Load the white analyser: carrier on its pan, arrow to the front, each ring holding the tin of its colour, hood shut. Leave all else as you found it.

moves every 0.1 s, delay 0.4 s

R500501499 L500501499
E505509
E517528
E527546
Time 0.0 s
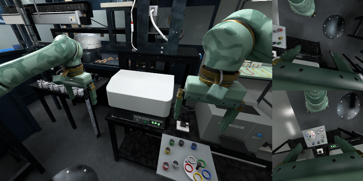C531 R544561306500600499406500533110e602513263 L441574349500600499405500532110e389541305 E519531

E529549
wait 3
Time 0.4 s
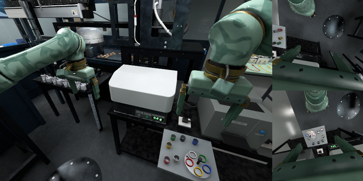C535 R547559305500600499407501537110e604511260 L446572352500600499407500536110e392539310 E521535

hold
hold
hold
hold
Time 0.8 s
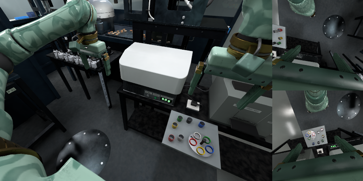C543 R553556302500600499410500544110e606508252 L457569357500600499410500544110e399536320 E526543

B500500498
B503500489
B506500475
B509500460
B512500447
B515500438
B516499432
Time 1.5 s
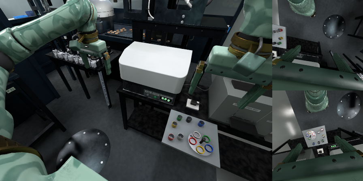C543 R554556302500600499411501545110e606508253 L457569358500600499410500544110e400536321 E526543

B516499432
B515500434
B513500442
B511500452
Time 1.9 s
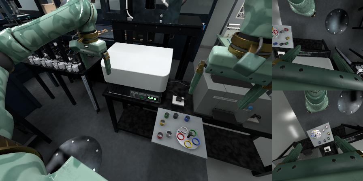C543 R554556302500600499411501545110e606508252 L457569358500600499410500544110e400536321 E526543

B508500465
B505500481
R499500499 L499500499
hold
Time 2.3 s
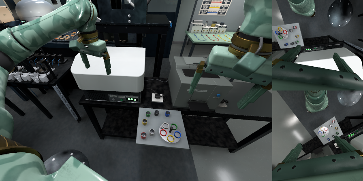C543 R554556302500600499411500545110e606508252 L457569358500600499410500544110e399536320 E526543

hold
hold
hold
R510503493500501500500 L498507501503502502492
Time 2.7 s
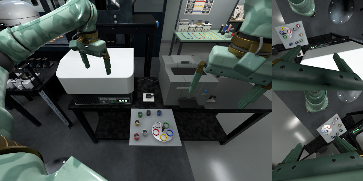C543 R554556302500600499411500545110e606508252 L457569358499600499410500544110e399536320 E526543

R521506486500503500500 L494515502507504504477
R533508479500504500500 L493521502510506506500
R541510474500505500500 L492525504513508508484
R543511472500505500500 L491527505514509509500
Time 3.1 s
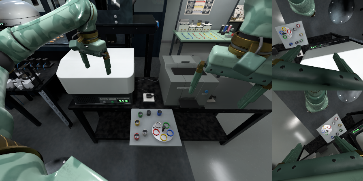C543 R554556302500600499411500545110e606508252 L457569358500600499410500544110e400536320 E526543

R544511472500505500500 L490528505514508509485
R544511471500506499500 L490528505514508509500
R544511471500506499500 L491527504514509509484
R544510472500505499500 L491527505515509509500
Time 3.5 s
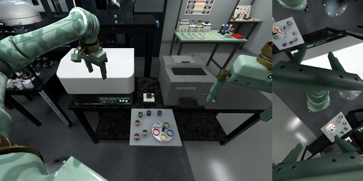C543 R567559294500600499413500550110e616511240 L454578359491599514415485551071e397540319 E526543

R541510474499505499500 L491527505515509508485
R533508479499504500500 L491527505514509508500
R523506485500503500500 L491527505514508509475
R512503492500502499500 L491526505514508509500
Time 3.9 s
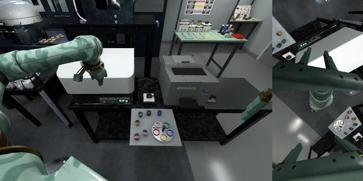C543 R586564281500600500418499557110e626517220 L450590362482591536426463556040e393546315 E526543

L492525504514509509500
R500501500 L492525504515509509500
L493524504515509508500
L494523504514509508500
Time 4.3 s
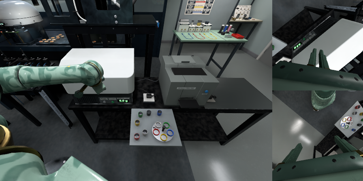C543 R600567272499600501421499561110e630522206 L446601364477578558440442555000e390551312 E526543

L494522503514509509500
L494522503515509509500
L494522503515509509500
L494521503514508509500
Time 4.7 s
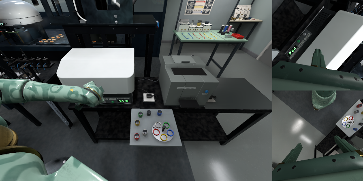C543 R602567271500600500422500562110e630522205 L443612366477560576456424547000e389555309 E526543

L495520502514508509500
L495520502514509509500
L495520502514509508500e509516501
L496520501514509508500e511517502
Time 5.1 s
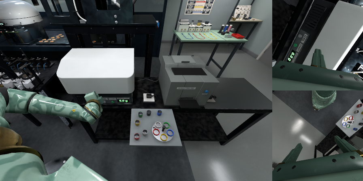C543 R602567271500600500422500562110e630522205 L440621367482540590473410534000e390562308 E526543

L496519501513508508500
L497515500510506507500
L498510499507505505500
L499506499
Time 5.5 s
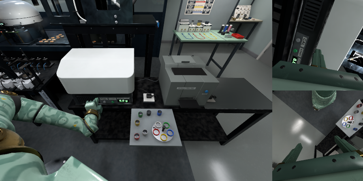C543 R601567271500600500422500562110e630522205 L438630369490517598489402516000e393569308 E526543

hold
L500501500500500500500
hold
hold
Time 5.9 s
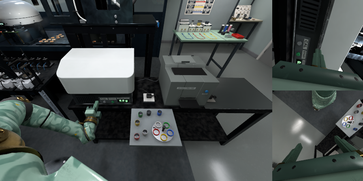C543 R601567271500600500422500562110e630522205 L437636369500501600500400501000e397576307 E526543

hold
L500501500
R500501499
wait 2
R500501500
hold
L500501505
L500501516
L501501525500499500500
L501501529
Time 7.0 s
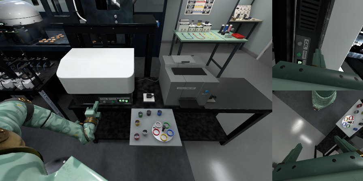C543 R602567271500600500422500562110e630522205 L437637369501500600500400500000e398576307 E526543

L500500528
L500499527
L499494520
L499487509
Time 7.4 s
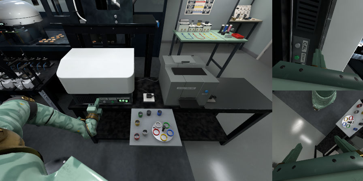C543 R602567271500600500422500562110e630522205 L437637377500500600500400500000e400577309 E526543

L500481502e493485503
L500478500
L499472500
L500466498
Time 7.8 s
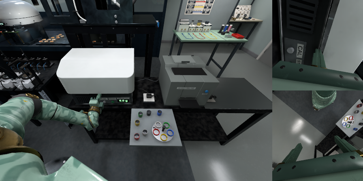C543 R602567271500600500422500562110e630522205 L437635387500500600500400500000e403576312 E526543

L500459498
L500454497
L499451497
L499449499
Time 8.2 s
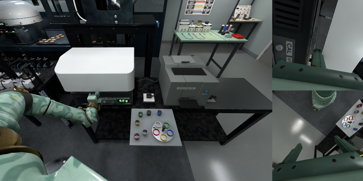C543 R602568271500600500422500562110e630522205 L437627387500501600500400501000e398569312 E526543

L499449503
L499450506
R500501500 L499451508
L499452511
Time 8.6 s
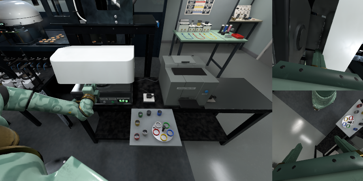C543 R602568271500600500422500562110e630522205 L437605385500501600500400501000e389559308 E526543

L499452514
L498453516501499500500
L498454519
L498456521
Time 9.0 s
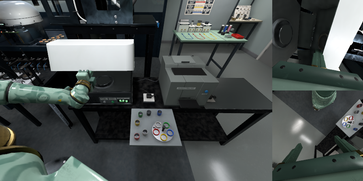C543 R602568271500600500422500562110e630522205 L437584387500501600500400501000e382549303 E526543

L498458523
L498459525
L498463525
L498468524500500500500
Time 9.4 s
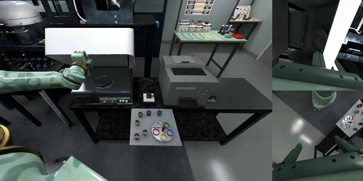C543 R602568271500600500422500562110e630522205 L437563393499500600500400500000e380544301 E526543

L499473522
L499476522e509497513
L500478520e509495512
L500481517
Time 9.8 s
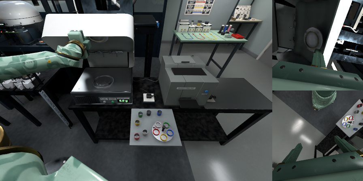C543 R602568271500600500422500562110e630522205 L437545404499500600500400500000e381542303 E526543

L500491506
L500505490
L502517476499500500500
L509527468496501501500
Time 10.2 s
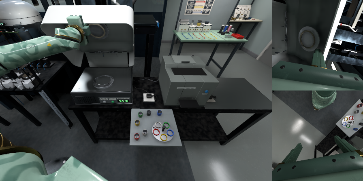C543 R602568271500600500422500562110e630522205 L437534413499500600500400500000e385541307 E526543

L517533466493502502500
L525536468489503503500
L529536469487503503516
L530536469486504504500
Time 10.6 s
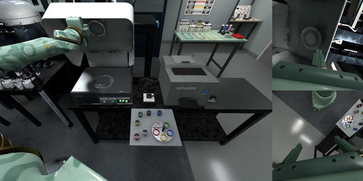C543 R602568271500600500422500562110e630522205 L438538407500502600501400502000e384541306 E526543

L531535469486504504516
L531536469486504504500
L531536469486504503506
L531536468486503503500e516503518
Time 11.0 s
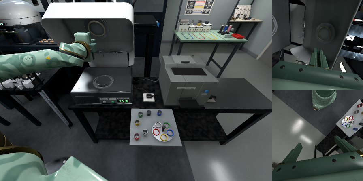C543 R602568271500600500422500562110e630522205 L448553393504518598505402518016e383542304 E526543

L531536468486503504506e519505520
L530535468486504504500e520508519
L530535468486504503507e522509519
L530535468487503503500e527510521
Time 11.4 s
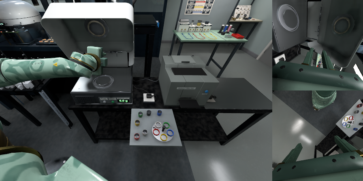C543 R602568271500600500422500562110e630522205 L462568379508538592512408537029e387544309 E526543

L530534468487503503506
L530534468487504503500
L530534467487504503500
L529534467486504504500
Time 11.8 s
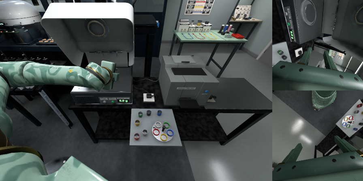C543 R602568271500600500422500562110e630522205 L475583365510556582519418554042e396547317 E526543

L529535466485504504500
L529534467485504503500
L530534466485504503500
L529533466486504504500
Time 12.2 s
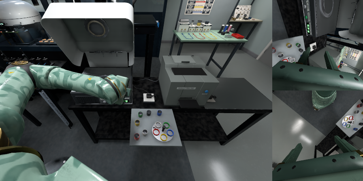C543 R602568271500600500422500562110e630522205 L486596352511570571526429566048e409553325 E526543

L529533466486504504500
L529533466486504503500
L528532466486504503500
L529532466486504503500
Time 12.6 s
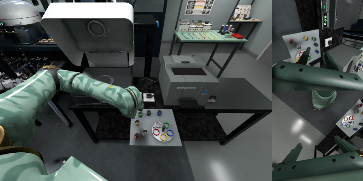C543 R602568271500600500422500562110e630522205 L499610338510584553533447578048e425559330 E526543

L529533466486504503500
L528532466486504503500
L528531466487504502500
L527530467487504502500
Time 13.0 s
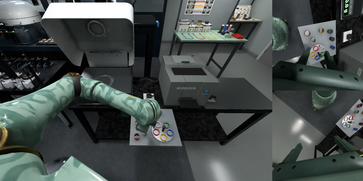C543 R602568271500600500422500562110e630522205 L513627321506595531542469585048e441567330 E526543

L523526472488503502500
L518519479491502501500
L511512488495501500500
L504505495
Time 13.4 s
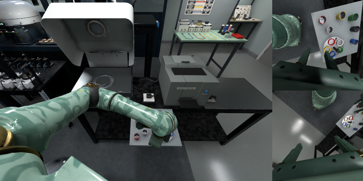C543 R602568271500600500422500562110e630522205 L525640306502599511548489587048e456576326 E526543

L500501499500500500500
hold
hold
B501500500
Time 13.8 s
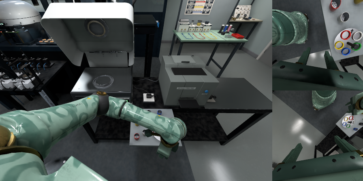C543 R602568271500600500422500562110e630522205 L532648298500600500550500587048e464582320 E526543

B504501500
B508502500
B513502500
B517503500
B520504500
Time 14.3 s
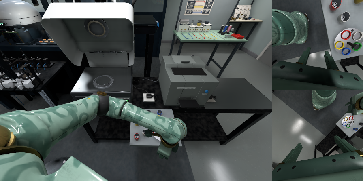C543 R602568271500600500422500562110e630522205 L532647298500600500550500587048e465582320 E526543

B523504501
B525504501
B526504501
B527505501
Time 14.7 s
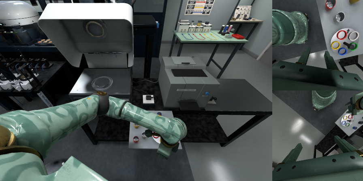C543 R602568271500600500422500562110e630522205 L532647298500600500550500587048e465582320 E526543

B527505501
B526505501
B525504501
B522504500
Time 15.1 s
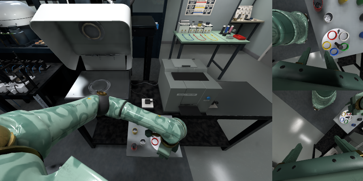C543 R602568271500600500422500562110e630522205 L532647298500600500550500587048e465582320 E526543

B519504500
B516503500
B512502501
B507501501
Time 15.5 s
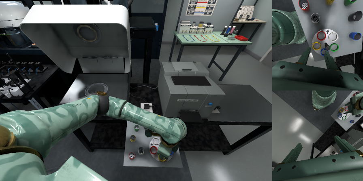C543 R602568271500600500422500562110e630522206 L532647298500600500550500587048e465582321 E526543

hold
hold
hold
hold
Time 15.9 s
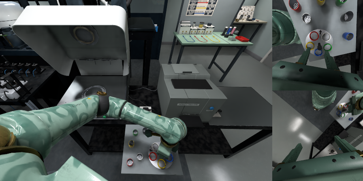C543 R602568271500600500422500562110e630522204 L532647298500600500550500587048e465582320 E526543

hold
L501509501
L502518502
L501522502
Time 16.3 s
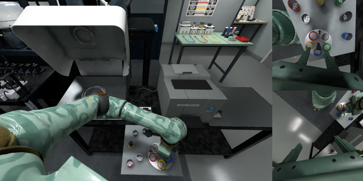C543 R602568271500600500422500562110e630522205 L532647298500600500550500587048e465582320 E526543

L501522501
L500520500
L500517500
L499510500
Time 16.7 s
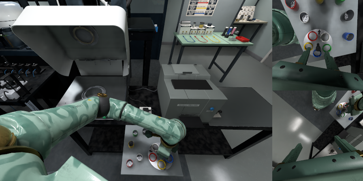C543 R602568271500600500422500562110e630522205 L533651299500600500550500587048e465584319 E526543

hold
L500501500
hold
L500501499500500500495
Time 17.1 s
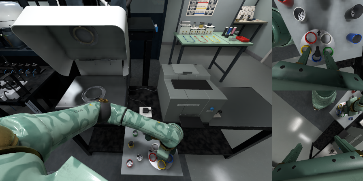C543 R602568271500600500422500562110e630522205 L533660299499600500550500586048e465588316 E526543

hold
L500501500500500500495
hold
L500500500500500499495
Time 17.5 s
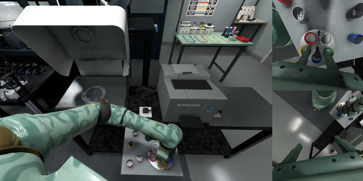C543 R602568271500600500422500562110e630522205 L533660299500600500550500587044e465588315 E526543

hold
L499501500500500500495
hold
L500501500500500500495
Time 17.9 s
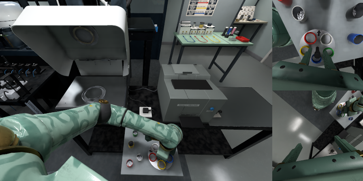C543 R602568271500600500422500562110e630522205 L533661299500600500550500586033e465589315 E526543

hold
L500501499500500500495
hold
L499501500500500500495
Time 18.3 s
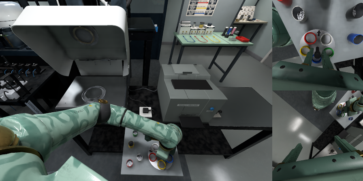C543 R602568271500600500422500562110e630522205 L533660299500600500550500586023e465589315 E526543

hold
L500494500500498500495
L500483500500494500500
L497472501500489500500
L493466503500486500500
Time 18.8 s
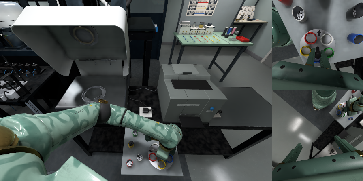C543 R602568271500600500422500562110e630522205 L533660299500600500550500586018e465589315 E526543

L485465509500485500500
L474469515499483500500
L465473520499482500500
L460476523500482501500
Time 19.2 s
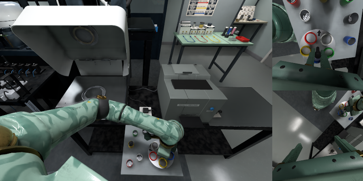C543 R602568271500600500422500562110e630522205 L532651299500600500539500592017e464585318 E526543

L459477523500481501500
L459477524500481501500
L459477524500482501500
L458477524500482500500
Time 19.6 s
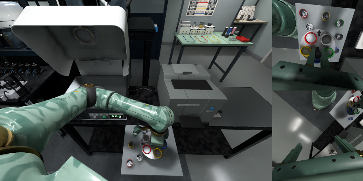C543 R602568271500600500422500562110e630522205 L520638306501600500514500599017e453577326 E526543

L457477524500481500500
L458478524500481500500
L459480526500482501500
L459483528499482501500
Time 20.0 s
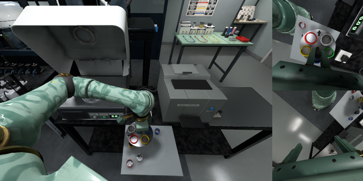C543 R602568271500600500422500562110e630522205 L502628317500600500486500599017e434567330 E526543

L461486530500481500500
L462489532500481500500
L463493533500482500500
L463495536500482501500
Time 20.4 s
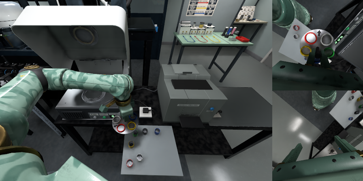C543 R602568271500600500422500562110e630522205 L484618328500600500459500591017e414557327 E526543

L465498537500482501500
L465500540501481500500
L466502540501482500500
L466502540500482500500
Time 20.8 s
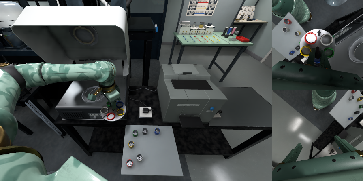C543 R602568271500600500422500562110e630522205 L468614342501600499435501576017e401551320 E526543

L467502539500482500500
L466502540501481501500
L466502540501482501500
L468502538501483500500
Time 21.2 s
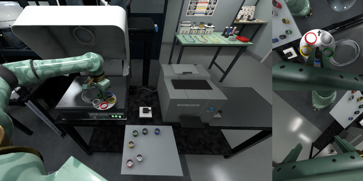C543 R602568271500600500422500562110e630522205 L453614360501600499416501555017e396550317 E526543

L472502533501485500500
L479501524501488501500
L488501515500493501500
hold
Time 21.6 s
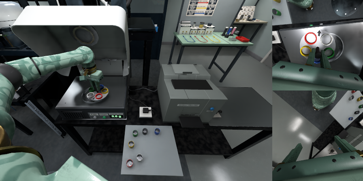C543 R602568271500600500422500562110e630522205 L438615378501600499404501529017e398550318 E526543

L500500501
L500500499501500500500
L500500499
hold
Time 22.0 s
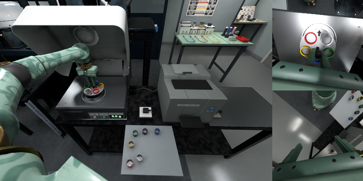C543 R602568271500600500422500562110e630522205 L430615387500600499401500515017e402551321 E526543

L500502497
L499506491
L497509488
L497511491
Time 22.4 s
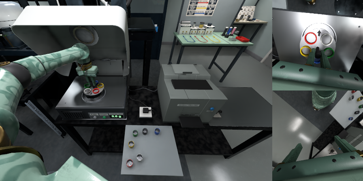C543 R602568271500600500422500562110e630522205 L430615387500600500401500515017e402551321 E526543

L499511495
L500511498
L500508499500499500500
L500504500
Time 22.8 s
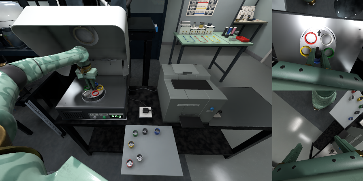C543 R602568271500600500422500562110e630522205 L429618384500600500401500515017e400551320 E526543

hold
L500501499
hold
hold
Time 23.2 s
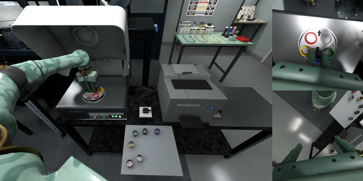C543 R602568271500600500422500562110e630522205 L429622383500600500401500514017e399553319 E526543

L500502499500500500519
hold
hold
hold
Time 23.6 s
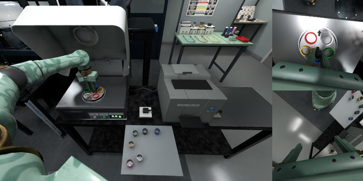C543 R602568271500600500422500562110e630522205 L429622383500600500401500514017e399553319 E526543

L500493500
L500481500
L505470498500501500500
L513464493500503500500
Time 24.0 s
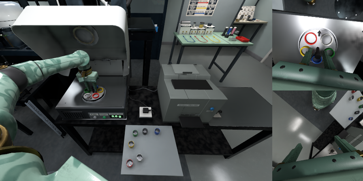C543 R602568271500600500422500562110e630522205 L429622383500600500401500514036e400553319 E526543

L525470487500504500506
L539485481500506500500
L548498477499508500508
L550505476499508500500
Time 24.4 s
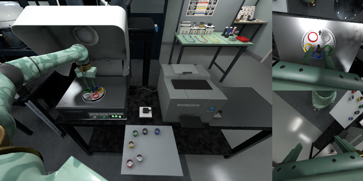C543 R602568271500600500422500562110e630522205 L431613383500600500401500515036e398550319 E526543

L549509476500508500500
L548513476500508500500
L547516477499508499500
L546519477499509499500
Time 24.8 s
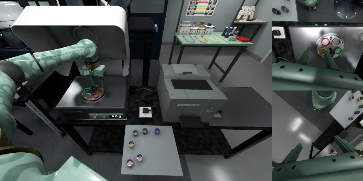C543 R602568271500600500422500562110e630522205 L448607374500600500403500525047e399548320 E526543

L545521477500509500500e525509511
L545523477500508500500
L545523478500508499500
L545524478500508499500
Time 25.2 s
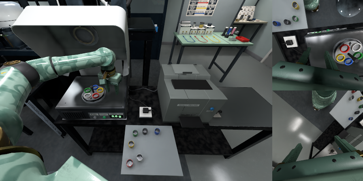C543 R602568271500600500422500562110e630522205 L469613364500600500407500536047e407552324 E526543

L544523478500508499500
L543523478500508499500
L543523478500508500500
L544524478500508500500
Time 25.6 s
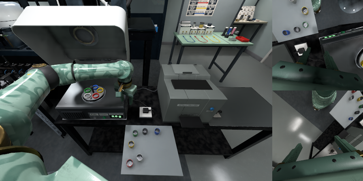C543 R602568271500600500422500562110e630522205 L489623354500600500412500548047e420557329 E526543

L544523478500508499500
L544523478500508499500
L541525479501508499500
L538528480501507500500
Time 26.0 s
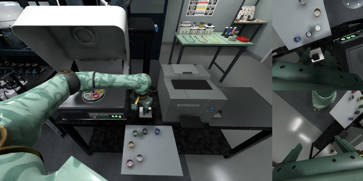C543 R602568271500600500422500562110e630522205 L508633344499600499419500559047e437565331 E526543

L529529486501505500500
L515527493500503499500
L504520498
hold
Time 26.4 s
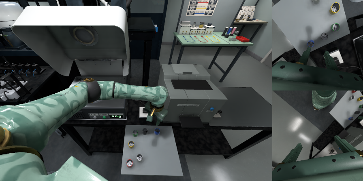C543 R602568271500600500422500562110e630522205 L527644335500600500427500568047e455572328 E526543

hold
L500501500
hold
L499505500
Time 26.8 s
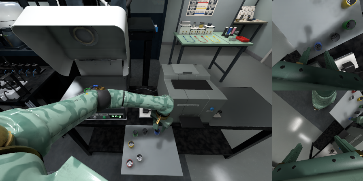C543 R602568271500600500422500562110e630522205 L533653332500600499430500571047e465578323 E526543

L499513501
L500520501
L500522501
L499521500
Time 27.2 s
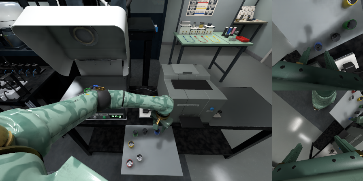C543 R602568271500600500422500562110e630522205 L533654332500600500430500571047e464578323 E526543

L499519500
L499514500
L500506500
hold
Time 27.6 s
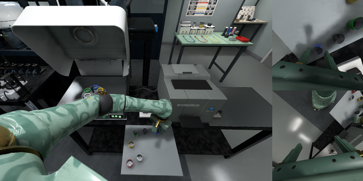C543 R602568271500600500422500562110e630522205 L533662332500600499430500571047e466582320 E526543

hold
L500501500500500500496
hold
L500501500500500500496
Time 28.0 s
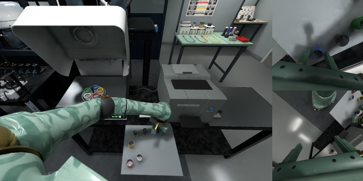C543 R602568271500600500422500562110e630522205 L533666332500600500430500571047e468584318 E526543

hold
L499500500500500500496
hold
L500501500500500500496
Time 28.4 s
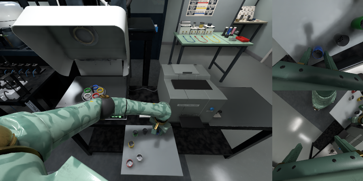C543 R602568271500600500422500562110e630522205 L533666332500600500430500571039e468584318 E526543

hold
L500501499500500500496
hold
L499495500500499500496
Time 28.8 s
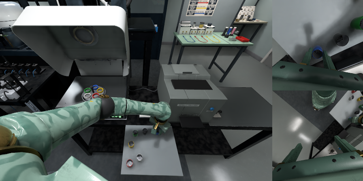C543 R602568271500600500422500562110e630522205 L533666333500600500430500571035e468584318 E526543

L499484500500498500500
L498471502500497500500
L494461504500497500500
L486459508500496500500
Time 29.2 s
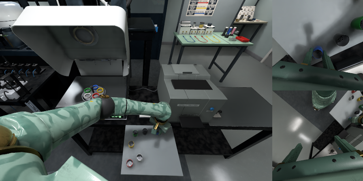C543 R602568271500600500422500562110e630522205 L533666332500600500429500571031e468584318 E526543

L475465515500495501500
L466471520499495501500
L461476523499496500500
L460478523500496500500
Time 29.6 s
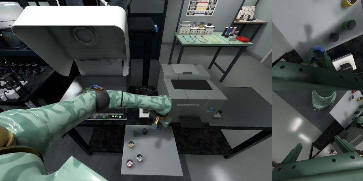C543 R602568271500600500422500562110e630522205 L531652334501600500426500568031e463579323 E526543

L460478523500496501500
L461479523499496501500
L460479524499495500500
L459479524500495500500
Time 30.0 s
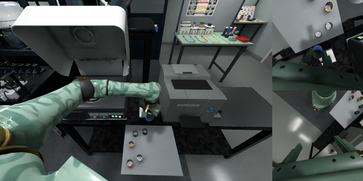C543 R602568271500600500422500562110e630522205 L516639343501600500422500562031e449572329 E526543

L460479524500496501500
L460479523500496501500
L461478523500496500500
L460479523500496500500
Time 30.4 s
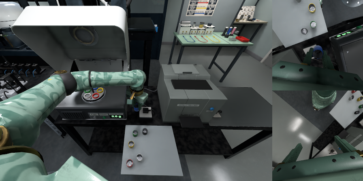C543 R602568271500600500422500562110e630522205 L501631352501600500418501558031e433565330 E526543

L460480523500495501500
L460481523500495501500
L459481524500495500500
L459484524500496500500
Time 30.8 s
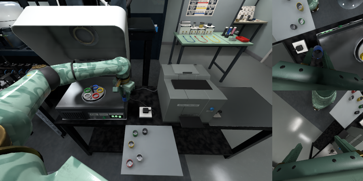C543 R602568271500600500422500562110e630522205 L481619363501600500414501552031e420558329 E526543

L458487524500496501500
L457490525500496501500
L457493525500496500500
L457497525501496500500
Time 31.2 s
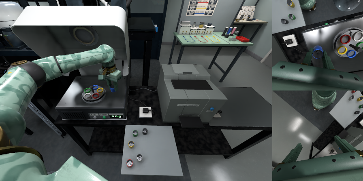C543 R602568271500600500422500562110e630522205 L464611374501600500411501545031e411553326 E526543

L456500525501495501500
L461510522500496501500
L471525518500497500500
L482532511501498501500
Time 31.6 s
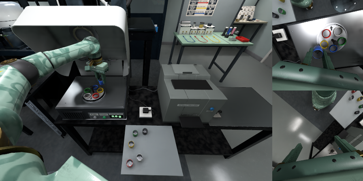C543 R602568271500600500422500562110e630522205 L445606385501600499408501540031e407550325 E526543

L492528504
L499519501
L501509500
hold
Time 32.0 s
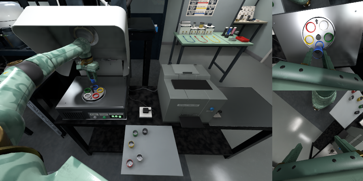C543 R602568271500600500422500562110e630522205 L430613394501600499406501535031e410552326 E526543

L500501499
hold
hold
hold
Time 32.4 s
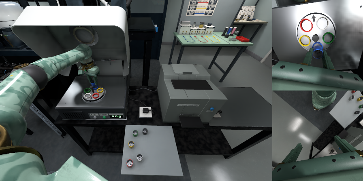C543 R602568271500600500422500562110e630522205 L429619395500600500406500534031e411555326 E526543

L500508499
L501514499
L501515500
L500513500
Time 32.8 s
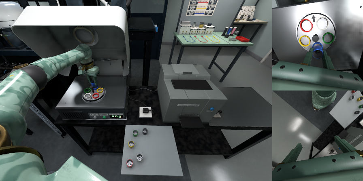C543 R602568271500600500422500562110e630522205 L429619395500600500406500534031e411555326 E526543

L500508499
L500502499500500500510
hold
L499502500
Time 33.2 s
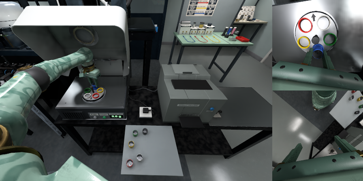C543 R602568271500600500422500562110e630522205 L429624395500600500406500534031e412557326 E526543

hold
L500499500
L500489500e496491500
L501476498
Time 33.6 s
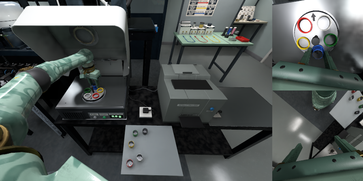C543 R602568271500600500422500562110e630522205 L429625395500600500406500534041e413558326 E526543

L506467491500501500500
L514466482500503500504
L523479470500504500500
L529493461500505500500
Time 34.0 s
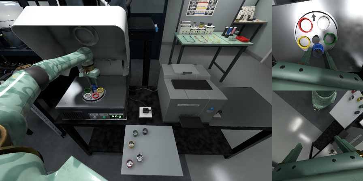C543 R602568271500600500422500562110e630522205 L429622395500600500406500534041e412556326 E526543

L532503458499506499500
L534507458499506499503
L533512458499506500500
L532516459499506500500
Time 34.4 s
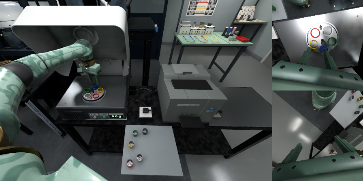C543 R602568271500600500422500562110e630522205 L437610385499600501408499539045e404551322 E526543

L532519459499507499500
L531522460499507499500
L531524460499506500500
L531524461500506500500
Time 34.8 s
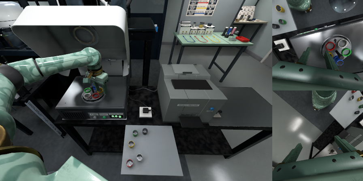C543 R602568271500600500422500562110e630522205 L449613369499600501411499546048e398551319 E526543

L530524462500506499500
L530525461499506499500
L530525461500506500500
L529525462500506500500e522518507
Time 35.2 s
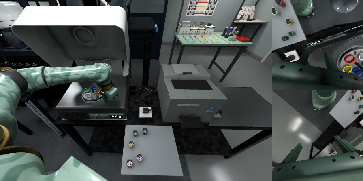C543 R602568271500600500422500562110e630522205 L464623349499600500417499555048e400555319 E526543

L530525462500506499500e525518507
L529524463500506499500
L527527465500506500500
L523530469500505500500
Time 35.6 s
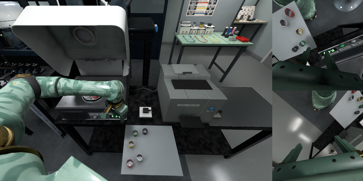C543 R602568271500600500422500562110e630522205 L477634332499600500422499563048e407562321 E526543

L515528481500503499500
L506524492
L501514498
hold
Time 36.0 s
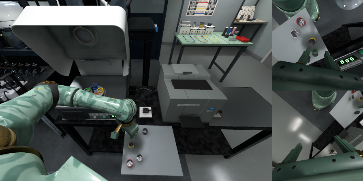C543 R602568271500600500422500562110e630522205 L490645316499600500428499570048e419572324 E526543

L500501500500500500500
hold
L499502500
L500509500
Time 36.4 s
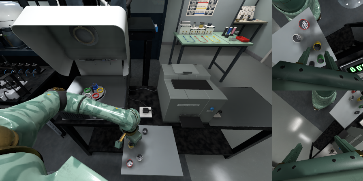C543 R602567271500600500422500562110e630522205 L492653313500600500429500571048e424578322 E526543

L501517499
L501521498
L500522499
L499521500
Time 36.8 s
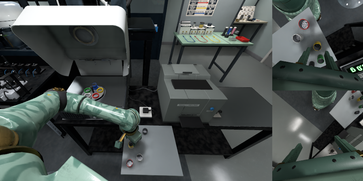C543 R602568271500600500422500562110e630522205 L492654313500600500429500571048e424578322 E526543

L499516500
L500509499
hold
L500501500
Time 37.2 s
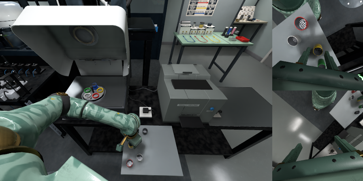C543 R602568271500600500422500562110e630522205 L493662312500600500429500571048e425582320 E526543

L499501500500500500496
hold
L500501500500500500496
hold
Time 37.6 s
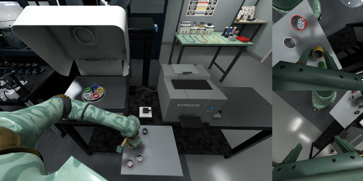C543 R602568271500600500422500562110e630522205 L493666312500600500429500571048e426584319 E526543

L500501500500500500496
hold
L500501500500500500496
hold
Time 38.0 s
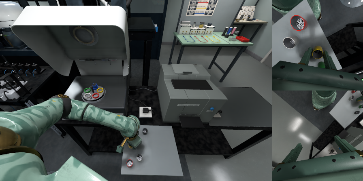C543 R602568271500600500422500562110e630522205 L492666312500600500429500571040e426584319 E526543

L500500500500500500496
hold
L500499500500500500496
L500489500500502500500
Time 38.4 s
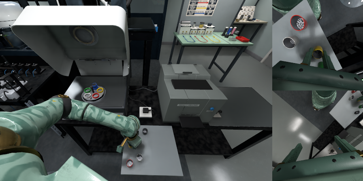C543 R602568271500600500422500562110e630522205 L492666312500600500429500571032e426584319 E526543

L499477500500504500500
L497465503500505500500
L494458508500507500500
L487459517500508500500
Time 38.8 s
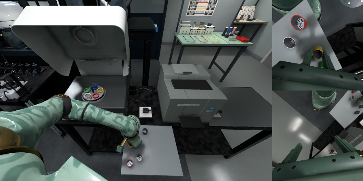C543 R602568271500600500422500562110e630522205 L493665312500600500430500571031e426584319 E526543

L480463527500508501500
L477468532499508501500
L475470534499508501500
L474472535500507500500
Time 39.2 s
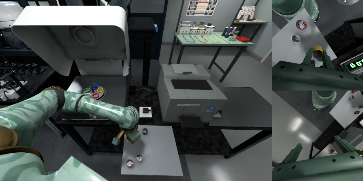C543 R602568271500600500422500562110e630522205 L491649315501600500437500577031e422577322 E526543

L475472535500507500500
L475471535500507501500
L474472535500508501500
L474474535500508500500
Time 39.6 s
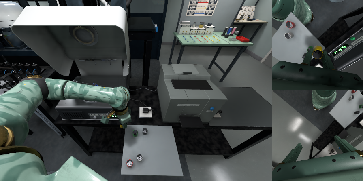C543 R602568271500600500422500562110e630522205 L481634329500600500446500584031e412565323 E526543

L473476536501508500500
L473478537501508501500
L473481538500507501500
L471485539500507500500
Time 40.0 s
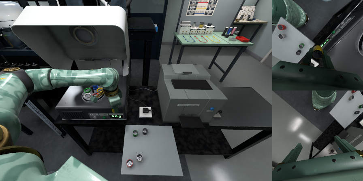C543 R602568271500600500422500562110e630522205 L469621345500600499457501590031e403556321 E526543

L470489540501507500500
L470494541501507500500
L470500541501507501500
L473510538501507501500
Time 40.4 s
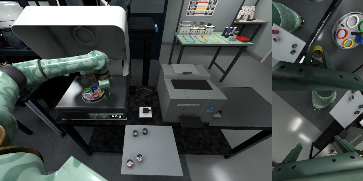C543 R602568271500600500422500562110e630522205 L458612362500600499468501595031e400551320 E526543

L477519532501506501500
L486523519501504501500
L495522507
L499515501
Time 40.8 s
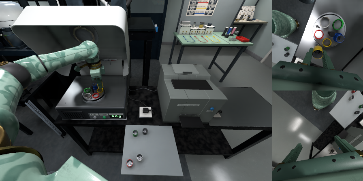C543 R602568271500600500422500562110e630522205 L445610380501600499478501598031e402551321 E526543

hold
hold
hold
hold
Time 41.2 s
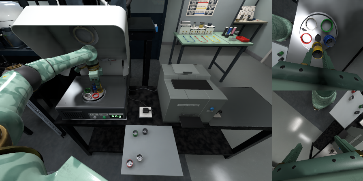C543 R602568271500600500422500562110e630522205 L440618387500600499483501599031e407555324 E526543

hold
hold
L501508499
L502515498
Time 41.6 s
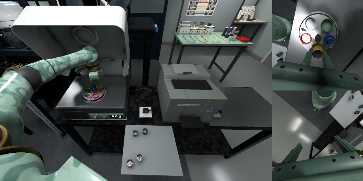C543 R602568271500600500422500562110e630522205 L440619387500600500483500599031e407555324 E526543

L501516498
L500513499
L500507499
L500502500500500500510
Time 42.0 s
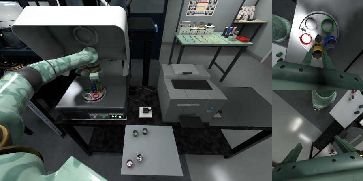C543 R602568271500600500422500562110e630522205 L440621387500600500483500599031e407556324 E526543

L499502500500500500509
hold
hold
hold
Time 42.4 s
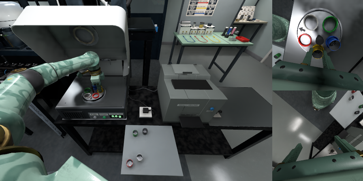C543 R602568271500600500422500562110e630522205 L440625387500600500483500599031e408558324 E526543

hold
hold
hold
hold
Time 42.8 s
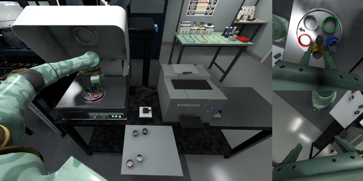C543 R602568271500600500422500562110e630522205 L440625387500600500483500599041e408558323 E526543

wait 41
L500499499
L500489500
L501477499
L508468492500498499500
L515466485500496500504
L525478475500493500500e492487498
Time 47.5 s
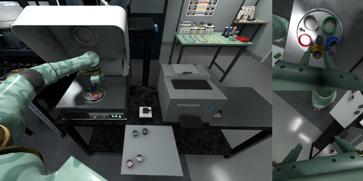C543 R602568271500600500422500562110e630522205 L440625387500600500483500599040e408558323 E526543

L534493467500490500500
L537503464499489500500
L538507463499490500504
L538511463499490499500
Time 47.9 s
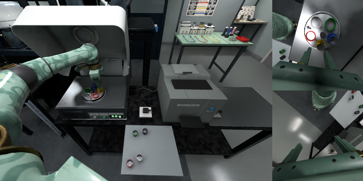C543 R602568271500600500422500562110e630522205 L443612383500600500480500598044e405553323 E526543

L537515464499490499500
L537518464499489500500
L535520466499489500500
L535523466500489499500
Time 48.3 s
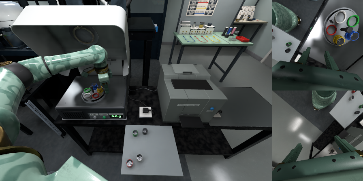C543 R602567271500600500422500562110e630522205 L459611368500600501465499594048e404551322 E526543

L534524466500489499500
L533524467499489499500
L533525468499490500500
L531529469500490500500
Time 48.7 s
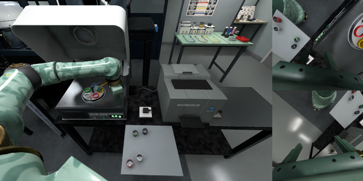C543 R602567271500600500422500562110e630522205 L475618353500600500450500587048e409555325 E526543

L528534473500490499500
L519540481500493499500
L511544488
L504537495
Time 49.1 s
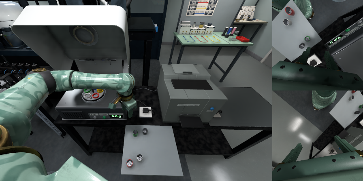C543 R602567271500600500422500562110e630522205 L489629338500600500437500577048e420562328 E526543

L501526499
L500514500
L500505500
hold
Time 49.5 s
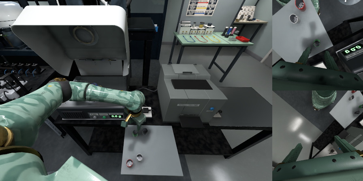C543 R602567271500600500422500562110e630522205 L498646329500600500429500570048e429572327 E526543

hold
hold
hold
L499509500
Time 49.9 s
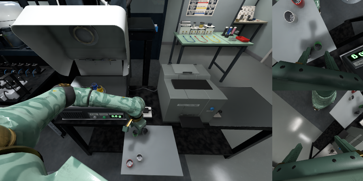C543 R602567271500600500422500562110e630522205 L499653329500600500429500571048e430576325 E526543

L499518499
L500522499
L500522500
L500520499
L500517499
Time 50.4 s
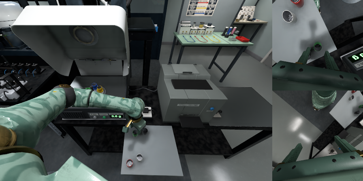C543 R602567271500600500422500562110e630522205 L498656329500600500429500571048e430577325 E526543

L500510500
hold
hold
L500500499500500500496
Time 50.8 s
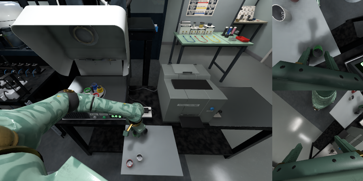C543 R602567271500600500422500562110e630522205 L498665329500600500429500571048e432581322 E526543

hold
L500501500500500500496
hold
L500501499500500500496
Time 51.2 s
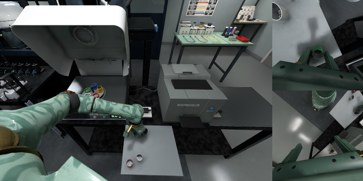C543 R602567271500600500422500562110e630522205 L498666329500600500429500571047e433582322 E526543

hold
L500501500500500500496
hold
L500500500500500500496
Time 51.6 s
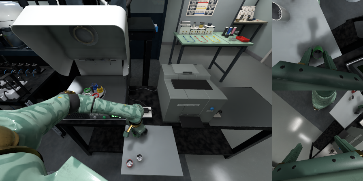C543 R602567271500600500422500562110e630522205 L498666329500600500429500571036e433582322 E526543

hold
L499499500
L499489500500501500500
L500477500500501500496
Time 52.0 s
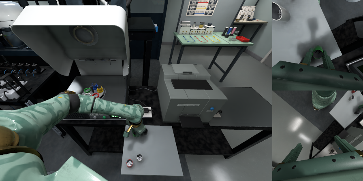C543 R602567271500600500422500562110e630522205 L499666329500600500429500571031e433582322 E526543

L500465500500502500500
L500455500500503500500
L500451500500503500500
L498451501500503501500
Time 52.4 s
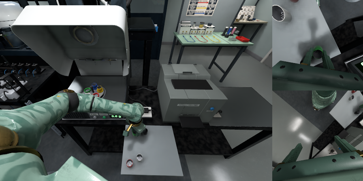C543 R602567271500600500422500562110e630522205 L498662329500600500430500571031e432581322 E526543

L491453505499503501500
L484456511499503501500
L473466519499503500500
L465476525500503500500
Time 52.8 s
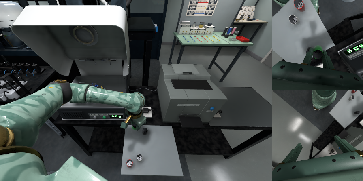C543 R602567271500600500422500562110e630522205 L498642329501600501433500574031e428572326 E526543

L460481528500503501500
L459483529500503501500
L460484528
L460484528500502500500
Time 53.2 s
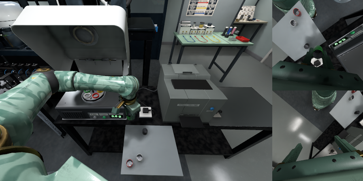C543 R602567271500600500422500562110e630522205 L492626334501600500436500577031e420561328 E526543

L460484528500503500500
L460485528500503501500
L460486528500503501500
L460488528500503501500
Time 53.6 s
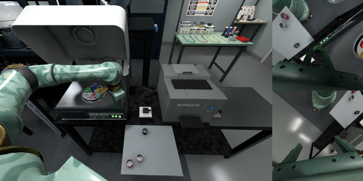C543 R602567271500600500422500562110e630522205 L472617348501600500439501579031e407554324 E526543

L458489529501503500500
L458491529501502500500
L459493529501502501500
L459496529500503501500
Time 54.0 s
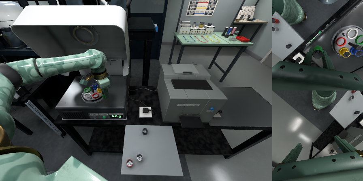C543 R602567271500600500422500562110e630522205 L455610361500600499443501582031e398550319 E526543

L459499529500503500500
L459504528501502500500
L466517524501502501500e507504504
L476529517e509507506
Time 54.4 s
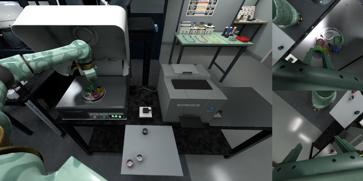C543 R602567271500600500422500562110e630522205 L437606374500600499447501585031e394548316 E526543

L488531509
L497526503
L500515500
hold
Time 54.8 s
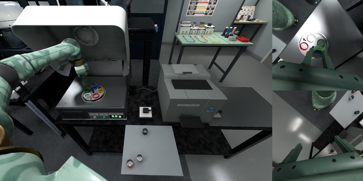C543 R602567271500600500422500562110e630522205 L421611385501600499450501587031e397549317 E526543

hold
hold
hold
hold
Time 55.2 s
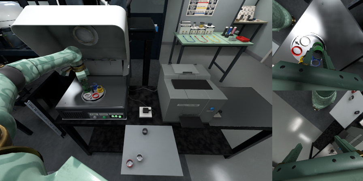C543 R602567271500600500422500562110e630522205 L418619387500600500450500587031e399552319 E526543

L501508500
L502515500
L501516500
L500513500
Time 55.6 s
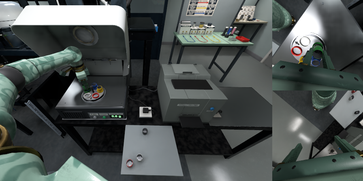C543 R602567271500600500422500562110e630522205 L418619387500600500450500587031e399552319 E526543

L500507499
L500502499500500500510
L500503500500500500509
L500503500
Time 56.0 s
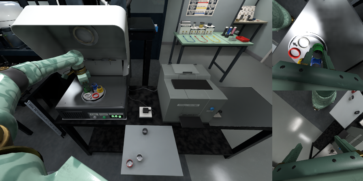C543 R602567271500600500422500562110e630522205 L419624387500600500450500587031e400554319 E526543

hold
L500500499
L500490499
L500477500
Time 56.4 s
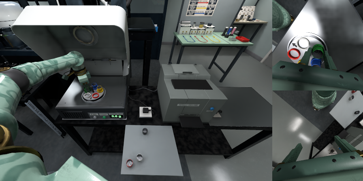C543 R602567271500600500422500562110e630522205 L419625387500600500450500586040e400555319 E526543

L503464496
L507459490500500500504
L516470477500499500500
L526487465499497500500
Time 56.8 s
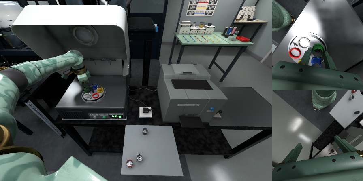C543 R602567271500600500422500562110e630522205 L419622387500600500450500586040e399554319 E526543

L531498458499497500500
L532503457499497500504
L532508457499497499500
L531512457499497499500
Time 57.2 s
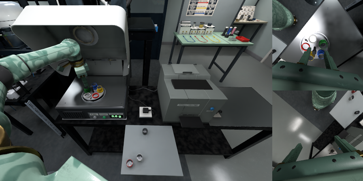C543 R602567271500600500422500562110e630522205 L424608380500600501449499586044e394548316 E526543

L531515457499497500500
L530517459499497500500
L531520459499497499500
L531521460499497499500
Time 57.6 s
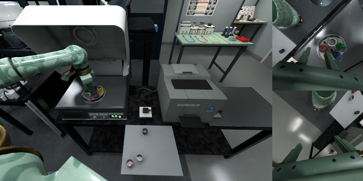C543 R602567271500600500422500562110e630522205 L436608364500600501445499584048e388547310 E526543

L529522460499497499500e509507508
L529522460500497499500
L530521461500497500500
L530522460499497500500
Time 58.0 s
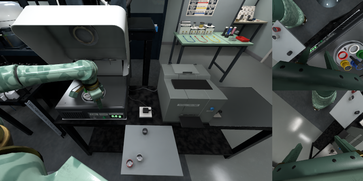C543 R602567271500600500422500562110e630522205 L451616343500600500441499581048e388549310 E526543

L529522461499497499500
L529521461500497499500
L529521461500497500500
L530522460500497500500
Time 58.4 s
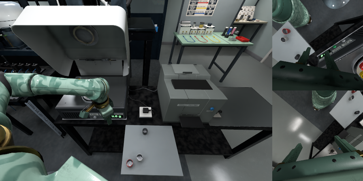C543 R602567271500600500422500562110e630522205 L464626326499600500437499578048e394554314 E526543

L530522460500497499500
L528521461500497499500
L526524464500497499500
L523528469500497499500
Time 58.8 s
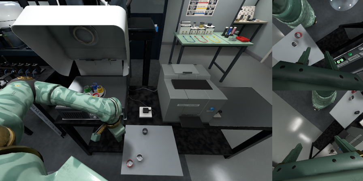C543 R602567271500600500422500562110e630522205 L477635309499600500433500575048e406564320 E526543

L514527481
L506523492
L501514498499500500500
hold
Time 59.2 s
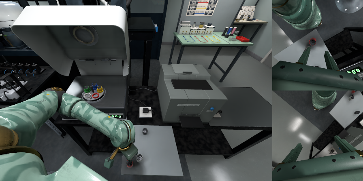C543 R602567271500600500422500562110e630522205 L487644294500600500431500572048e422578322 E526543

hold
hold
hold
hold
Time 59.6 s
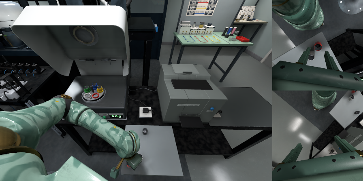C543 R602567271500600500422500562110e630522205 L491653289500600500429500571048e428585319 E526543

L499501500
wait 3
L500509500
L500518501
L499522501
L499522500
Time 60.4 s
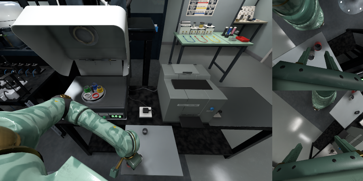C543 R602567271500600500422500562110e630522205 L491653289500600500429500571048e427585319 E526543

L500521500
L500517500
L500509500
hold
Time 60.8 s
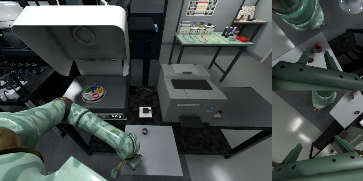C543 R602567271500600500422500562110e630522205 L491659289500600499429500571048e427587317 E526543

L500501499
L500501499500500500496
hold
L500501500500500500496
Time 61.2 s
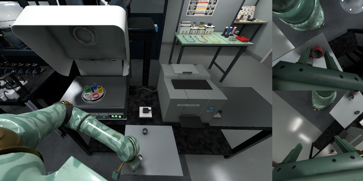C543 R602567271500600500422500562110e630522205 L491666289500600500429500571048e427590315 E526543

L500501500500500500496
L500501500500500500496
L499501500500500500496
L499501500500500500496
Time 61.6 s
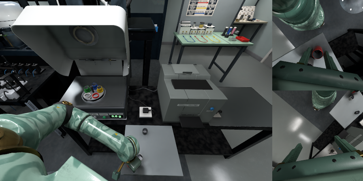C543 R602567271500600500422500562110e630522205 L491666289500600500429500571042e427590315 E526543

L500501499500500500496
L500501499500500500496
L500501500500500500496
hold
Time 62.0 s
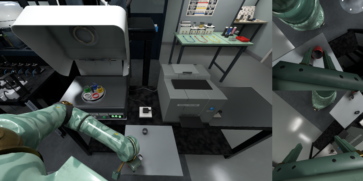C543 R602567271500600500422500562110e630522205 L491666289500600500430500571034e427590315 E526543

L500501500500500500496
L500499500
L500489500501499500500
L499478500501497500500
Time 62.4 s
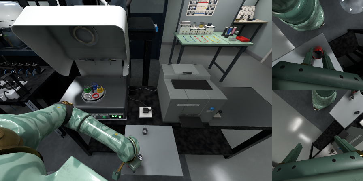C543 R602567271500600500422500562110e630522205 L491666289500600499430500571031e427590315 E526543

L497466503500495500506
L494459509499494500500
L488461519500494500500
L482466528500494501500
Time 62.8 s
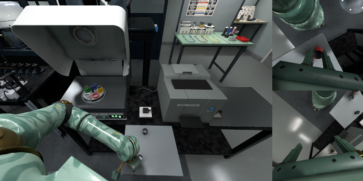C543 R602567271500600500422500562110e630522205 L491662289500600500429500570030e427589315 E526543

L477471533500494501500
L475474536500494500500
L475475537500494500500
L476476537500494501500
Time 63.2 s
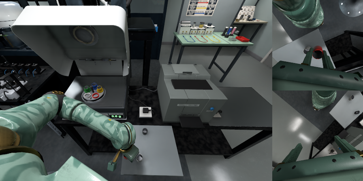C543 R602568271500600500422500562110e630522205 L487645295501600500423500563030e422581320 E526543

L476476537500494501500
L475476537500494500500
L475476537500494500500
L475476537500494501500
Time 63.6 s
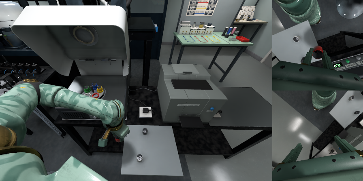C543 R602567271500600500422500562110e630522205 L477633311501600500417501556030e408567320 E526543

L475477537500494501500
L475479538500494500500
L474482539500494500500
L473485539501494501500
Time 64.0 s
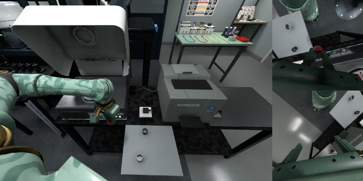C543 R602567271500600500422500562110e630522205 L466622328501600500412501548030e397556317 E526543

L473487541501494501500
L473491541500494500500
L472495542500494500500
L473500540501494500500
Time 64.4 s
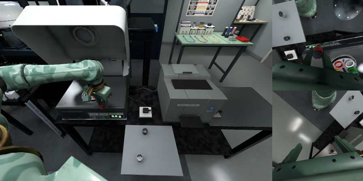C543 R602567271500600500422500562110e630522205 L455613345500600499408501540030e392550313 E526543

L475510537501494501500
L479519531501495501500
L488523519
L496522507e505503504
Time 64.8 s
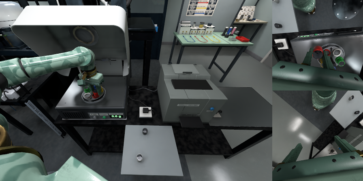C543 R602567271500600500422500562110e630522205 L443609363501600499405501531030e391548313 E526543

L499515501e502501501
hold
hold
hold
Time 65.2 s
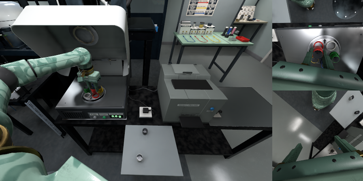C543 R602567271500600500422500562110e630522205 L436617374500600499403500526030e395551316 E526543

hold
hold
hold
L499508499
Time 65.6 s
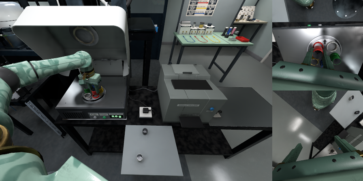C543 R602568271500600500422500562110e630522205 L436619375500600500403500526030e396552316 E526543

L499515498
L499516498
L499513499
hold
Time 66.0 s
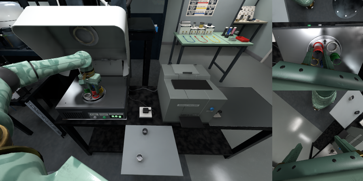C543 R602568271500600500422500562110e630522205 L436620375500600500403500526030e396552316 E526543

L500503500500500500510
L500502500
hold
hold
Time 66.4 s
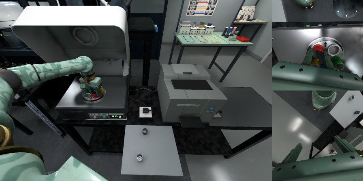C543 R602568271500600500422500562110e630522205 L436626374500600500403500526030e396554316 E526543

L499500500
L499489500
L501476498
L508467491500501500500
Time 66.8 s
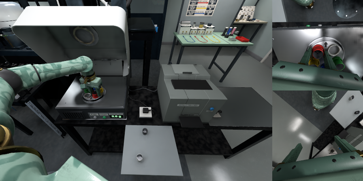C543 R602568271500600500422500562110e630522205 L436626374500600500403500526040e396554317 E526543

L516466482500503500504
L524479471500505500500
L532494463500507500505
L535503459499507500500
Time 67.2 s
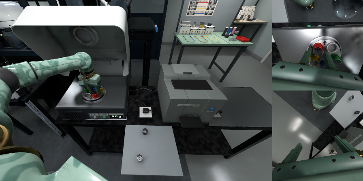C543 R602568271500600500422500562110e630522205 L436618373500600500404500526040e395552316 E526543

L535508460499507500500
L536512459499507500500
L535516460499507500500
L535519461499508499500
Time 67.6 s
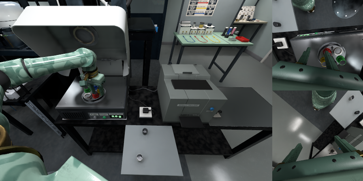C543 R602568271500600500422500562110e630522205 L448611360500600501406500534047e393549314 E526543

L533521462500508499500
L533523462500508500500
L532523463500507500500e525516513
L532524463499507499500
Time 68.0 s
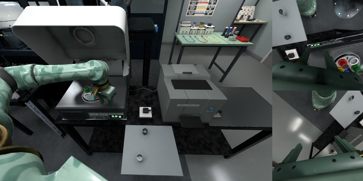C543 R602568271500600500422500562110e630522205 L463616343500600500410500544047e396552317 E526543

L532524463499507499500
L532525462500508500500
L532524463500508500500
L532524463500507499500
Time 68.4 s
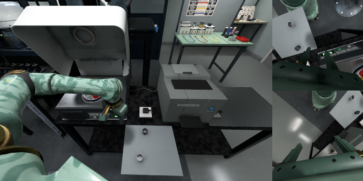C543 R602568271500600500422500562110e630522205 L477626326500600500416499554047e405558322 E526543

L532525463500507499500
L529527466500507499500
L525529471500506500500
L516528481
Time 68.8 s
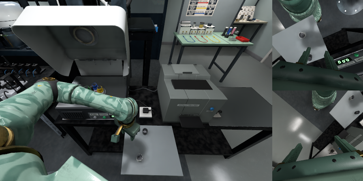C543 R602568271500600500422500562110e630522205 L491636310499600500423500564047e420569325 E526543

L506524492500501499500
L501515498
hold
hold
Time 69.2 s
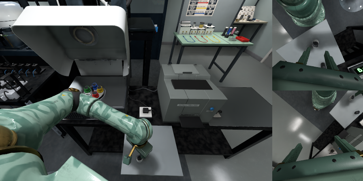C543 R602568271500600500422500562110e630522205 L503648296499600500429500571047e436580324 E526543

hold
L499509501
L499518501
L499522501
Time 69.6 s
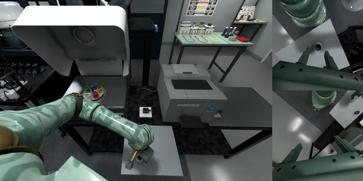C543 R602568271500600500422500562110e630522205 L504653295500600500429500571047e438585321 E526543

L500522501
L500520500
L500516499
L500509499
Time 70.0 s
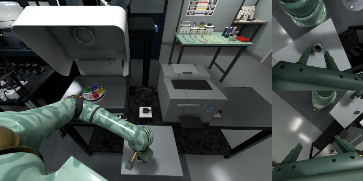C543 R602568271500600500422500562110e630522205 L504658295500600500429500571047e438586320 E526543

hold
hold
L499501500500500500496
hold
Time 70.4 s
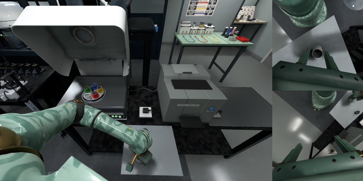C543 R602568271500600500422500562110e630522205 L504666295500600500429500571047e438590317 E526543

L500501500500500500496
hold
L500500500500500500496
hold
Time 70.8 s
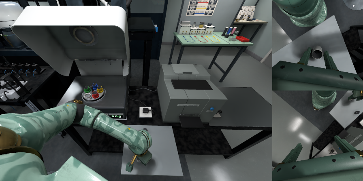C543 R602568271500600500422500562110e630522205 L503666295500600500429500571043e438590317 E526543

L500501500500500500496
hold
L500501499500500500496
hold
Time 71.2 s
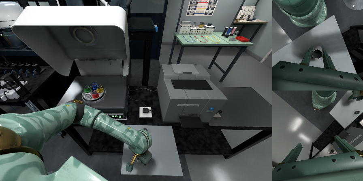C543 R602568271500600500422500562110e630522205 L503666296500600500429500571035e438590317 E526543

L500499500
L500490500
L499478501500499500496
L496466503500498500500
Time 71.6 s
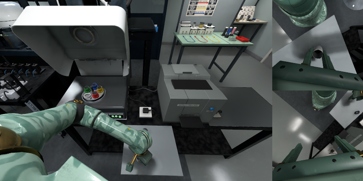C543 R602568271500600500422500562110e630522205 L504666295500600500429500571030e438590317 E526543

L492459507
L483462516500498500500
L475469524500498501500
L469474529500498501500
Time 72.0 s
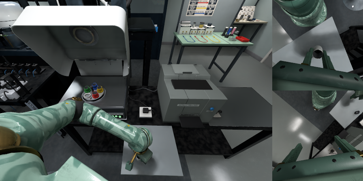C543 R602568271500600500422500562110e630522205 L503659296500600500429500570030e438588319 E526543

L467477531
L466479532500498501500
L466480532500498501500
L466480531500498500500
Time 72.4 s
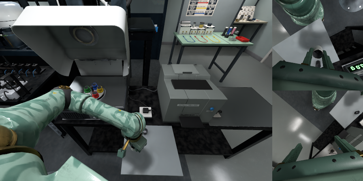C543 R602568271500600500422500562110e630522205 L497644302501600500427500568030e429578324 E526543

L467479532500498500500
L467479532500498501500
L466479532500498501500
L466479531
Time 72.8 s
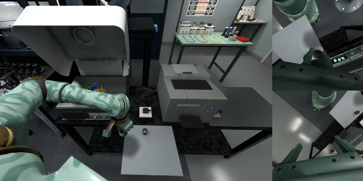C543 R602568271500600500422500562110e630522205 L482634316500600500425500566030e412566323 E526543

L467480531500498500500
L466481532
L466482532500498501500
L466484532500498501500
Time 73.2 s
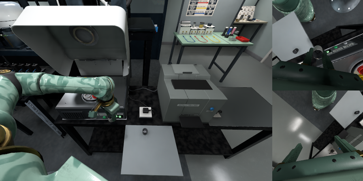C543 R602568271500600500422500562110e630522205 L466623332500600500423501564030e398556318 E526543

L465486533501498501500
L464490534501498500500
L464493534500498500500
L463496534500498501500
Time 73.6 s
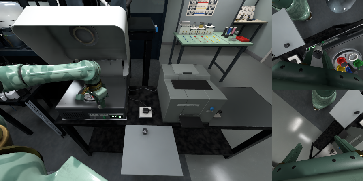C543 R602568271500600500422500562110e630522205 L451615346500600499421501562030e390549312 E526543

L464500534501498501500
L468510530501498500500
L473519526
L484523516
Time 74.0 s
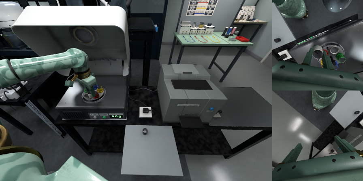C543 R602568271500600500422500562110e630522205 L436610362501600499420501559030e387546309 E526543

L494522506
L499515500
hold
hold
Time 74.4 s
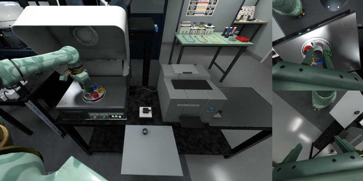C543 R602568271500600500422500562110e630522205 L423615374501600499418501558030e389548311 E526543

hold
hold
hold
hold
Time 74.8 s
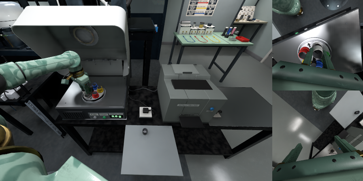C543 R602568271500600500422500562110e630522205 L422619375500600500418500558030e390550312 E526543

L501501500
hold
hold
L500500499
hold
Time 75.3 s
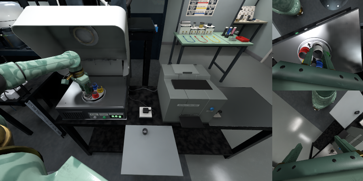C543 R602568271500600500422500562110e630522205 L422619375500600500418500558030e390550312 E526543

L500504499
L501511499
L501515499
L500514499
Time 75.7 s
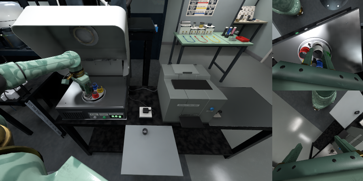C543 R602568271500600500422500562110e630522205 L422619375500600500418500558030e390550312 E526543

L500510499
hold
L500502500500500500510
hold
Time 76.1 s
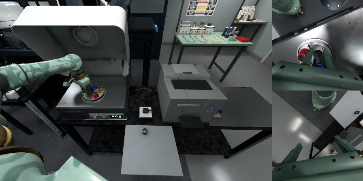C543 R602568271500600500422500562110e630522205 L422624374500600500418500558030e391551312 E526543

L500502500
hold
L500496500
L500486500
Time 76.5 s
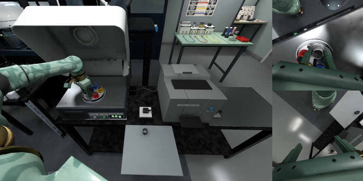C543 R602568271500600500422500562110e630522205 L422625374500600500418500558040e391552312 E526543

L500474500
L500465499
L500466499
L500474500
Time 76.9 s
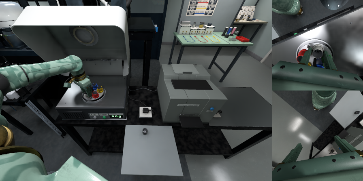C543 R602568271500600500422500562110e630522205 L422624374500600500418500558040e391552312 E526543

L499484500
L500494500
hold
hold
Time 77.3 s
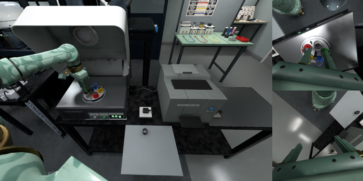C543 R602568271500600500422500562110e630522205 L422610374500600500418500558040e389548311 E526543

hold
B496499500
B485495500
B471490500
B460487500
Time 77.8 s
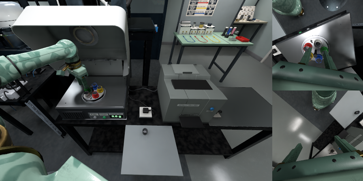C543 R602568271500600500422500562110e630522205 L422607374500600500418500558040e389547311 E526543

B452484500
B451484500
B456486500
B465488500
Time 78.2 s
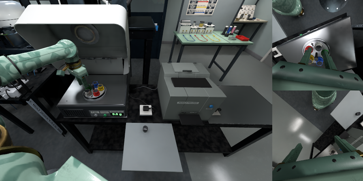C543 R602568271500600500422500562110e630522203 L422607374500600499418501558040e389547310 E526543

B480493500
hold
hold
hold
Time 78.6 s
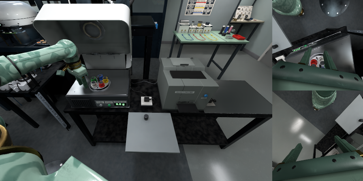C543 R602568272500600500422500562110e630522205 L423607375500600500418500558040e389547311 E526543

hold
hold
hold
hold
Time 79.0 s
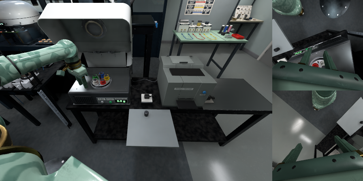C543 R602568271500600500422500562110e630522205 L422607374500600500418500558040e389547311 E526543

hold
hold
L500495501504501502500
L501490505508503504500
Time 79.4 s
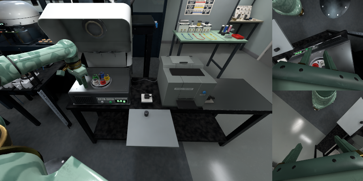C543 R602568271500600500422500562110e630522205 L423607374500600500418500558040e389547311 E526543

L501485507512504506500
L501482508514505508503
L501480508515505508500
L502479509516506508500
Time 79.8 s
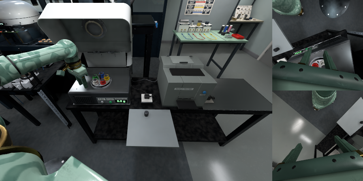C543 R602568271500600500422500562110e630522205 L423606375499600502419498558040e389547311 E526543

L501478509516506509500
L502478509516505508500
L502478509516505508500
L502478509516506509500
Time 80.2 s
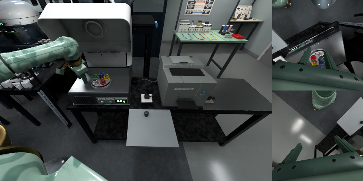C543 R602568271500600500422500562110e630522205 L423598378490597523424478562043e386545308 E526543

L502478509516506508500
L502477508516506508500
L503477508516505508500
L503477508516505509503
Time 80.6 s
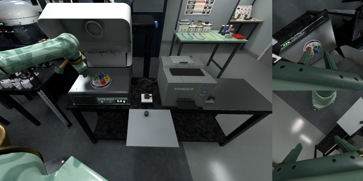C543 R602568271500600500422500562110e630522205 L424588382481586547434454559043e384543306 E526543

L503477508516506509500
L503477508516506508500
L503477507516505508500
L503476507516505508500
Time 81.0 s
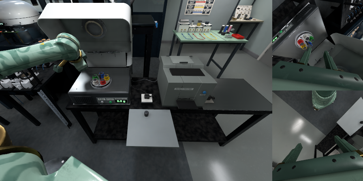C543 R602568271500600500422500562110e630522205 L425578386476570568446432551043e383542304 E526543

L504476507516506508500
L504476506516506509500
L504477506516506509500
L504476506516506508503
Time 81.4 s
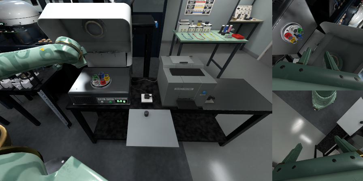C543 R602568271500600500422500562110e630522205 L427567390475548584460416536046e382542302 E526543

L504476505516505508500
L504476505516505508500
L505476505516506508500
L505476505516506509500
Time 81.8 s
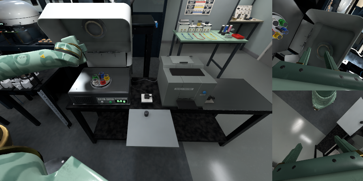C543 R602568271500600500422500562110e630522205 L429556393479523595474405517046e381542301 E526543

L505477505516506509500
L504478506516506508500
L504480508515505507500
L504482510513504507500
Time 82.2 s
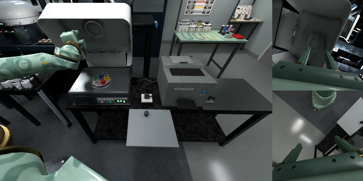C543 R602568271500600500422500562110e630522205 L431545396486497599486401495049e380542300 E526543

L503483518508503504500
L501483526
L500486531
L500489533500500500500e515502519
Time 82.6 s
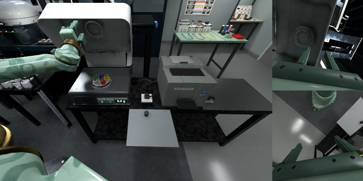C543 R602568271500600500422500562110e630522205 L433535399496473596497404473049e380542300 E526543

L499491532e516500519
L499495527e514503515
L500507513
L500518498500500500496
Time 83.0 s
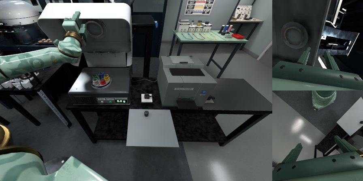C543 R602568271500600500422500562110e630522205 L434527410500466594500406466049e384545306 E526543

L500521487500500500500
L499522481500500500497
L500527475
L500533472
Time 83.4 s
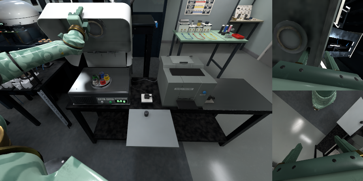C543 R602568271500600500422500562110e630522205 L434526421500466594500406466049e390546312 E526543

L500536473
L501537475
L501539477
L501540479
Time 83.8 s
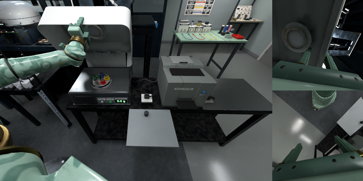C543 R602568272500600500422500562110e630522205 L434535413500464593500407464043e386547308 E526543

L501541480
L501542481
L501541483
L502542484
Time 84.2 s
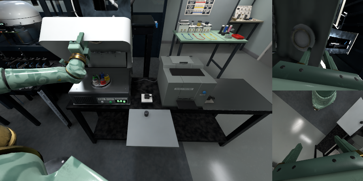C543 R602568271500600500422500562110e630522205 L434549400500464593500407464043e383547304 E526543

L501543485498500500503
L501544486498500500505
L501543488e509517506
L500543490499500501505e511519507
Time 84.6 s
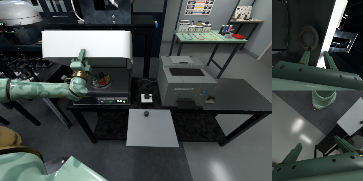C543 R602568271500600500422500562110e630522205 L434566390500464593500407464042e382550303 E526543

L500542493e512522506
L500545495500499500506e514525505
L500544497
L500542499
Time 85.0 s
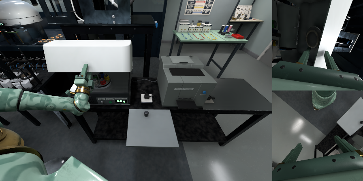C543 R602568271500600500422500562110e630522205 L434584383500466594500406466047e385558304 E526543

L500536501499500500500
L500529502499500500505
L500524502
L500521502
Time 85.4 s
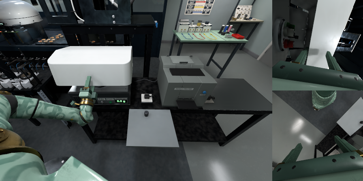C543 R602568271500600500422500562110e630522205 L434602381500465594500406465058e392569306 E526543

L500520502
L500518501
L500516497
L500514491499500500507
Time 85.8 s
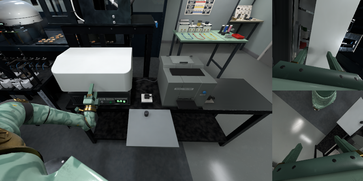C543 R602568271500600500422500562110e630522205 L434616382500465594500406465064e398578307 E526543

L500509478
L499503466500500500507e490499491
L499500458e487498489
L500499453500500500503
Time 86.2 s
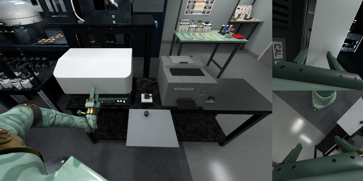C543 R602568271500600500422500562110e630522205 L434623383500465594500406465064e402583306 E526543

L500499460
L500499472
L500500485
hold
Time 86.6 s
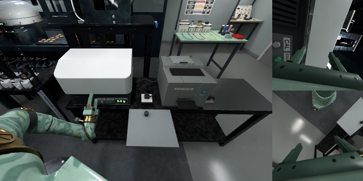C543 R602568271500600500422500562110e630522205 L434626369500466594500406466077e398584302 E526543

hold
hold
hold
hold
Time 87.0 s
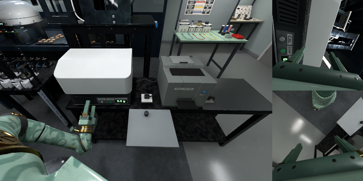C543 R602568271500600500422500562110e630522205 L434625356500467594500406467080e394584297 E526543

hold
hold
hold
hold
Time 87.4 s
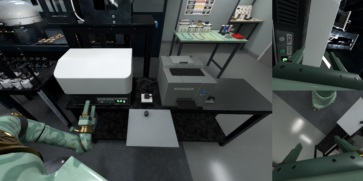C543 R602568271500600500422500562110e630522205 L434625356500466594500406466080e394584297 E526543

hold
hold
hold
hold
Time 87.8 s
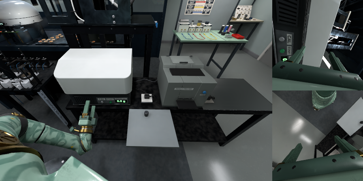C543 R602568271500600500422500562110e630522205 L434625356500466594500406466080e394584297 E526543

done
